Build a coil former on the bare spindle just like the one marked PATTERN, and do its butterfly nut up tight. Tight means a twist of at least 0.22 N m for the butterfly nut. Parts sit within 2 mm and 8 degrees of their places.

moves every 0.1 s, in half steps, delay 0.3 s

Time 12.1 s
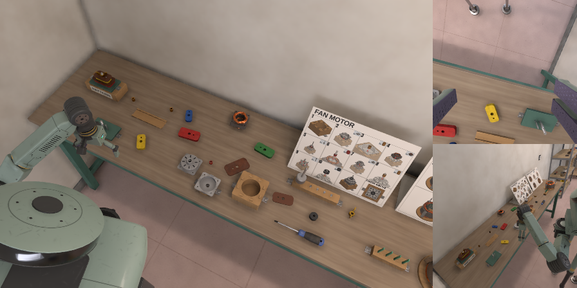C558 R396763409500600500402500519120e333745360

hold
B501498500
B505493500
B510487500
B515480500
B519474499
B523469499
B527465500
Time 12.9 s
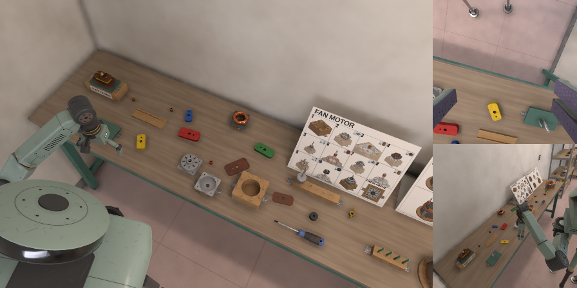C558 R400763411500600500402500519120e336745361

B529461500
B530459499
B530459499
B531459500
B529461500
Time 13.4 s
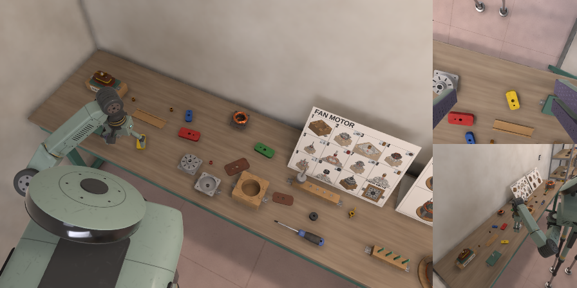C558 R421763421500600500402500519120e355745371

B527464500
B525467499
B522471499
B518476500
B513482500
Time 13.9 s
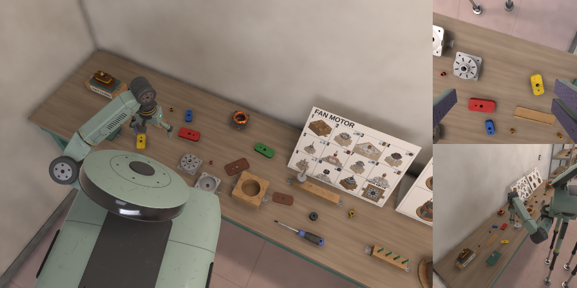C558 R445763432500600500402500519120e380745382

B508489500
hold
hold
hold
hold
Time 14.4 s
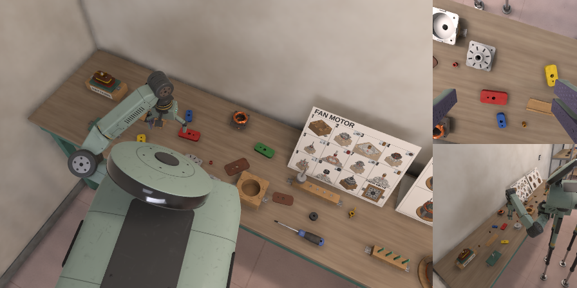C558 R456763437500600500402500520120e393745389

hold
hold
hold
R503508505500498500460e501494496
R508518512500494500460e502486490
R511530518500482500460e505474485
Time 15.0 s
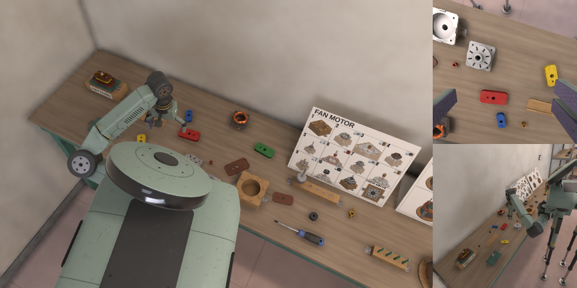C558 R456763437500600500402500520120e393745389

R514538525500468500460e506476491
R518550534500452500464e508480501
R523558541502442500500e510482510
R525564543502436500500e510496524
R525566543502432498500e511502530
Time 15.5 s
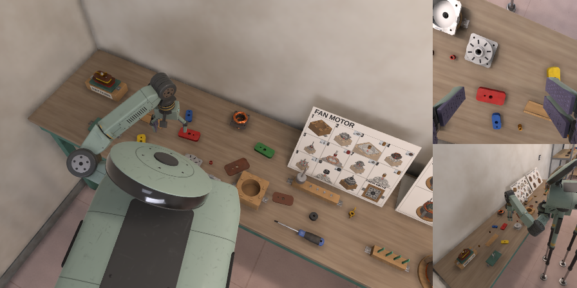C558 R458769441500600500400500506100e394740387

R527568545502430498500
R527566543502432500500e515504539
R525564543502432500500e513516543
R525564543502434498500e510536548
R522558538502442498500e510534544
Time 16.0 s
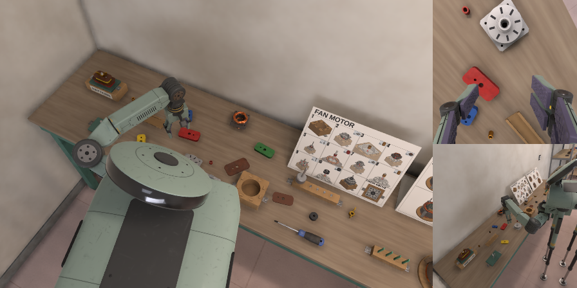C558 R464786452500600500414500449072e397738393

R521550532502450500500e512518535
R518542527502460500500
R514534523500472500500
R509524518500484498500
R506516511
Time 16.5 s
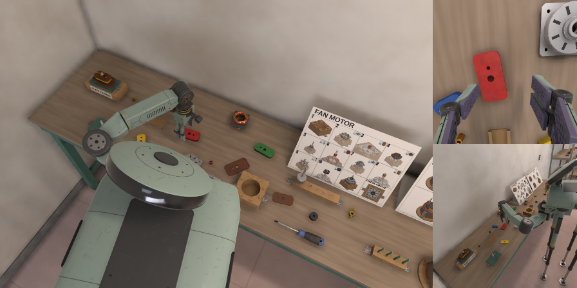C558 R471802463500600500454500411072e401744405

R503508505502498500500
hold
hold
hold
R499510504
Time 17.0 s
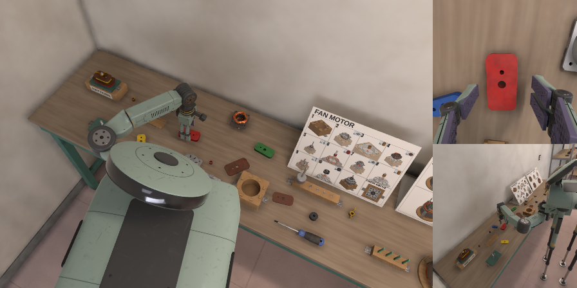C558 R473809467500600500468500405072e403745409

R499520508
R501530506
R499534504500502500492
R500528502
R500518500500500500500
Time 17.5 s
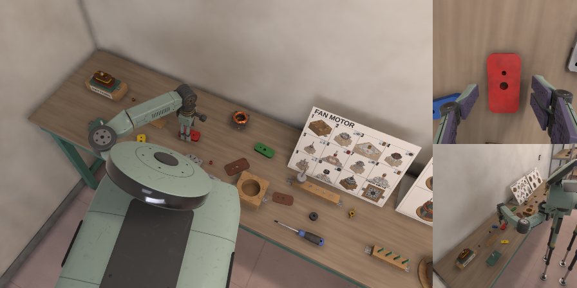C558 R473811468500600500468500405072e403746410

hold
R500502500
R500500500500500500476
hold
hold
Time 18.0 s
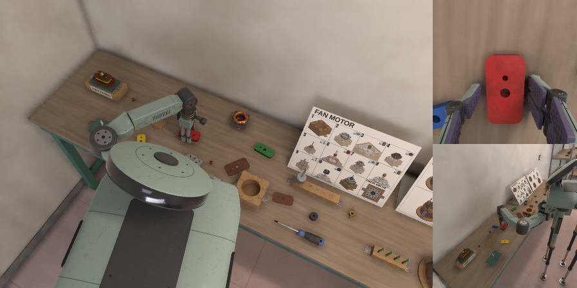C558 R473817468500600500467500406064e403749411

hold
hold
hold
R500498500
R500488500
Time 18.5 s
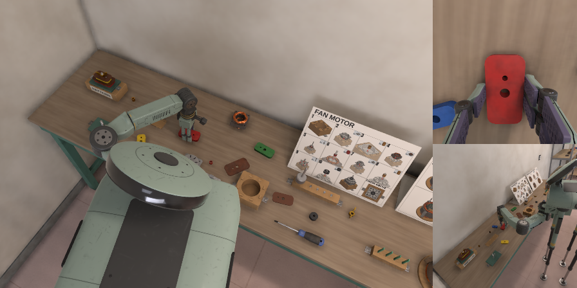C558 R473817468500600500467500406050e403749411

R500474500
R500454500
R500440500
R500448500
R500466500
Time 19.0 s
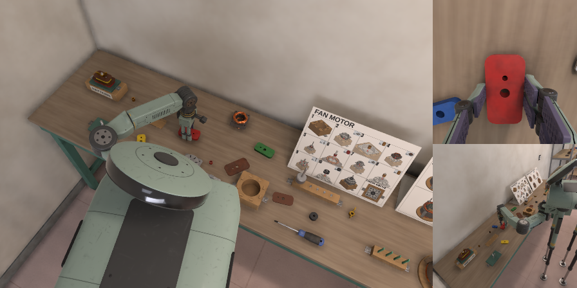C558 R473813468500600500467500406049e403748411

R500484500
hold
hold
R500500500
R498498500
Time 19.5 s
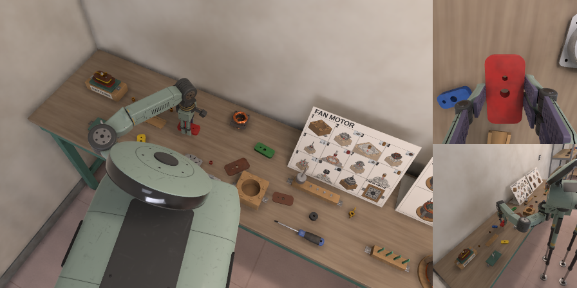C558 R473803468500600500467500406049e404743409

R490494500
R478488500
R451484502500502500500
R424484503500504500500
R404488502500504500500
R394490502500504500500
R388492503500506500500
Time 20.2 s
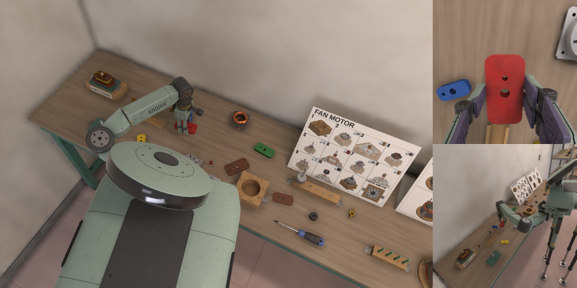C558 R468801468500600500467500406049e402743406

R390496503500506502500
R386496502500506502500
R388496503500506502500
R390496503500506502500
R390498503500506502500
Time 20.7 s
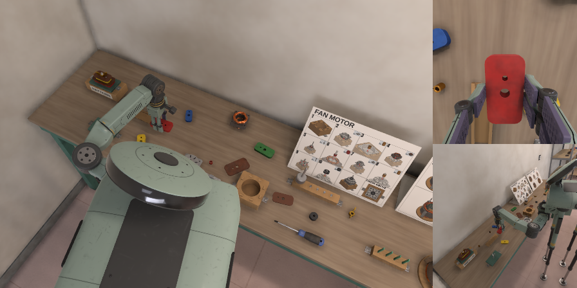C558 R439798469501600500462501407049e393747391

R394498502500506500500
R398496502500504500500
R412496503500504502500
R429498502
R453500502
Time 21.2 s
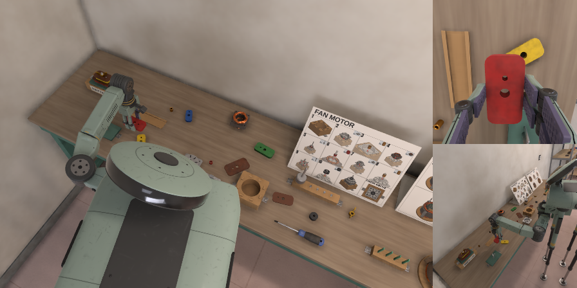C558 R410798469501600500457500410049e389751382

R471498501
R488498500
hold
R500500500
hold
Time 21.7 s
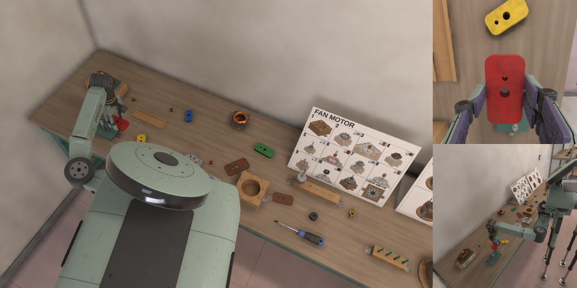C558 R393797470500600500455500411049e388752381

R498500502
R489500504
R479500506
R460500509
R445500513
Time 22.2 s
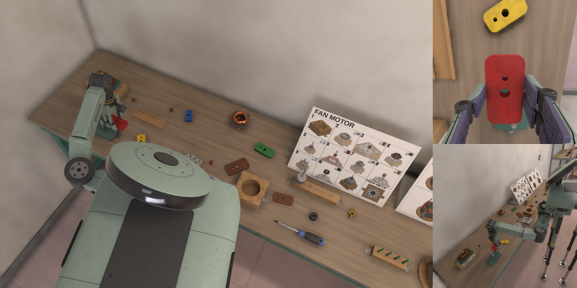C558 R392797470500600500455500411049e388752381

R443500514
R451502514502502500500
R459500511
R468500509
R479500506
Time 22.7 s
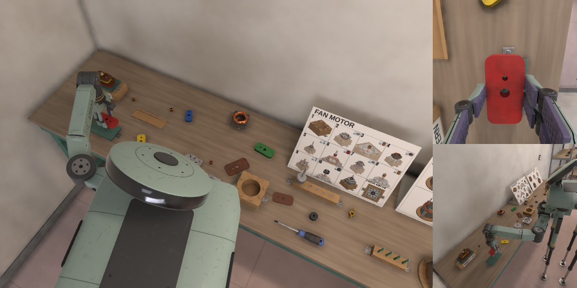C558 R380797473501600500455500411049e389752384

R487502504
R494506501
R498514500
R500522500
R500528500
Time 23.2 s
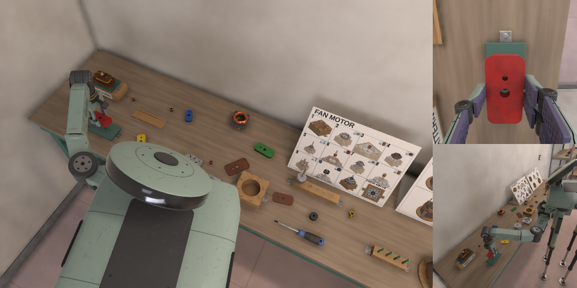C558 R373798474500600500454501411049e390753387

R500532500
R500538498
R500544500
R502546500
R502536500
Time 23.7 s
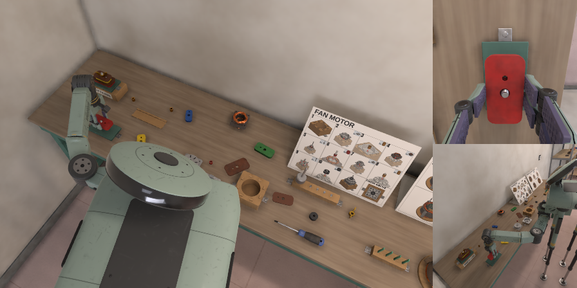C558 R373804474500600501455500411049e389756386

R502524498
R502510498
hold
hold
R502500500498500500514
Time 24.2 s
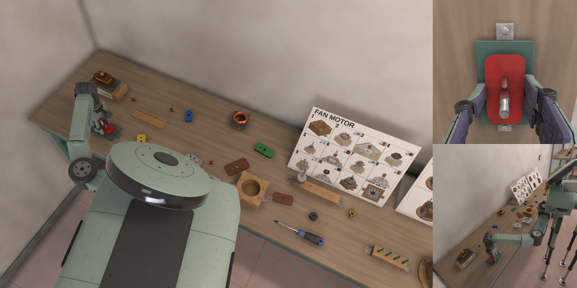C558 R373814474500600501455501411049e388761385

R502500500498500500508
R502500500500500500500
hold
R500494500500500500540
R500482500500500500540
R510470500500500500540
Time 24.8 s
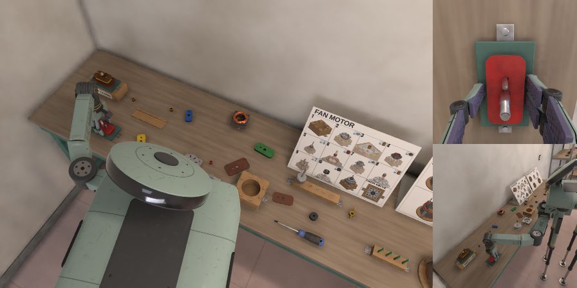C558 R373814474500600500454500411058e388761385

R529462497500500500540
R556462496500502500540
R585470492500504500538
R603480490500506500500
R608488486500510500500
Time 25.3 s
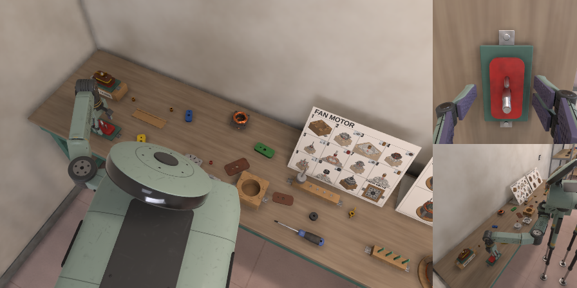C558 R376808474500600500455500411082e388758385

R608494484498514498500
R608498484498514498500
R613500481498514498500
R609500479498514498500
R607500478500514498500
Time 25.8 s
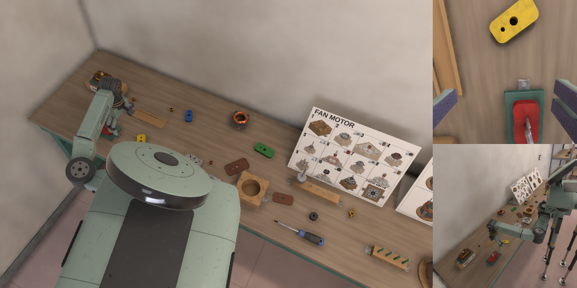C558 R402803471499600501448500415120e388754382

R610500477500514498500
R608502474498514498500
R608502472498514500500
R606500472500514500500
R607500468500514498500e520484538
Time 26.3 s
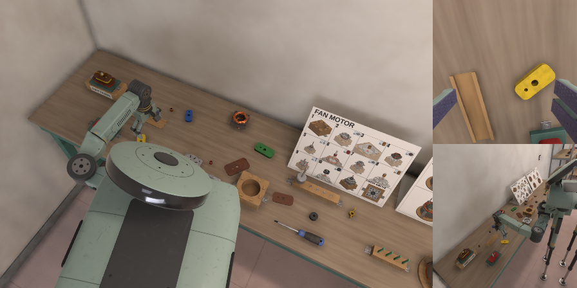C558 R431803466500600501438500422120e389752386

R607500466498514498500
R604500465498514498500
R606502464500516498500
R605502459500514498500
R601500459498514498500
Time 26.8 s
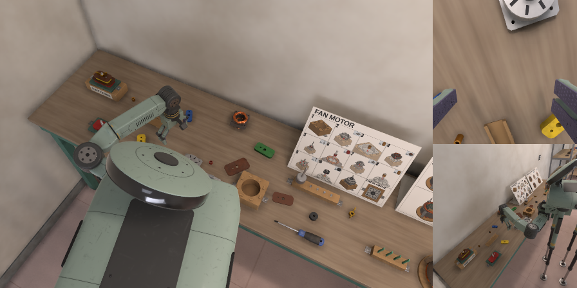C558 R460803457499600500428500430120e394748396

R603500457498514498500
R601502457500514498500
R602502453500514500500
R602504451498514500500e570500573
R600510450498514498500e574518576
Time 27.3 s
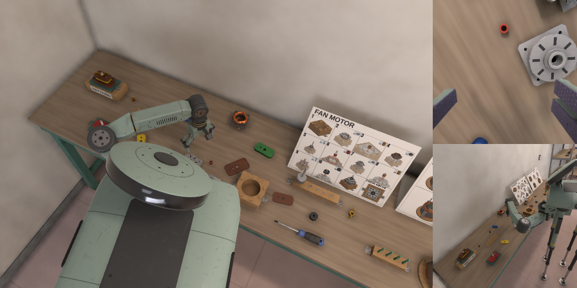C558 R488803447500600500420500441120e405744411

R592516451500514498500e578512566
R588522450500512498500
R577528457500510498500
R559536466
R536536480
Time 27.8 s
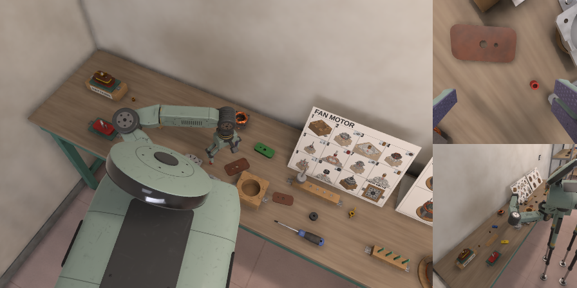C558 R514805434499600500413500451120e424744430

R518530491498502498500
R505516497
hold
R500502500
hold
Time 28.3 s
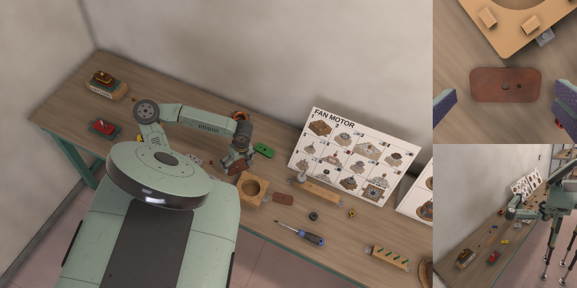C558 R528814426500600500410500456120e439745439

hold
R498506502
R498514502
R498522502
R498526502
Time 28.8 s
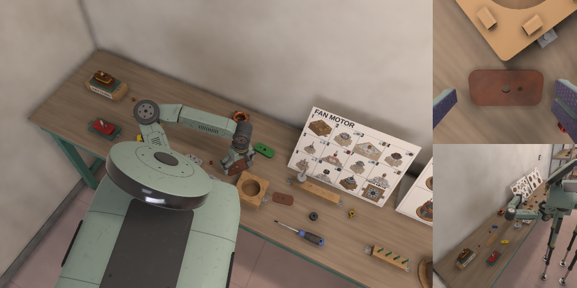C558 R528815426500600500410500456120e439745439

R500520502
R500512500
R500504500
R500502500
hold
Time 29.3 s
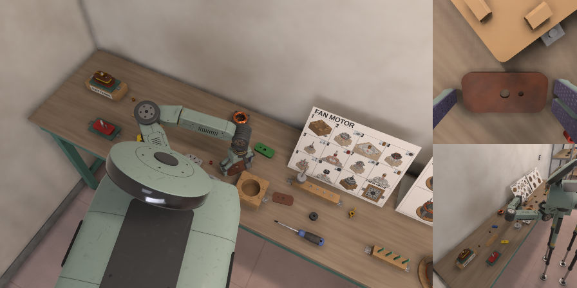C558 R528820426500600500410500456120e439748440

R500500500500500500480
R500500500
hold
hold
hold
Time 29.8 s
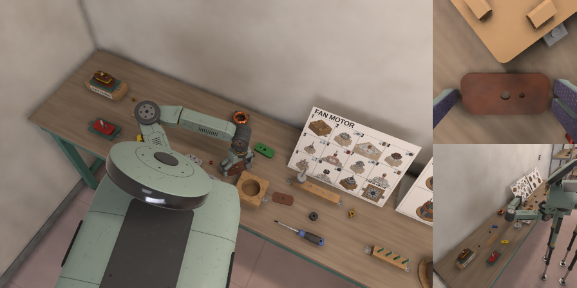C558 R528821426501600500410500456119e439748440

hold
hold
hold
R500494500
R500482500
R500464500
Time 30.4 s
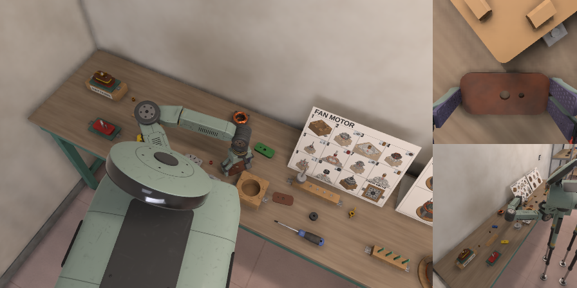C558 R528821426500600500410500456109e439748440

R500444500
R500442500
R500456500
R500476500
hold
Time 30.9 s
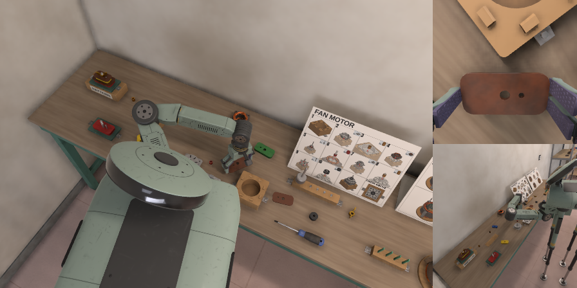C558 R528811426501600500410501456109e438745439

hold
hold
R491494505
R480488513500498500500
R457484525500490500500
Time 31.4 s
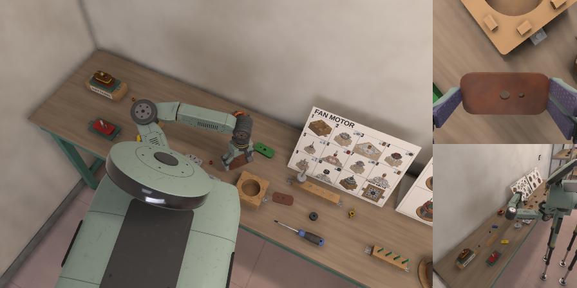C558 R528807426500600500410500456109e438742437

R437484538500484500500
R419486545500472500500
R406490551500460502500
R402492552500454502500
R402494550500452502500
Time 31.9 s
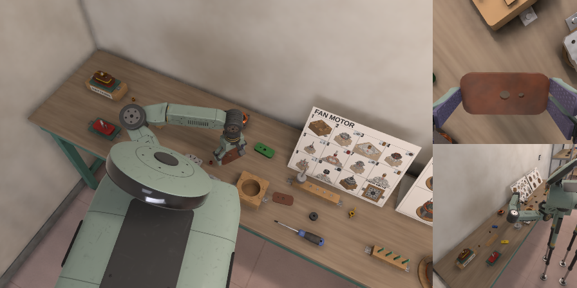C558 R517804433501600500414501448109e428743432

R398494549502452502500
R401496546502452502500
R397496545500452502500
R397496543500452500500
R395496543502452500500
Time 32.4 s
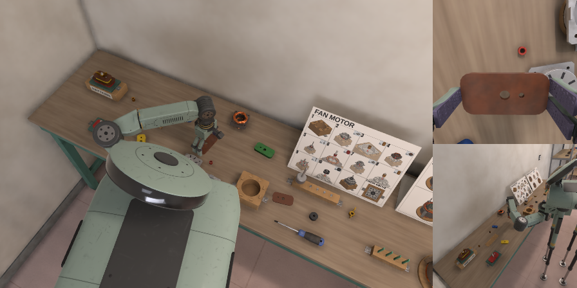C558 R490802446500600500444500417109e407745415

R396496539502452502500
R394496538500450502500
R396496535500452502500
R395494532500454502500
R393494530502454502500
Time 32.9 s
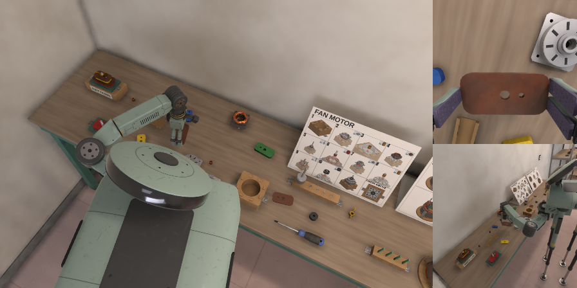C558 R462801457500600500486500401109e396746397

R389496529502452500500e490492462
R394496528502452500500
R392494526500452502500
R392494524500452502500
R389496521502452502500
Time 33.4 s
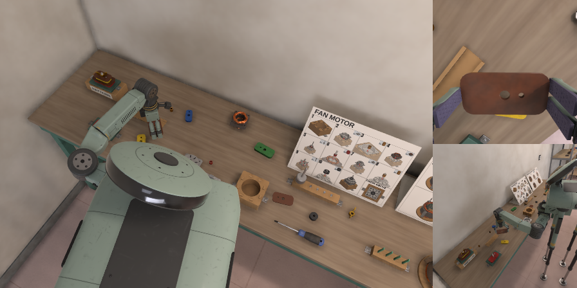C558 R433800465501600500530500405109e392745386

R391496520502452502500
R391496520502452502500
R391498518500454502500
R396502514500458502500
R405504512502464500500
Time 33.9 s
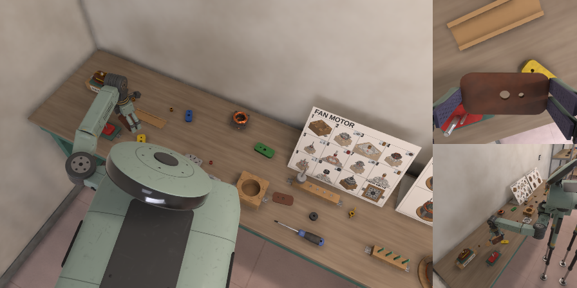C558 R403798471500600500569500428109e391745382

R419506508502476502500
R434506507502486502500
R457510505
R477512504500498502500
hold
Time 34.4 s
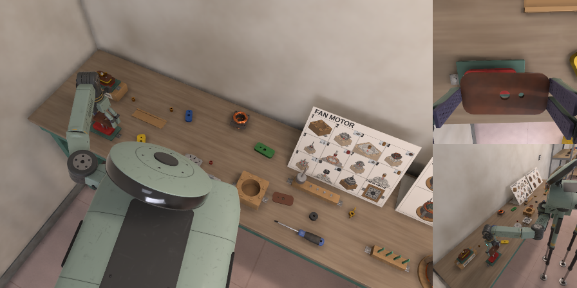C558 R378799474500600500588500453109e391747384

R500502502500500500500
hold
hold
R500506500
R498512502
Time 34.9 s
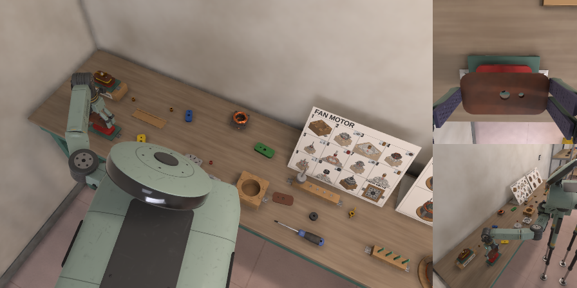C558 R373801474500600500589500455109e391748386

R498518502
R500520502
R500526500
R500530498
R500536500
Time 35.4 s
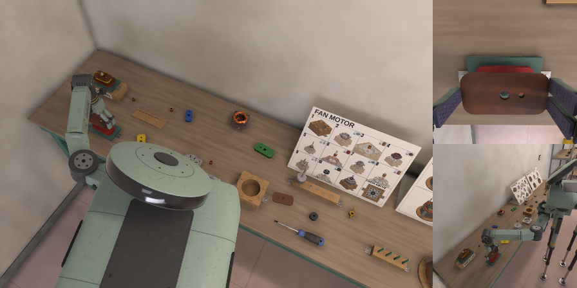C558 R373804475500600500589500455109e390749386

R500536500
R502530500
R502520500
hold
hold
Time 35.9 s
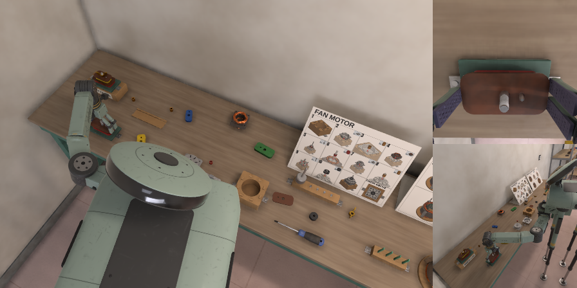C558 R373812474500600500589500455109e389753386

hold
R500500498500500500514
R500500498500500500509
hold
hold
R500492502
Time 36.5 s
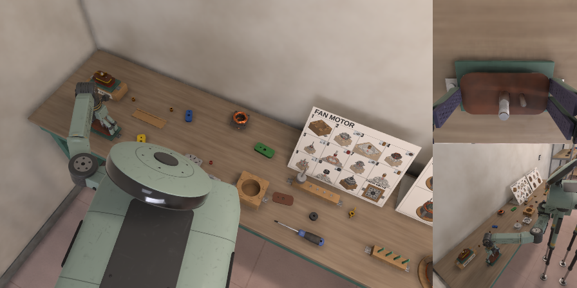C558 R373814475500600500589500455110e389755385

R500482502
R502466500
R502448498
R509436495500496500460
R522430492500488500460
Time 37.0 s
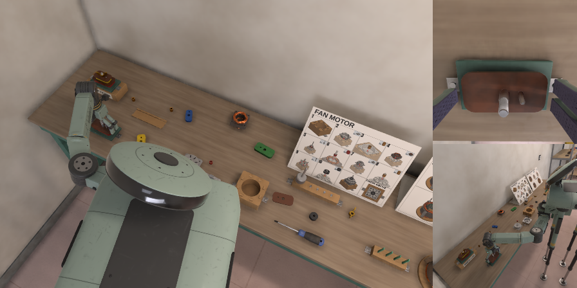C558 R373813475500600500589500455118e389754386

R540444483500480500460
R561472476500476500460
R574502470500472500460
R587522465500468498462
R590532463498468498500
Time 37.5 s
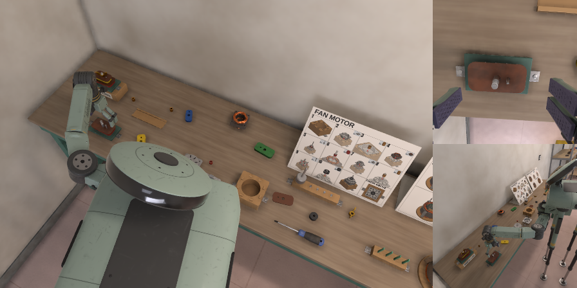C558 R378797473499600500593501463107e391745383

R592534463498470498500
R585532466500472498500e494506477
R577528469500474498500e489524484
R563524475498478498500e491522492
R552520481498484498500
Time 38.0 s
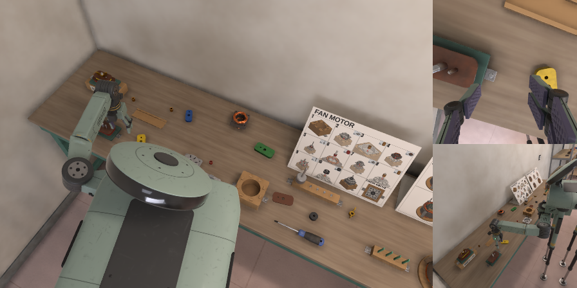C558 R400802464499600500599501489062e390742374

R539514485500490498500
R526508488500494500500
R516506493
hold
hold
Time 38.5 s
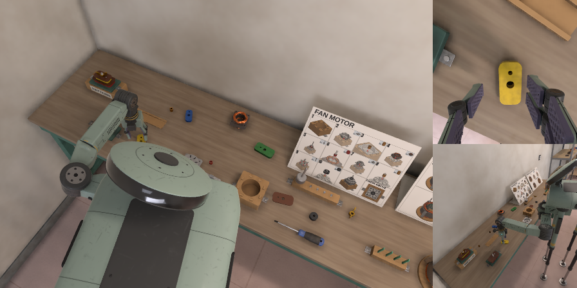C558 R416808457500600500600500507060e389744371

hold
R500510502
R499522504
R500532502
R500536500500500500492
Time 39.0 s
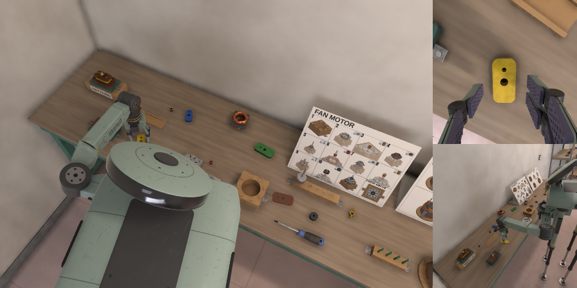C558 R418808456499600500600501508060e389744371

R500528500
R500516500
R500508500
hold
hold
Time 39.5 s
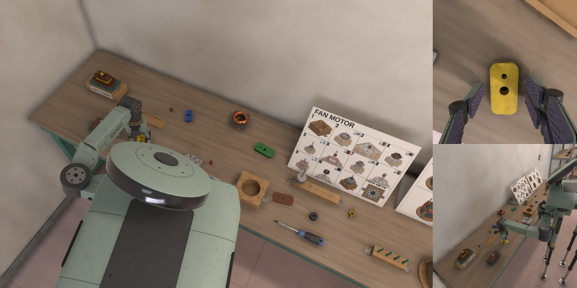C558 R418816457499600500600501508056e388747372

R498500500500500500476
hold
R500500500
hold
hold
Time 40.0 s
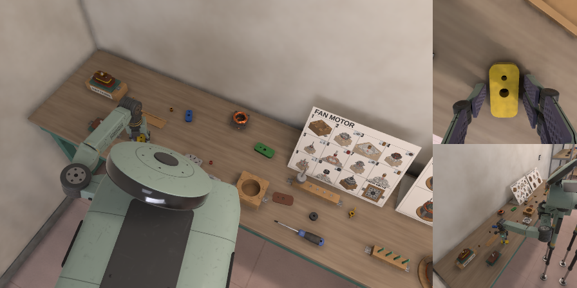C558 R418817457499600500600501508051e388748372

hold
R500498500
R500488500
R500474500
R500454500
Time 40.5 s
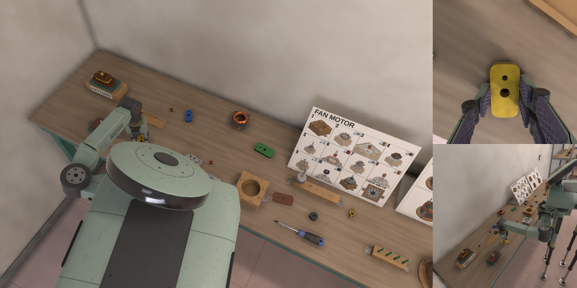C558 R418817457499600500600501508037e388748372

R500440500
R500446500
R500464500
R500484500
hold
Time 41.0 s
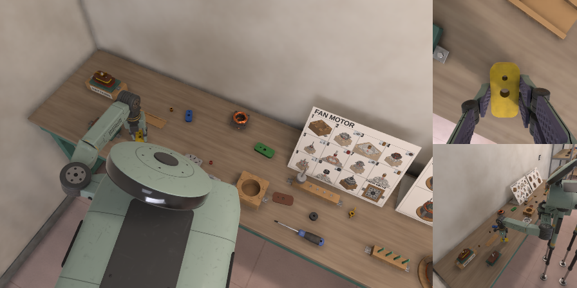C558 R418806457499600500600501508037e389744371

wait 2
R495494503500504500500
R487486504500510500500
R476484508500524500500
R467486513500538500500
R460486517500554500500
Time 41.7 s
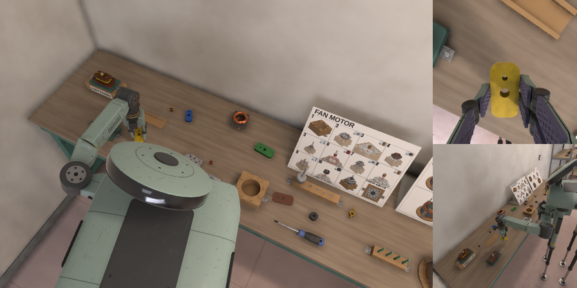C558 R418802457499600500600501507037e390742371

R456486519500564500500
R454490518500568500500
R454492518500570502500
R452492520500572502500
R452492520500570500500
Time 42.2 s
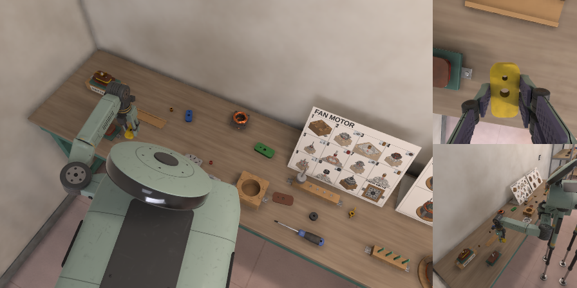C558 R409798461500600500595500468037e389745373

R452492520500568500500
R452494518500570500500
R454494518502570502500
R454494520502570502500
R452496520500570502500
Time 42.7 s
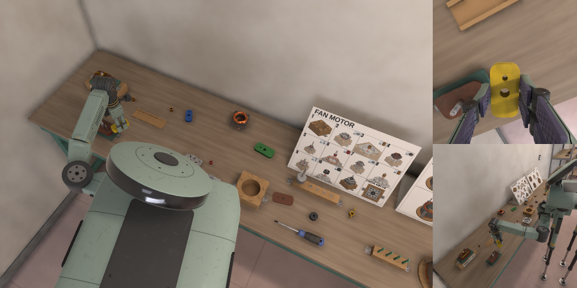C558 R396796466501600500556499417037e388750377

R452498520500570500500
R454500518500566500500
R458500517502560502500
R465502514502548502500
R470504511500536502500
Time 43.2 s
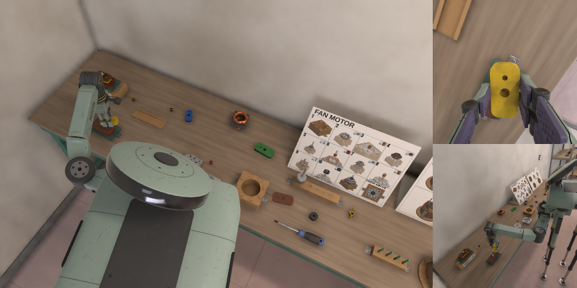C558 R383795471501600500494500400037e389753383

R478508508500522500500
R487512506500510500500
R493508503
hold
hold
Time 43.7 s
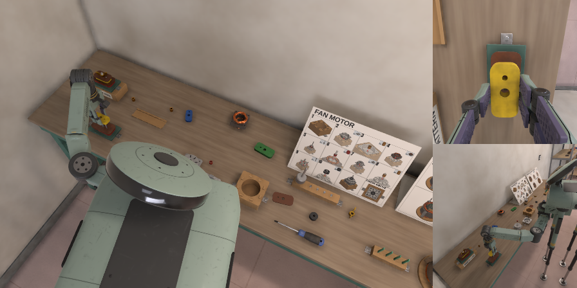C558 R374796474500600500456500410037e390754387

hold
R498506500
R498512498
R498516498
R500518500
R500524500
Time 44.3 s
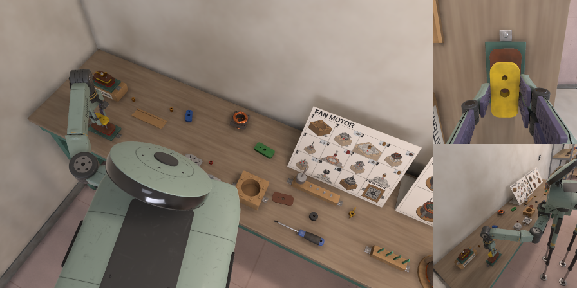C558 R373797475500600500455500411037e390755388

R500530500
R500532500
R500532500
R500526500
R500516500
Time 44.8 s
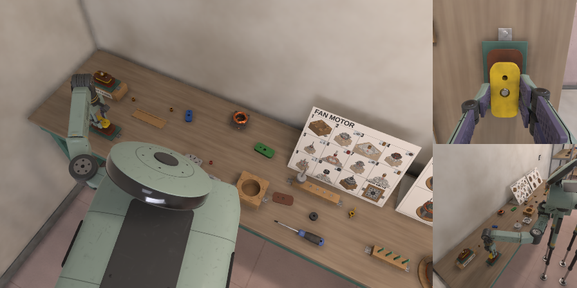C558 R373803474500600500455500411037e389758387

R500506500
R500502500
hold
hold
R500500500500500500514
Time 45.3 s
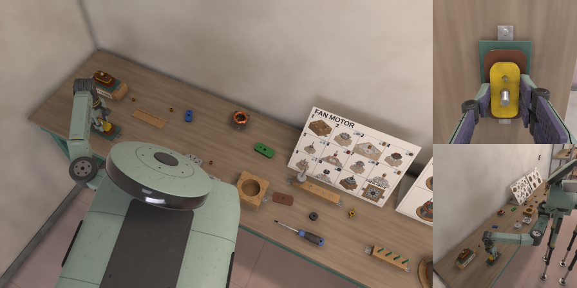C558 R373809475500600500455500411037e388761386

R500500500500500500508
hold
hold
R500494500500500500522
R500482500
R506466499
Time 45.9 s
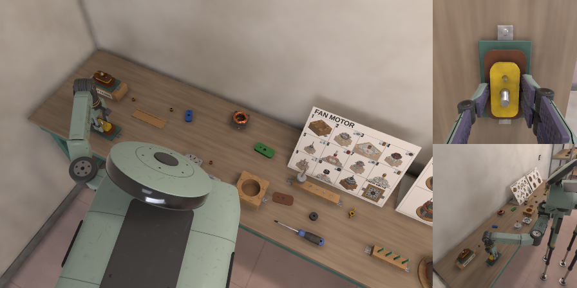C558 R373809474500600500455500411046e388761386

R516452499
R541446497
R570452496e506460491
R590460493500498500500e506452487
R601472491e506464489
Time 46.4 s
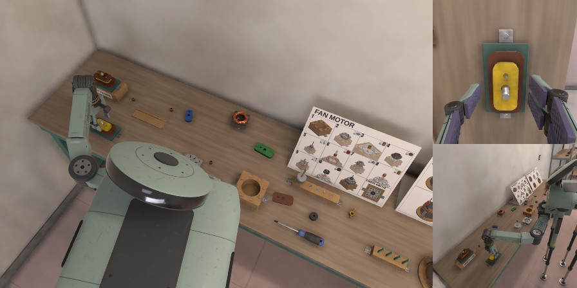C558 R374802474500600500455500411068e389758386

R607482490
R610488489500498498500
R608492484500496498500
R607496482498496498500
R609498482498496498500
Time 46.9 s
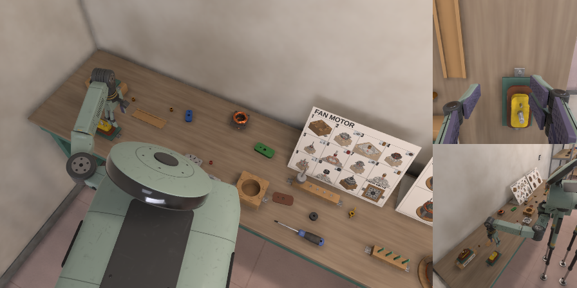C558 R398793473499600500456500410068e390748384

R611500481
R610502477500498498500
R610504475500496498500e510496526
R604504474e513498533
R606504472498498498500
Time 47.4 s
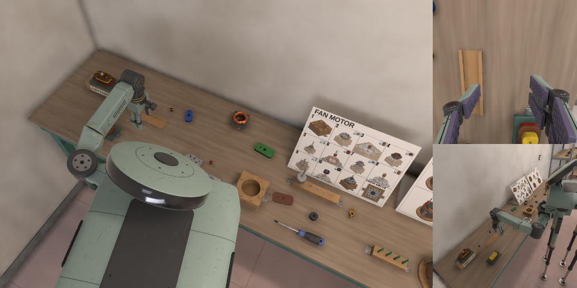C558 R426792468500600500459500409068e392745386

R603502469498496500500
R603502467
R604502465500498498500
R602502465500498498500
R602504461500496498500e532492550
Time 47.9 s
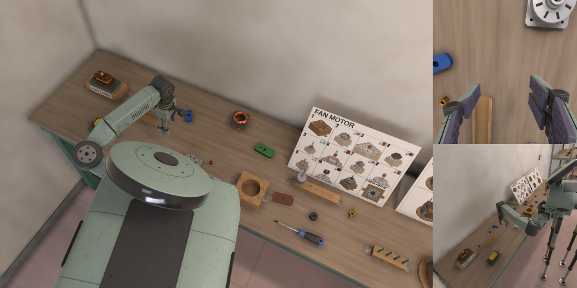C558 R455792461499600500462500408068e396742394

R603504459e534512563
R599502456498498498500e537518567
R599502454498496498500e548500563
R598502452e556500565
R596502450500498500500e561508570
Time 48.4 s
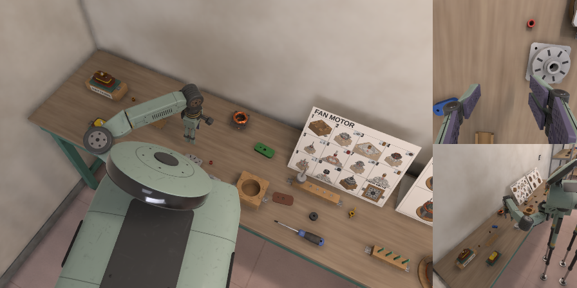C558 R482793451499600501464501407068e404739407

R596504450500498498500e570502565
R594504449500496498500e576510566
R593502445e583504561
R591502445498498498500e589492550
R589502443498496498500e595504549
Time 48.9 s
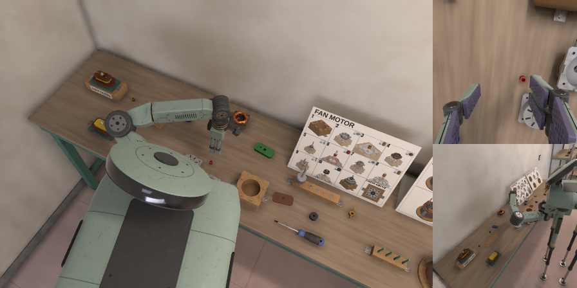C558 R509794438499600501467500406068e420739425

R590504441e602504544
R590506439500498500500e609508541
R586504438500498500500e610510533
R585506434500496498500e610504521
R585510434e608496511
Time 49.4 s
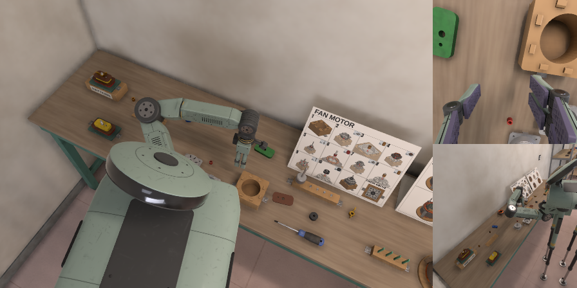C558 R534795422500600500470500405068e445739439

R583514433500498498500e616518510
R581520431498498498500e615522504
R577528432498496498500e605510492
R570532437e594504484
R558538447
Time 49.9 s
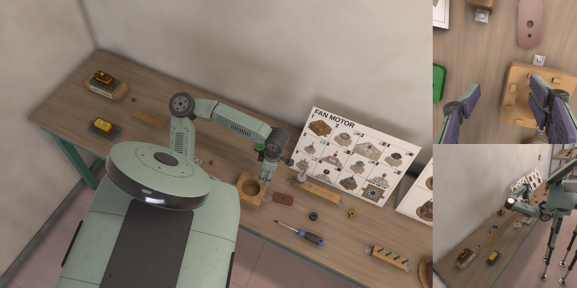C558 R557797405499600501472501404068e476741445

R543544463
R524540478
R510530490
R503516496
R500506500
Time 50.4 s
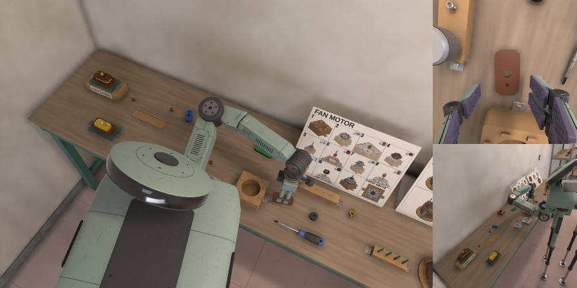C558 R574806390500600500474500403068e500744442

hold
R500500502
hold
R500504502
R499512504500498500500
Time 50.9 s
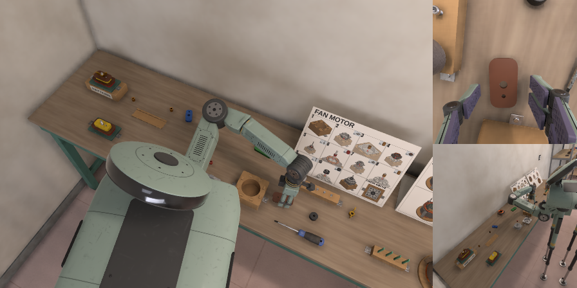C558 R575811388500600500474500403068e502746442

R497522504
R498528502
R500524500500500500492
R500516500
R500510500
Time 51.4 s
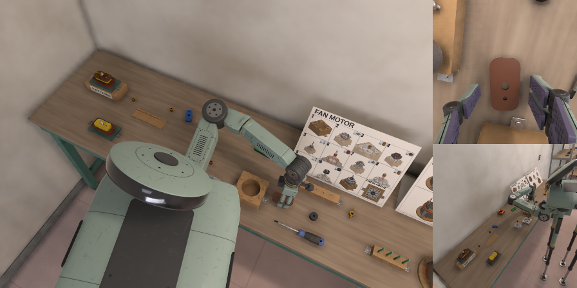C558 R575814389500600500475500403068e502747442

hold
hold
R500500500500500500476
hold
hold
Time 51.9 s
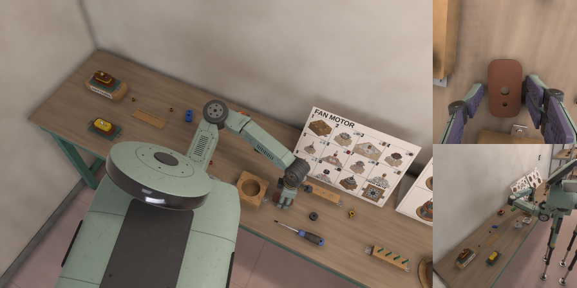C558 R575817389500600500475500403060e503749443

hold
hold
hold
R500498500
R500488500
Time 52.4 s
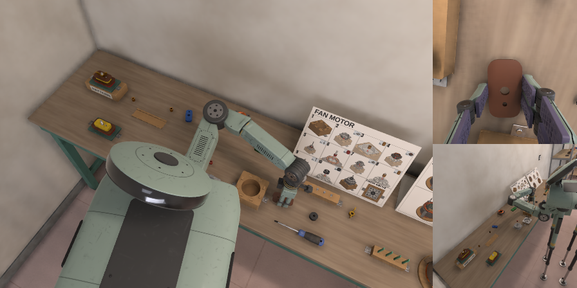C558 R575817389500600500475500403046e503749443

R500474500
R500452500
R500440500
R500448500
R500466500
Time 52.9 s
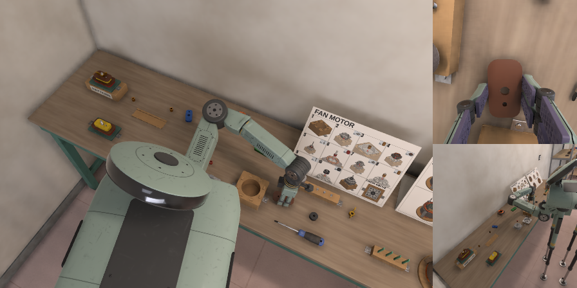C558 R575814389500600500475500403045e502747442

R500484500
hold
hold
hold
R495490505
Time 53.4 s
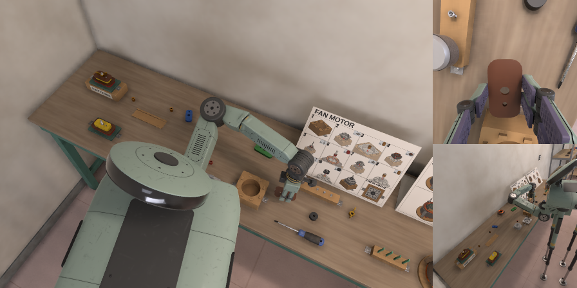C558 R575804389500600500475500403045e501742441

R486480512500498500500
R467476529500494500500
R447476548500488500500
R430480563500478502500
R419484571500468502500
R417490571500460502500
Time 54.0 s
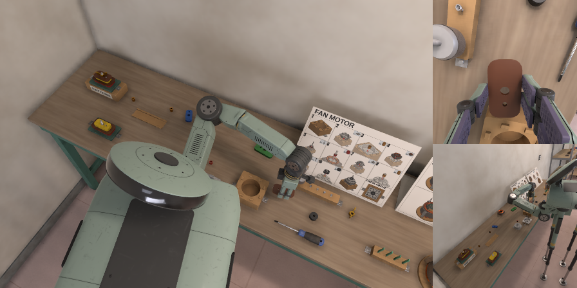C558 R571800392500600500477501403045e496741442

R412492572500454502500
R411494568500454502500e386504490
R411496566500454502500e385508484
R407498565500452500500e385510474
R405498565502452502500
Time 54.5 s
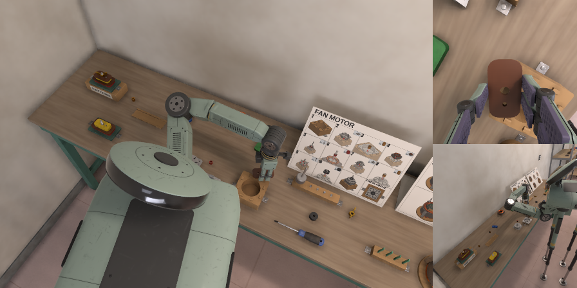C558 R550796410500600500508500400045e466740444

R406498563502454502500
R406500561500454502500
R407500557500454500500
R405498556500454502500
R401498556500454502500
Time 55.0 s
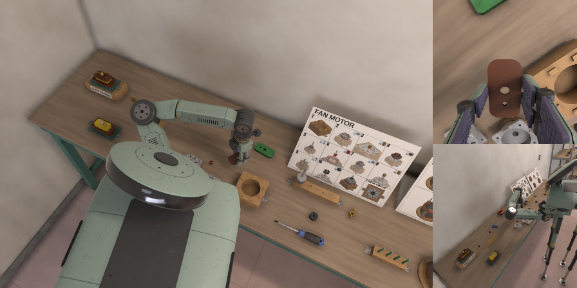C558 R525795427500600500549500413045e435742436

R399500553502454502500
R400498550502454500500
R398498549500454500500
R398498547500454502500
R397500545500454502500
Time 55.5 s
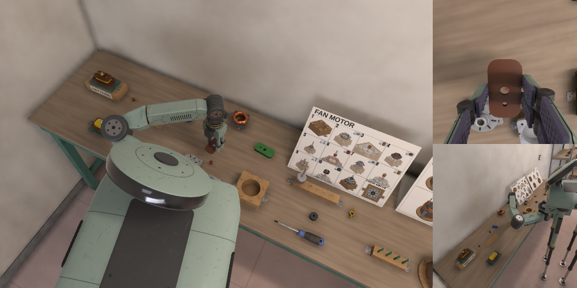C558 R499795442500600500581500441045e412745420

R395498543502454502500e461510442
R393498540502452502500
R396498539500454502500
R394498536500454502500
R395500532502454500500
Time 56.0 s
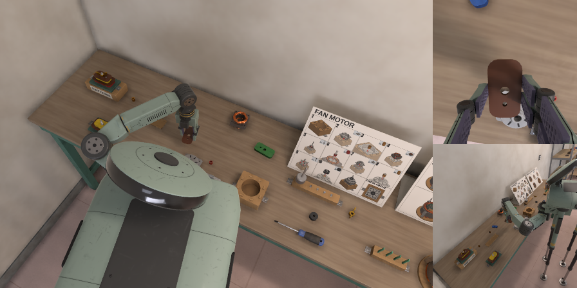C558 R471795454500600500598500481045e398747403

R391500532502454500500
R391498530500454502500
R391498530500454502500
R394498526502454502500
R392498524502454502500
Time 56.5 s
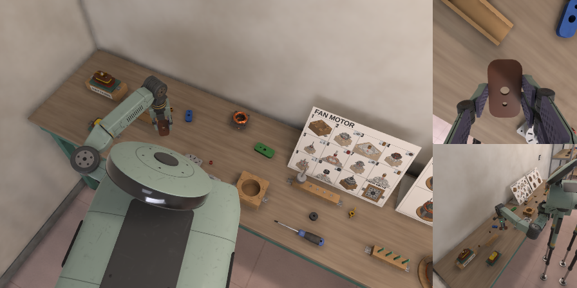C558 R442795463501600500597499524045e392748390

R391500521502454502500
R389500519500454500500
R389500517500454500500
R390502515502456502500
R392504514501462504500
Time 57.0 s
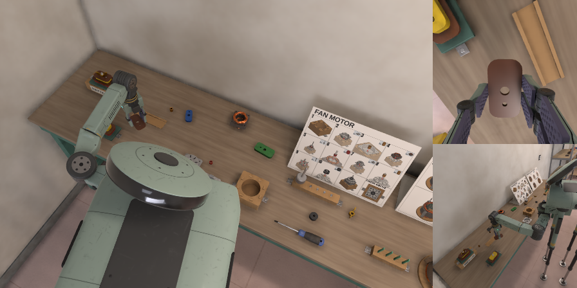C558 R413794470500600500578500563045e390748384

R400504513502470502500
R417506510500482502500
R432508506500490502500
R459510505502496502500
R477510504
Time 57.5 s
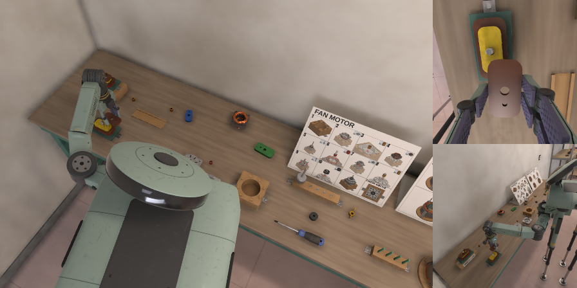C558 R384795474501600500550500587045e390748385

R489508502
R498504502500500500500
hold
hold
R500504500
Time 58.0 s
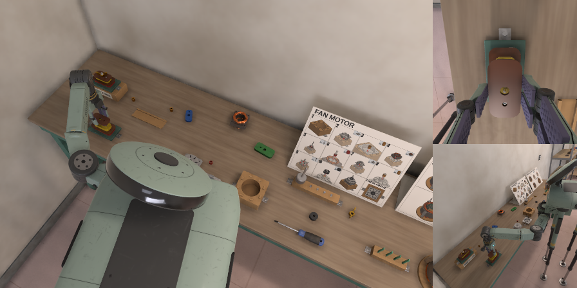C558 R373798474500600500545500589045e390750387

R500510500
R498518500
R498520500
R500524500
R500528500
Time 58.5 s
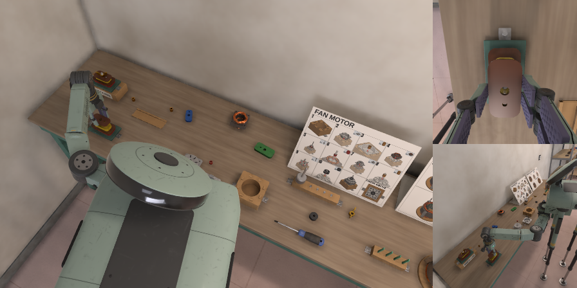C558 R373799475500600500545500589045e390751387

R500524500
R500516500
R502508498
hold
R502500500
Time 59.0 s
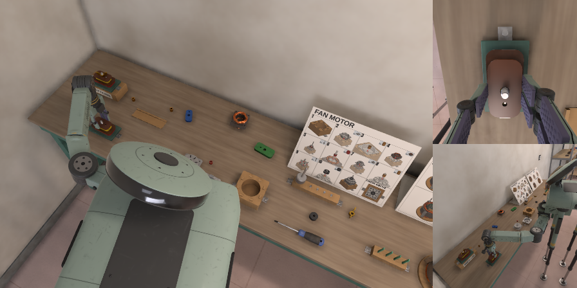C558 R373805475500600500545500589045e389754386

hold
R502500500500500500514
R502500498500500500508
hold
hold
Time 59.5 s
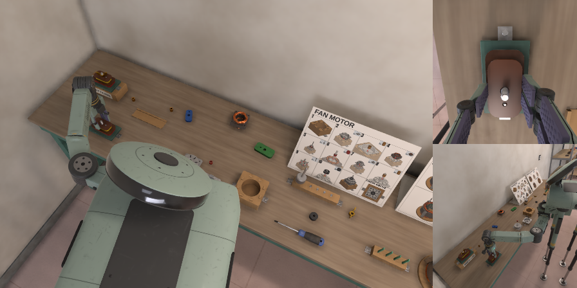C558 R373806475500600500545500589045e389754386

R500498502
R500488502
R502474500500500500483
R515462497e502488498
R534456492
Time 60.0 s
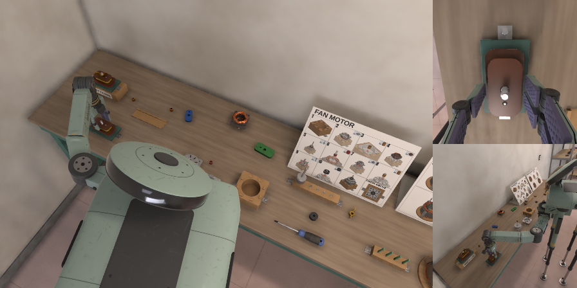C558 R373806475500600500545500589054e389754386

R561456486500502500500
R584460484500504500500
R596468482498508498500
R603472479498510498500
R607476478498514498500
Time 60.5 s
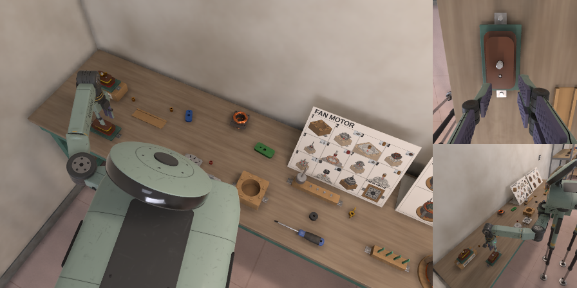C558 R383795473499600500546500589037e390750384

R608480476498518500500
R604482476498518500500
R608482474500520498500
R608484474500520498500
R608484472498520498500e507490517
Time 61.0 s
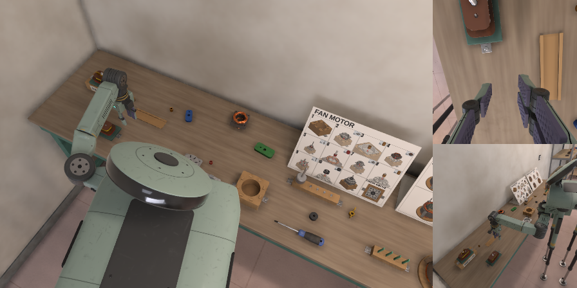C558 R410788467499600500557501582037e391744380

R608486472498520498500
R608486472498520498500
R606488472498520498500
R607488470498520498500
R607488468498520498500
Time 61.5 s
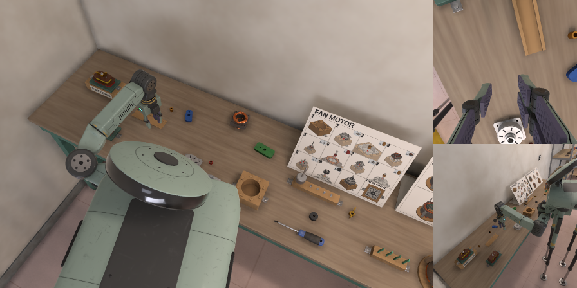C558 R439784460499600500571500571037e393739383

R607488470500520498500
R607490468500520498500e528500560
R607490466498520498500e530514572
R603490467498520498500e539500568
R605490466500520500500e549486565
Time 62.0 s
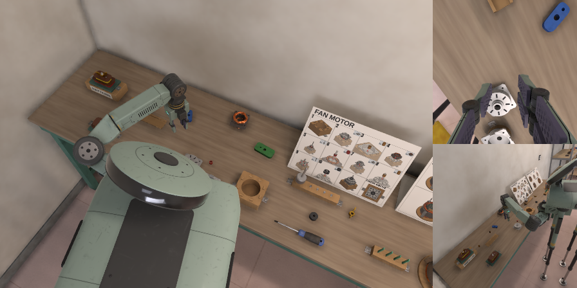C558 R467781452499600500583500557037e399733392

R608490464500520500500e555502579
R604492463498520498500e562504576
R604492463498520498500e570492567
R602492461500520498500e579502573
R605492459500520498500e585502570
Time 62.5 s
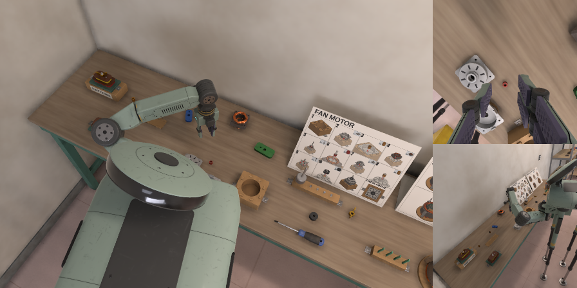C558 R496778442499600500592501540037e410733411

R602492463500520500500e592490557
R600492461500518500500e599504558
R603492457498520498500e604506553
R603494459498520498500e603494536
R601494459500518498500e608500531
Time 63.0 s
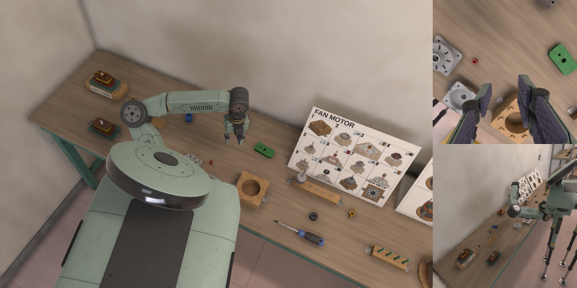C558 R523776432499600500597501523037e433732430

R601494455500520498500e616514531
R599496456500520498500e611506517
R599498454500520498500e609494503
R597498454500520498500e605490492
R602498453500520498500e608494486
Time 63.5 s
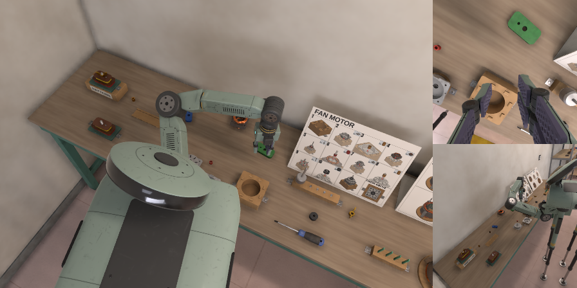C558 R551774420499600500600501504037e463733441

R599498454500518498500
R600500452500520498500
R598502452500520498500
R596502452500520498500
R598504450500520498500
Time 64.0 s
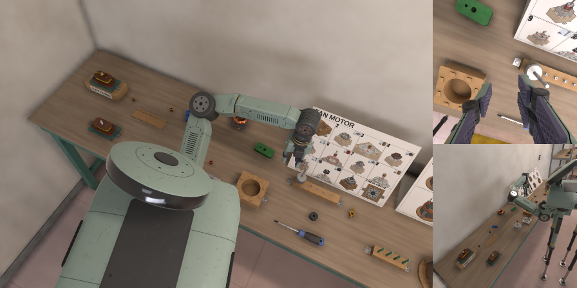C558 R578774408499600500599501486037e493731439

R598508450500520498500
R598510450500520498500
R596512450501518496500
R596514450501518496500
R594520449500520498500
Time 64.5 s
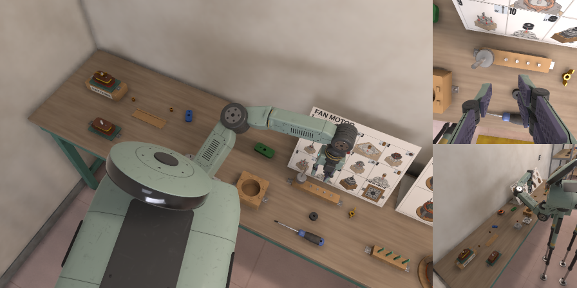C558 R604775394498600500595501468037e520733427

R594526449500520498500
R588532452500518498500
R579538457501516496500
R565546465501514496500
R551550474501510496500
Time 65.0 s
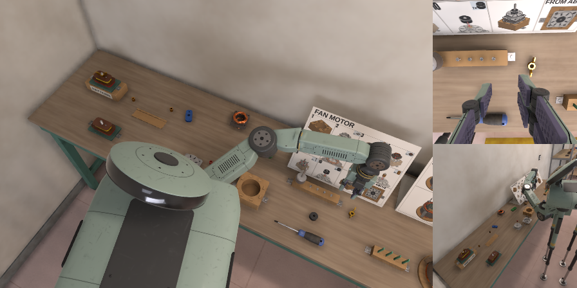C558 R630780380498600500587501451037e544739406

R535560486500508498500
R519570493500506498500
R510570500502504498500
R504562503
R500546502500502498500
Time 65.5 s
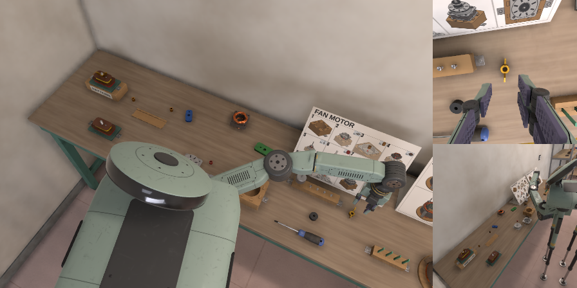C558 R643794372499600500582501442037e556748388

R500528502
R500512502
hold
hold
hold
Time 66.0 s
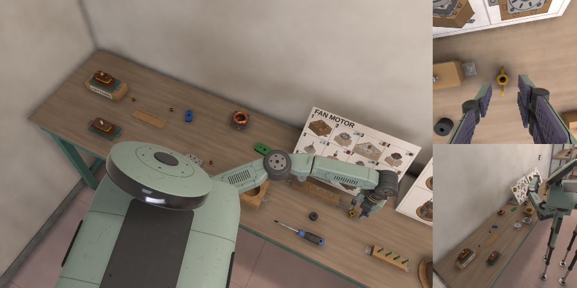C558 R644807372500600501581500441037e556754392

R499510504
R499524508500502500500
R501536508
R499540504500500500503
R500532500
R500520500498500500496
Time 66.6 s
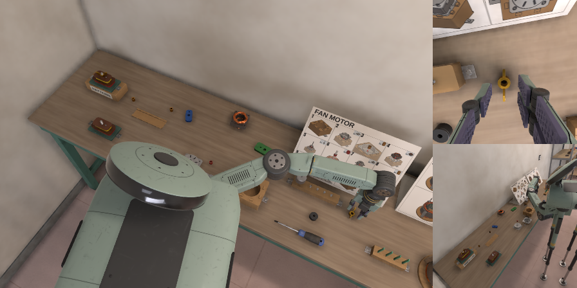C558 R644810373500600500580500440037e556755394

R500508500
hold
hold
R500500500500500500476
hold
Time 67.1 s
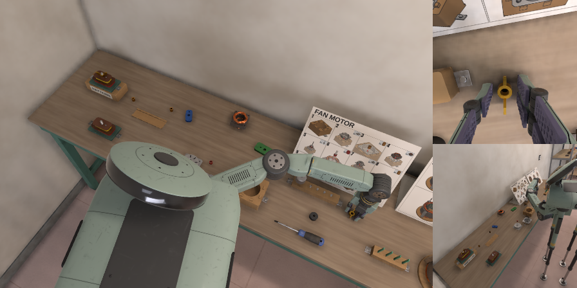C558 R644816373500600500580500440034e556759395

hold
hold
hold
hold
R500498500
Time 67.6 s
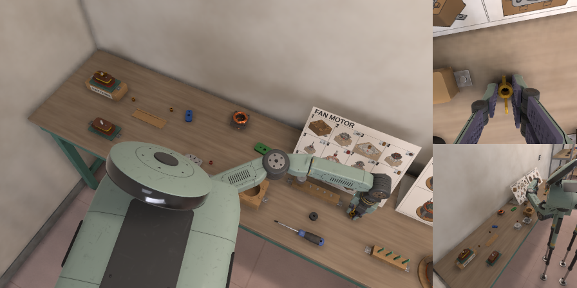C558 R644816373500600500580500440019e556759395

R500488500
R500474500
R500452500
R500440500
R500448500
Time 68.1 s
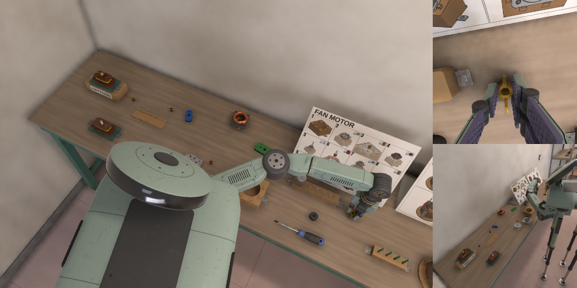C558 R644815373500600500580500440019e556758395

R500466500
R500484500
hold
hold
hold
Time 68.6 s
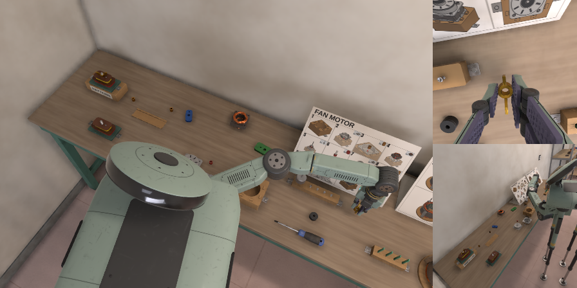C558 R644803373500600500580500440019e556753393

R500488500
R500472500
R500446498500498500500
R498426500502496500500
R491416505502492500500
R482416509500490500500
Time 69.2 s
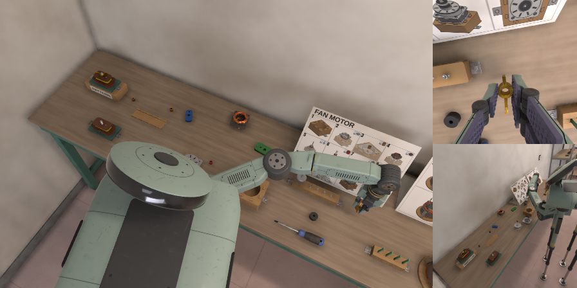C558 R644798373500600500580500440019e556751391

R461432524500486502500
R439448538500484502500
R419466547500480500500
R405474554500476500500
R403484554498476502500
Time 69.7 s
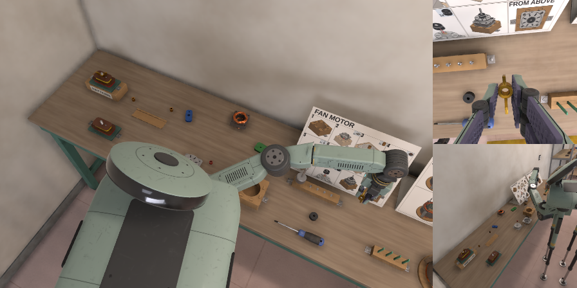C558 R638778376500600501586500448019e553741390

R401490556497476504500
R402496552497476504500
R402500552499476504500e411490570
R400502551500476502500e413504568
R400504551500474502500e408508563
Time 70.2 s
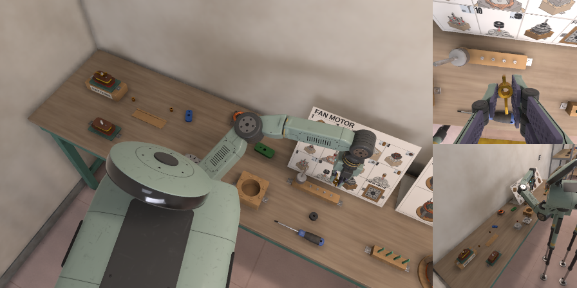C558 R613773390501600500595499467019e532733417

R397504553498474502500
R400506550497476504500
R400508548499476504500
R400508548500476502500
R398508547500476502500
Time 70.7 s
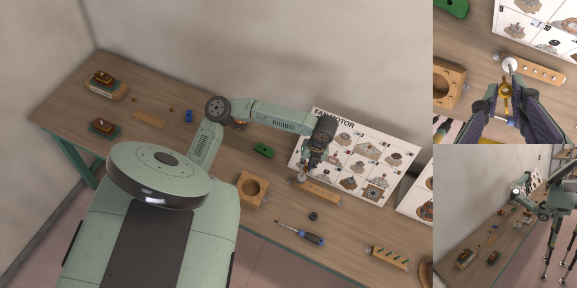C558 R586773404501600500599499490019e506732434

R398508547500476502500e393512518
R398510547500474502500
R396510547498474502500
R399508543498476502500
R397508543500476502500e390518489
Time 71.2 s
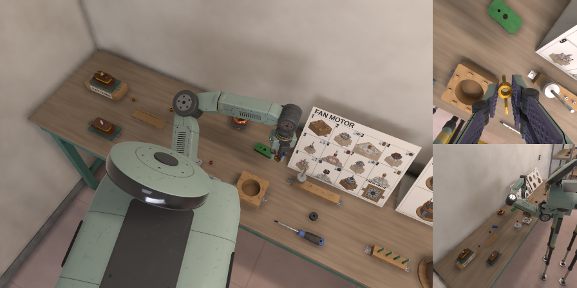C558 R559775416500600501599500512019e478732441

R397508543500476502500e391524483
R397508543500476502500e390512469
R397508543500476502500e391508459
R397508541500476500500e398518456
R395508541500476500500e403528453
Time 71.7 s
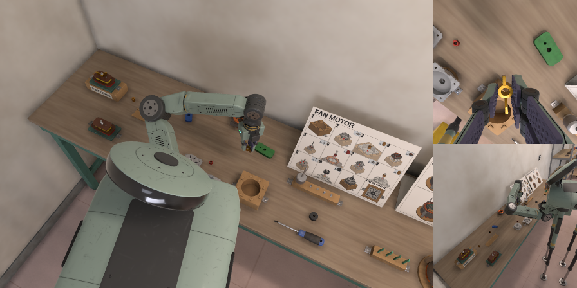C558 R532778428500600500594500534019e448737439

R393508540500474502500e409530450
R398508537500476502500e417514439
R396508539500476502500e419502427
R394506538500476502500e426486414
R396506537500476500500e439494420
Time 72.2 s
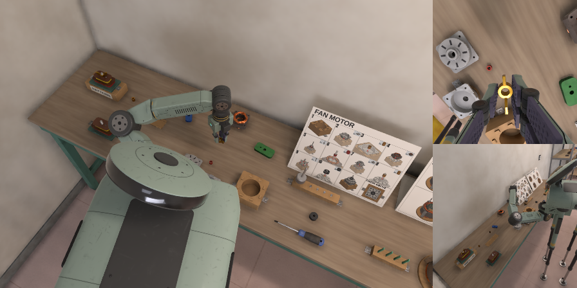C558 R504780439500600500584500555019e421743427

R394508536500474500500
R397508533500476502500e454502429
R397508533502476502500e466486427
R395506534502476502500e469496434
R393506534502476500500
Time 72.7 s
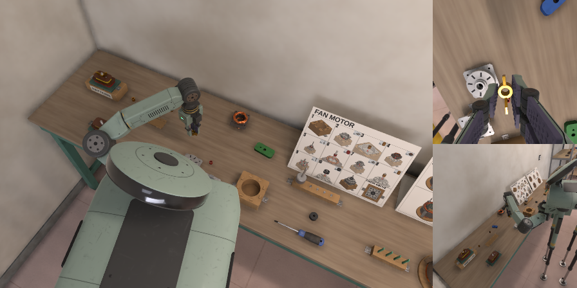C558 R476782448501600499569500572019e401744406

R393508532500476500500
R393508530500476502500
R395508530500476502500e488494461
R393508530502476502500e495480461
R393508530502476502500e495488469
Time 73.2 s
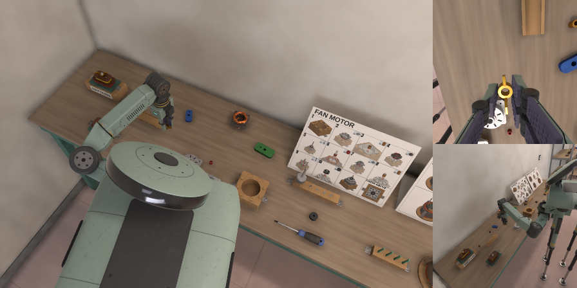C558 R447784457501600499551500586019e393745390

R394508528502476500500
R394510528502476500500
R394510528500474502500
R396512526500476502500
R398514525502478502500
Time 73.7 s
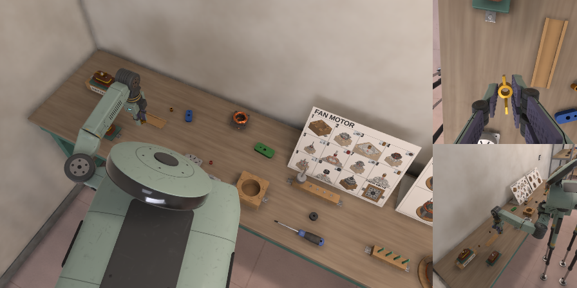C558 R418786464501600500531500595019e391744381

R394516526502480502500
R398518525502484502500
R405520522502488502500
R422522519
R440524516500498502500
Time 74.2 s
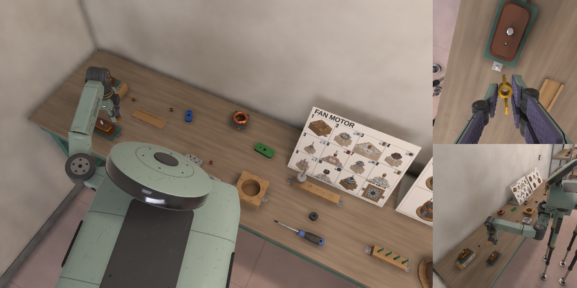C558 R390790471501600499510501599019e390747382

R463522512500498502500
R484518507
R495510503
hold
hold
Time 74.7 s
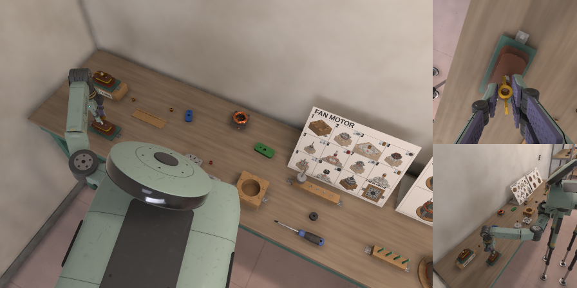C558 R373796474500600499505501600019e391750387

R502504500
R500510500
R498514500
R498514500
R500516500
R500518500
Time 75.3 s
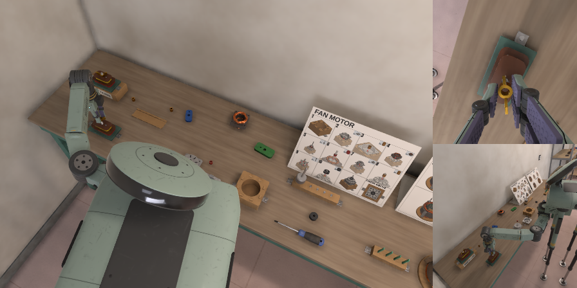C558 R373798474500600500505500600019e390751387

R500516500
R500512500500504498500
R500506500500522498500
R500504500500544500500
R500504500500566500500
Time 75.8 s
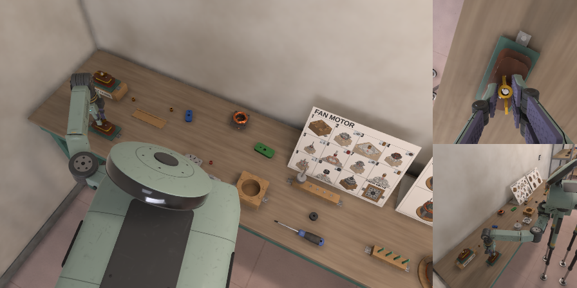C558 R372802474500600500505500600019e390753387

R500504500500580500500
R498504502500586500500
R498504502500586500500
R498504502500576500500
R498504502500560500500
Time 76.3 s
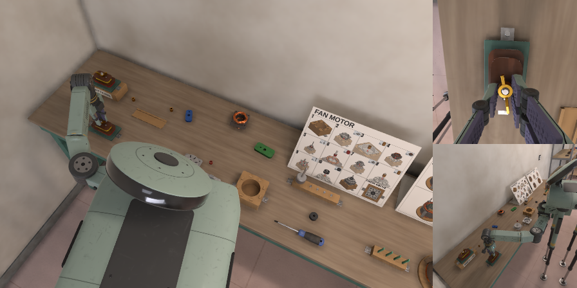C558 R372802475500600500548500588018e389755387

R498504500500534500500
hold
hold
R498504500500500500514
R498504500500500500509
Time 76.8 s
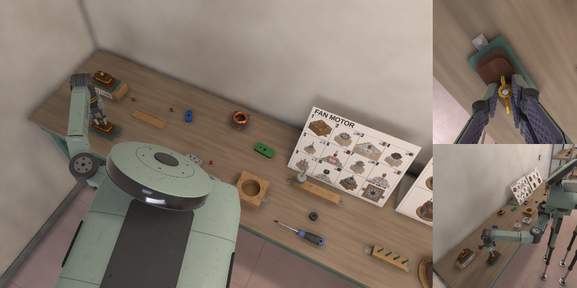C558 R372802475500600500589500546018e389756387

hold
hold
R502498500
R505494493
R511488484
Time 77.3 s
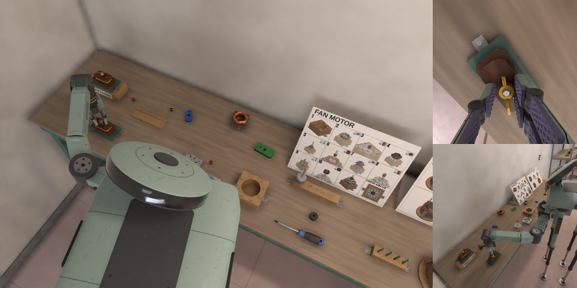C558 R372803475500600500589500545028e389756387

R513486472
R516490464
R514494464
R509498471500498500472
R487502483500492500500
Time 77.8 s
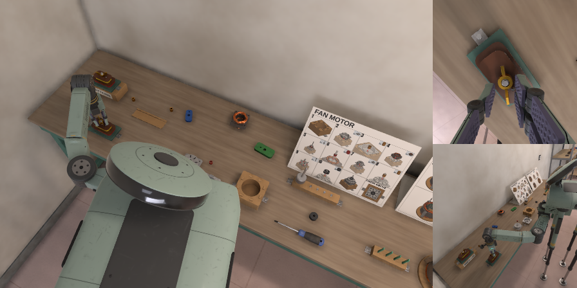C558 R374801471500600500589500545028e388755383

R462504495498486500500
R448502517498482500500
R448502540500482500500
R458500556500482500500
R471500562500482500500
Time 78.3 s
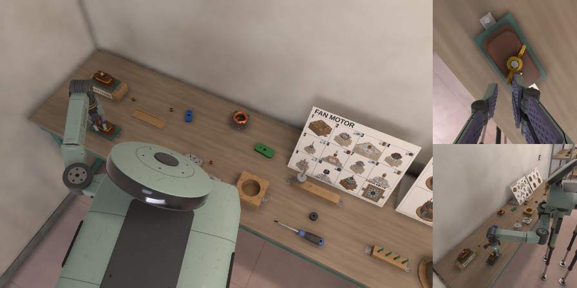C558 R373800465500600500587500550017e387755377

R492500559502482502500
R511502553502482502500
R532500538502482502500
R547500520502482502500
R560500494502482500500e486502475
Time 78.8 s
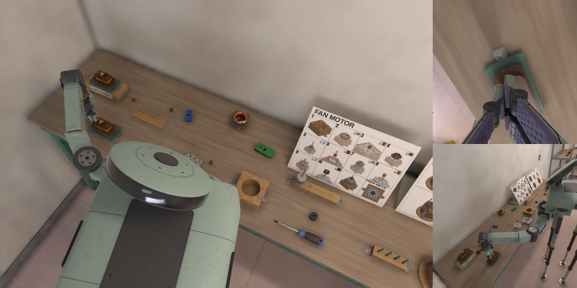C558 R363801478501600499577500564000e392755394

R561500474500482500500e481504458
R554500457500482500500
R543500449500482498500
R524500443498482498500
R503500446498482498500
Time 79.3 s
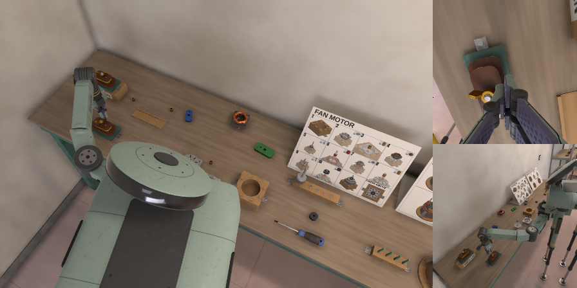C558 R376801481499600500565501576000e391755393

R479500458498482498500
R460500473498482498500
R443502490498482500500
R436502507500482500500
R437500525500482500500
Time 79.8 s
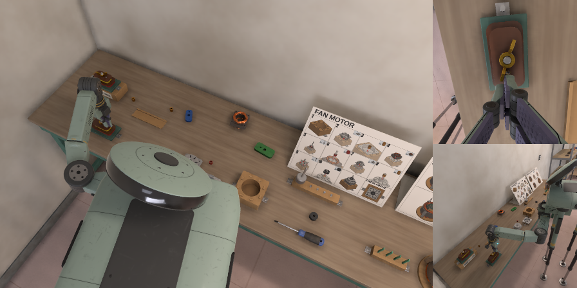C558 R380801468499600500552500586000e387754379

R444500539500482500500
R463500548500482502500
R483500550502482502500
R510500546502484502500
R532500540502482502500
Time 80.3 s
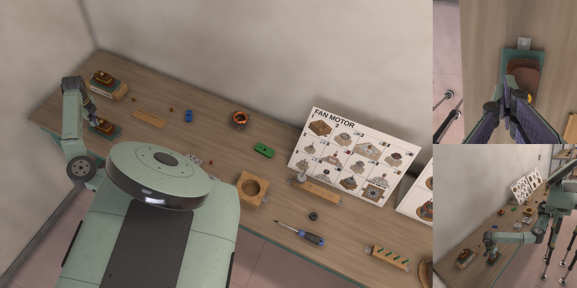C558 R365801471501600499536500593000e389755385

R552500527502482502500
R565500511500482502500
R570500492500484500500
R563500476500482500500
R551500464500482498500
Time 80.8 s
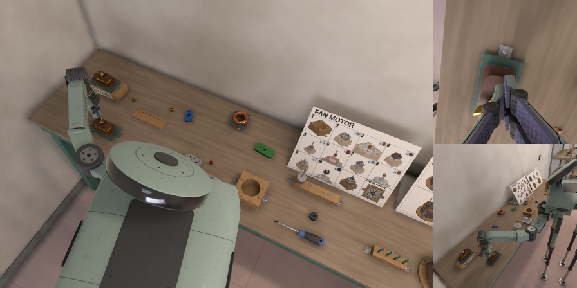C558 R368801481500600500520500598000e393754395

R532500457500482498500
R504502452500482498500
R479500456498482498500
R456500462498482498500
R438500473498482500500
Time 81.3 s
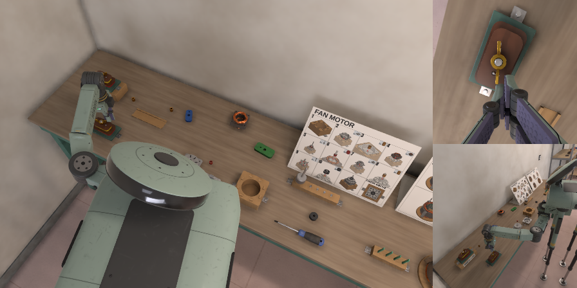C558 R383801475500600500504500600000e389753385

R431502488498482500500
R432502504500482500500
R443502523500482500500
R462500534500482502500
R484500544500482502500
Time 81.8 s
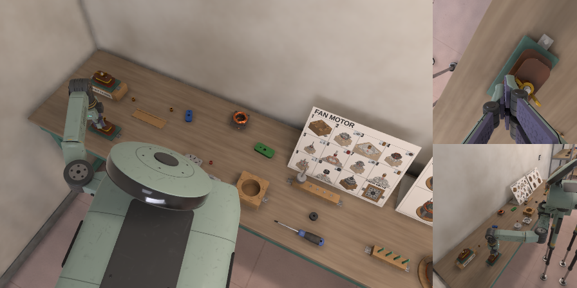C558 R371801467500600500487500599000e388753379

R507500550502482502500
R534500549502482502500
R552500542500482502500
R564500529500482500500e506500513
R568500516500482500500e499506496
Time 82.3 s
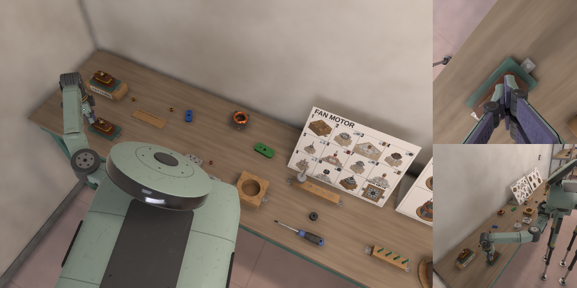C558 R363802476501600500471501596000e391753391

R562500495500482500500e493498481
R549500478500482500500e489496468
R527500462500482498500
R504500452500482498500
R479502446500482498500
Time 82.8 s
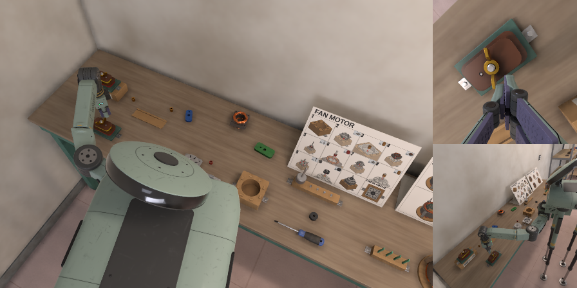C558 R379802482499600500455500589000e392753393

R461500446500482498500
R445500454498482500500
R438500469498482500500
R441502490498482500500
R448502507500482500500
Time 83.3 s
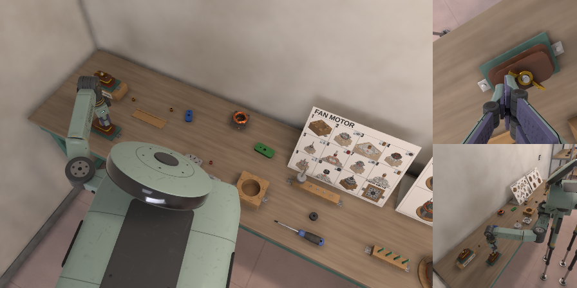C558 R379802470500600501441499581000e388752380

R465500528500482500500
R482500546500482500500
R504500560500482502500
R524502563500484502500
R543500558502484502500
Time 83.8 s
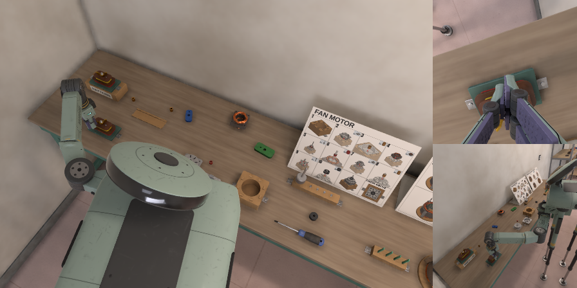C558 R365802468501600500428501570000e388753382

R553500546502482502500
R553500523502482500500
R546500502500484500500
R528500493500488500500
hold
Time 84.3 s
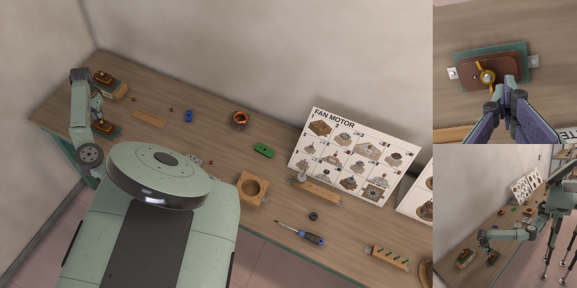C558 R372802483500600500418500557000e393753396

R500500498
hold
R500500500500502498531
hold
R500500500500500500500
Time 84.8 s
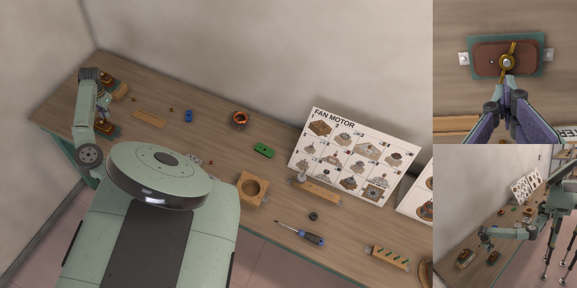C558 R378802483500600500413500550000e393752394

hold
hold
hold
R500500500500502500500
R497500493500510500500
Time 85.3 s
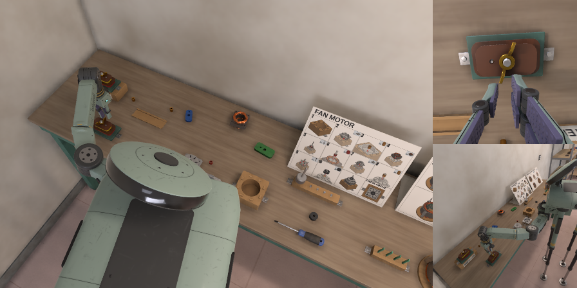C558 R378802483500600500413500550023e393752394

R494500487500520500500
R488500476500526500500
R483502471500528500500
R479506472500528500500
R483508479500526500500
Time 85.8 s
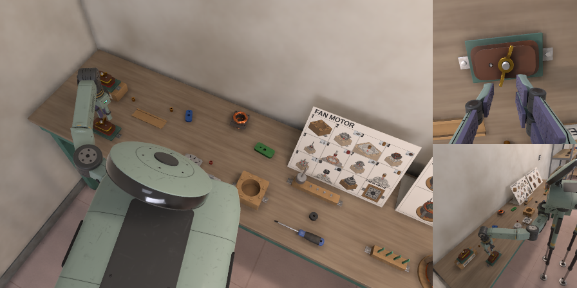C558 R377802481500600500417500556031e392752393

R488508486500516500500
R493506493
hold
hold
R500500500500500500480
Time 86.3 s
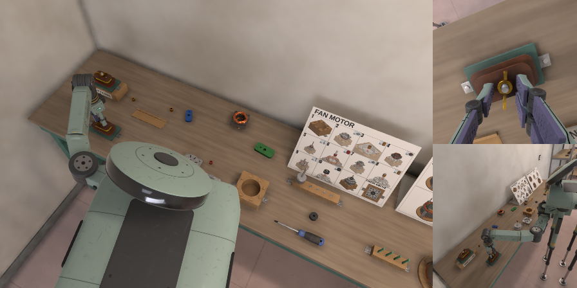C558 R373803475500600500432500574031e390753387

hold
hold
hold
hold
hold
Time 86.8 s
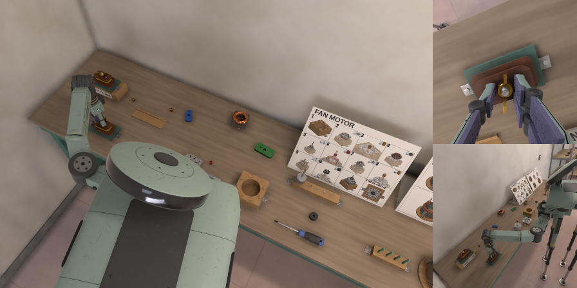C558 R373804475500600500432500574021e389753386

R500500500500504500500
R498500500500522500500
R498500500500544500500
R498500500500568500500
R498500502500582500500
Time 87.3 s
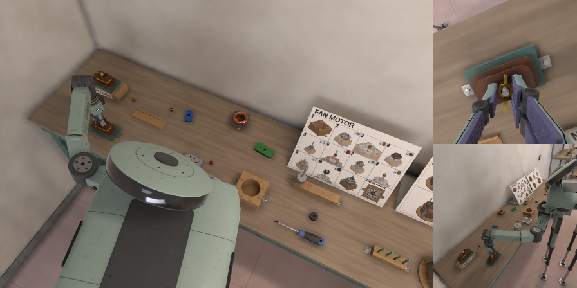C558 R373804474500600500435500576018e389753386

R498500502500590500500
R500500502500592502500
R500500502500588502500
R500500502500580500500
R500500500500570500500
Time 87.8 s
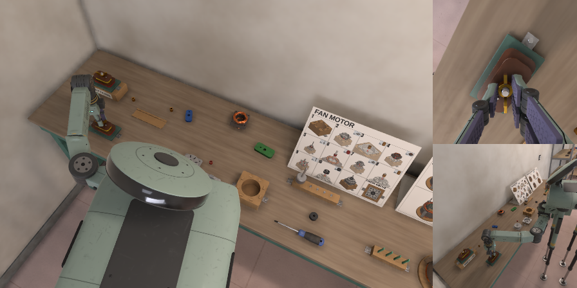C558 R373804474501600500498500600019e389755387

R500500500500560500500
R500500500500548500500
R500500500500538500500
R500500500500522500500
R500500500500510500500
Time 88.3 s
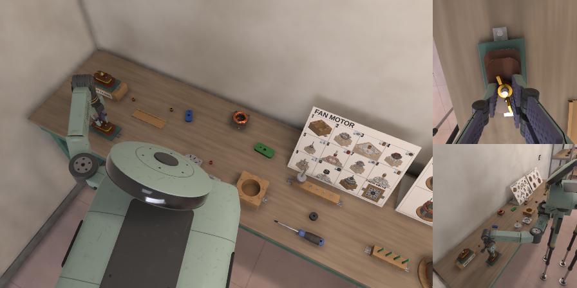C558 R373804475500600500558501581019e389756387

hold
hold
R498500500500504500515
hold
hold
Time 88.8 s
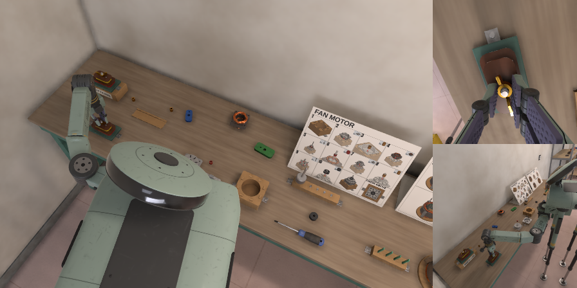C558 R373804475500600500568500573019e389756387

hold
hold
hold
R502494500500500500536
R502484500
R500462500
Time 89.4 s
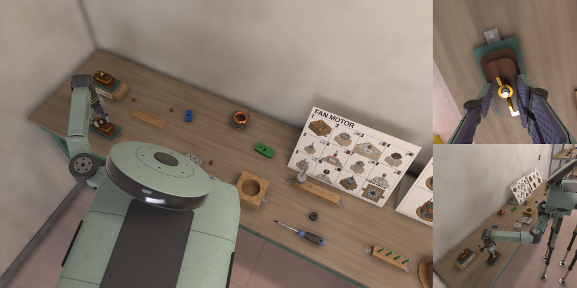C558 R372804475500600500569500572034e389756387

R500440500
R500424500
R500418500
R500426500
R500440500
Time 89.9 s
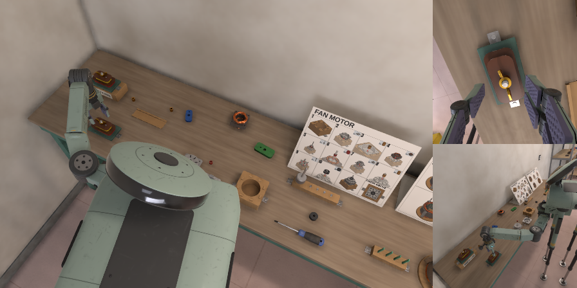C558 R372794475500600500569500572061e390752388

R500456500
R500472500
R500486500
hold
hold
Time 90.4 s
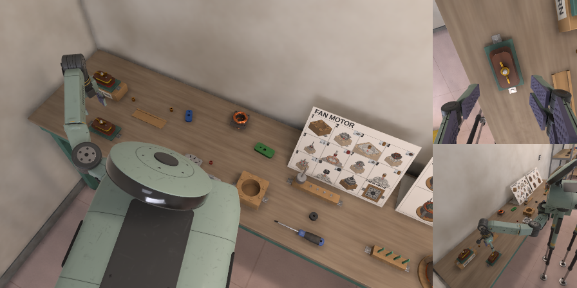C558 R372777475500600500569500572070e394743391

R500500500
hold
hold
hold
hold
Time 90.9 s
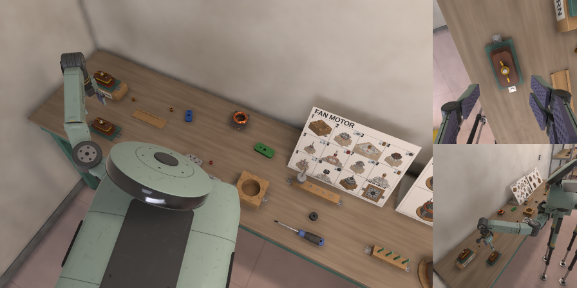C558 R372776475500600500569500572070e395742392

hold
hold
hold
hold
hold
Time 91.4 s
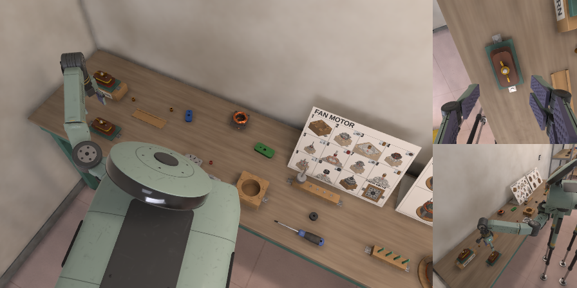C558 R372776475500600500569500572070e395742391

done
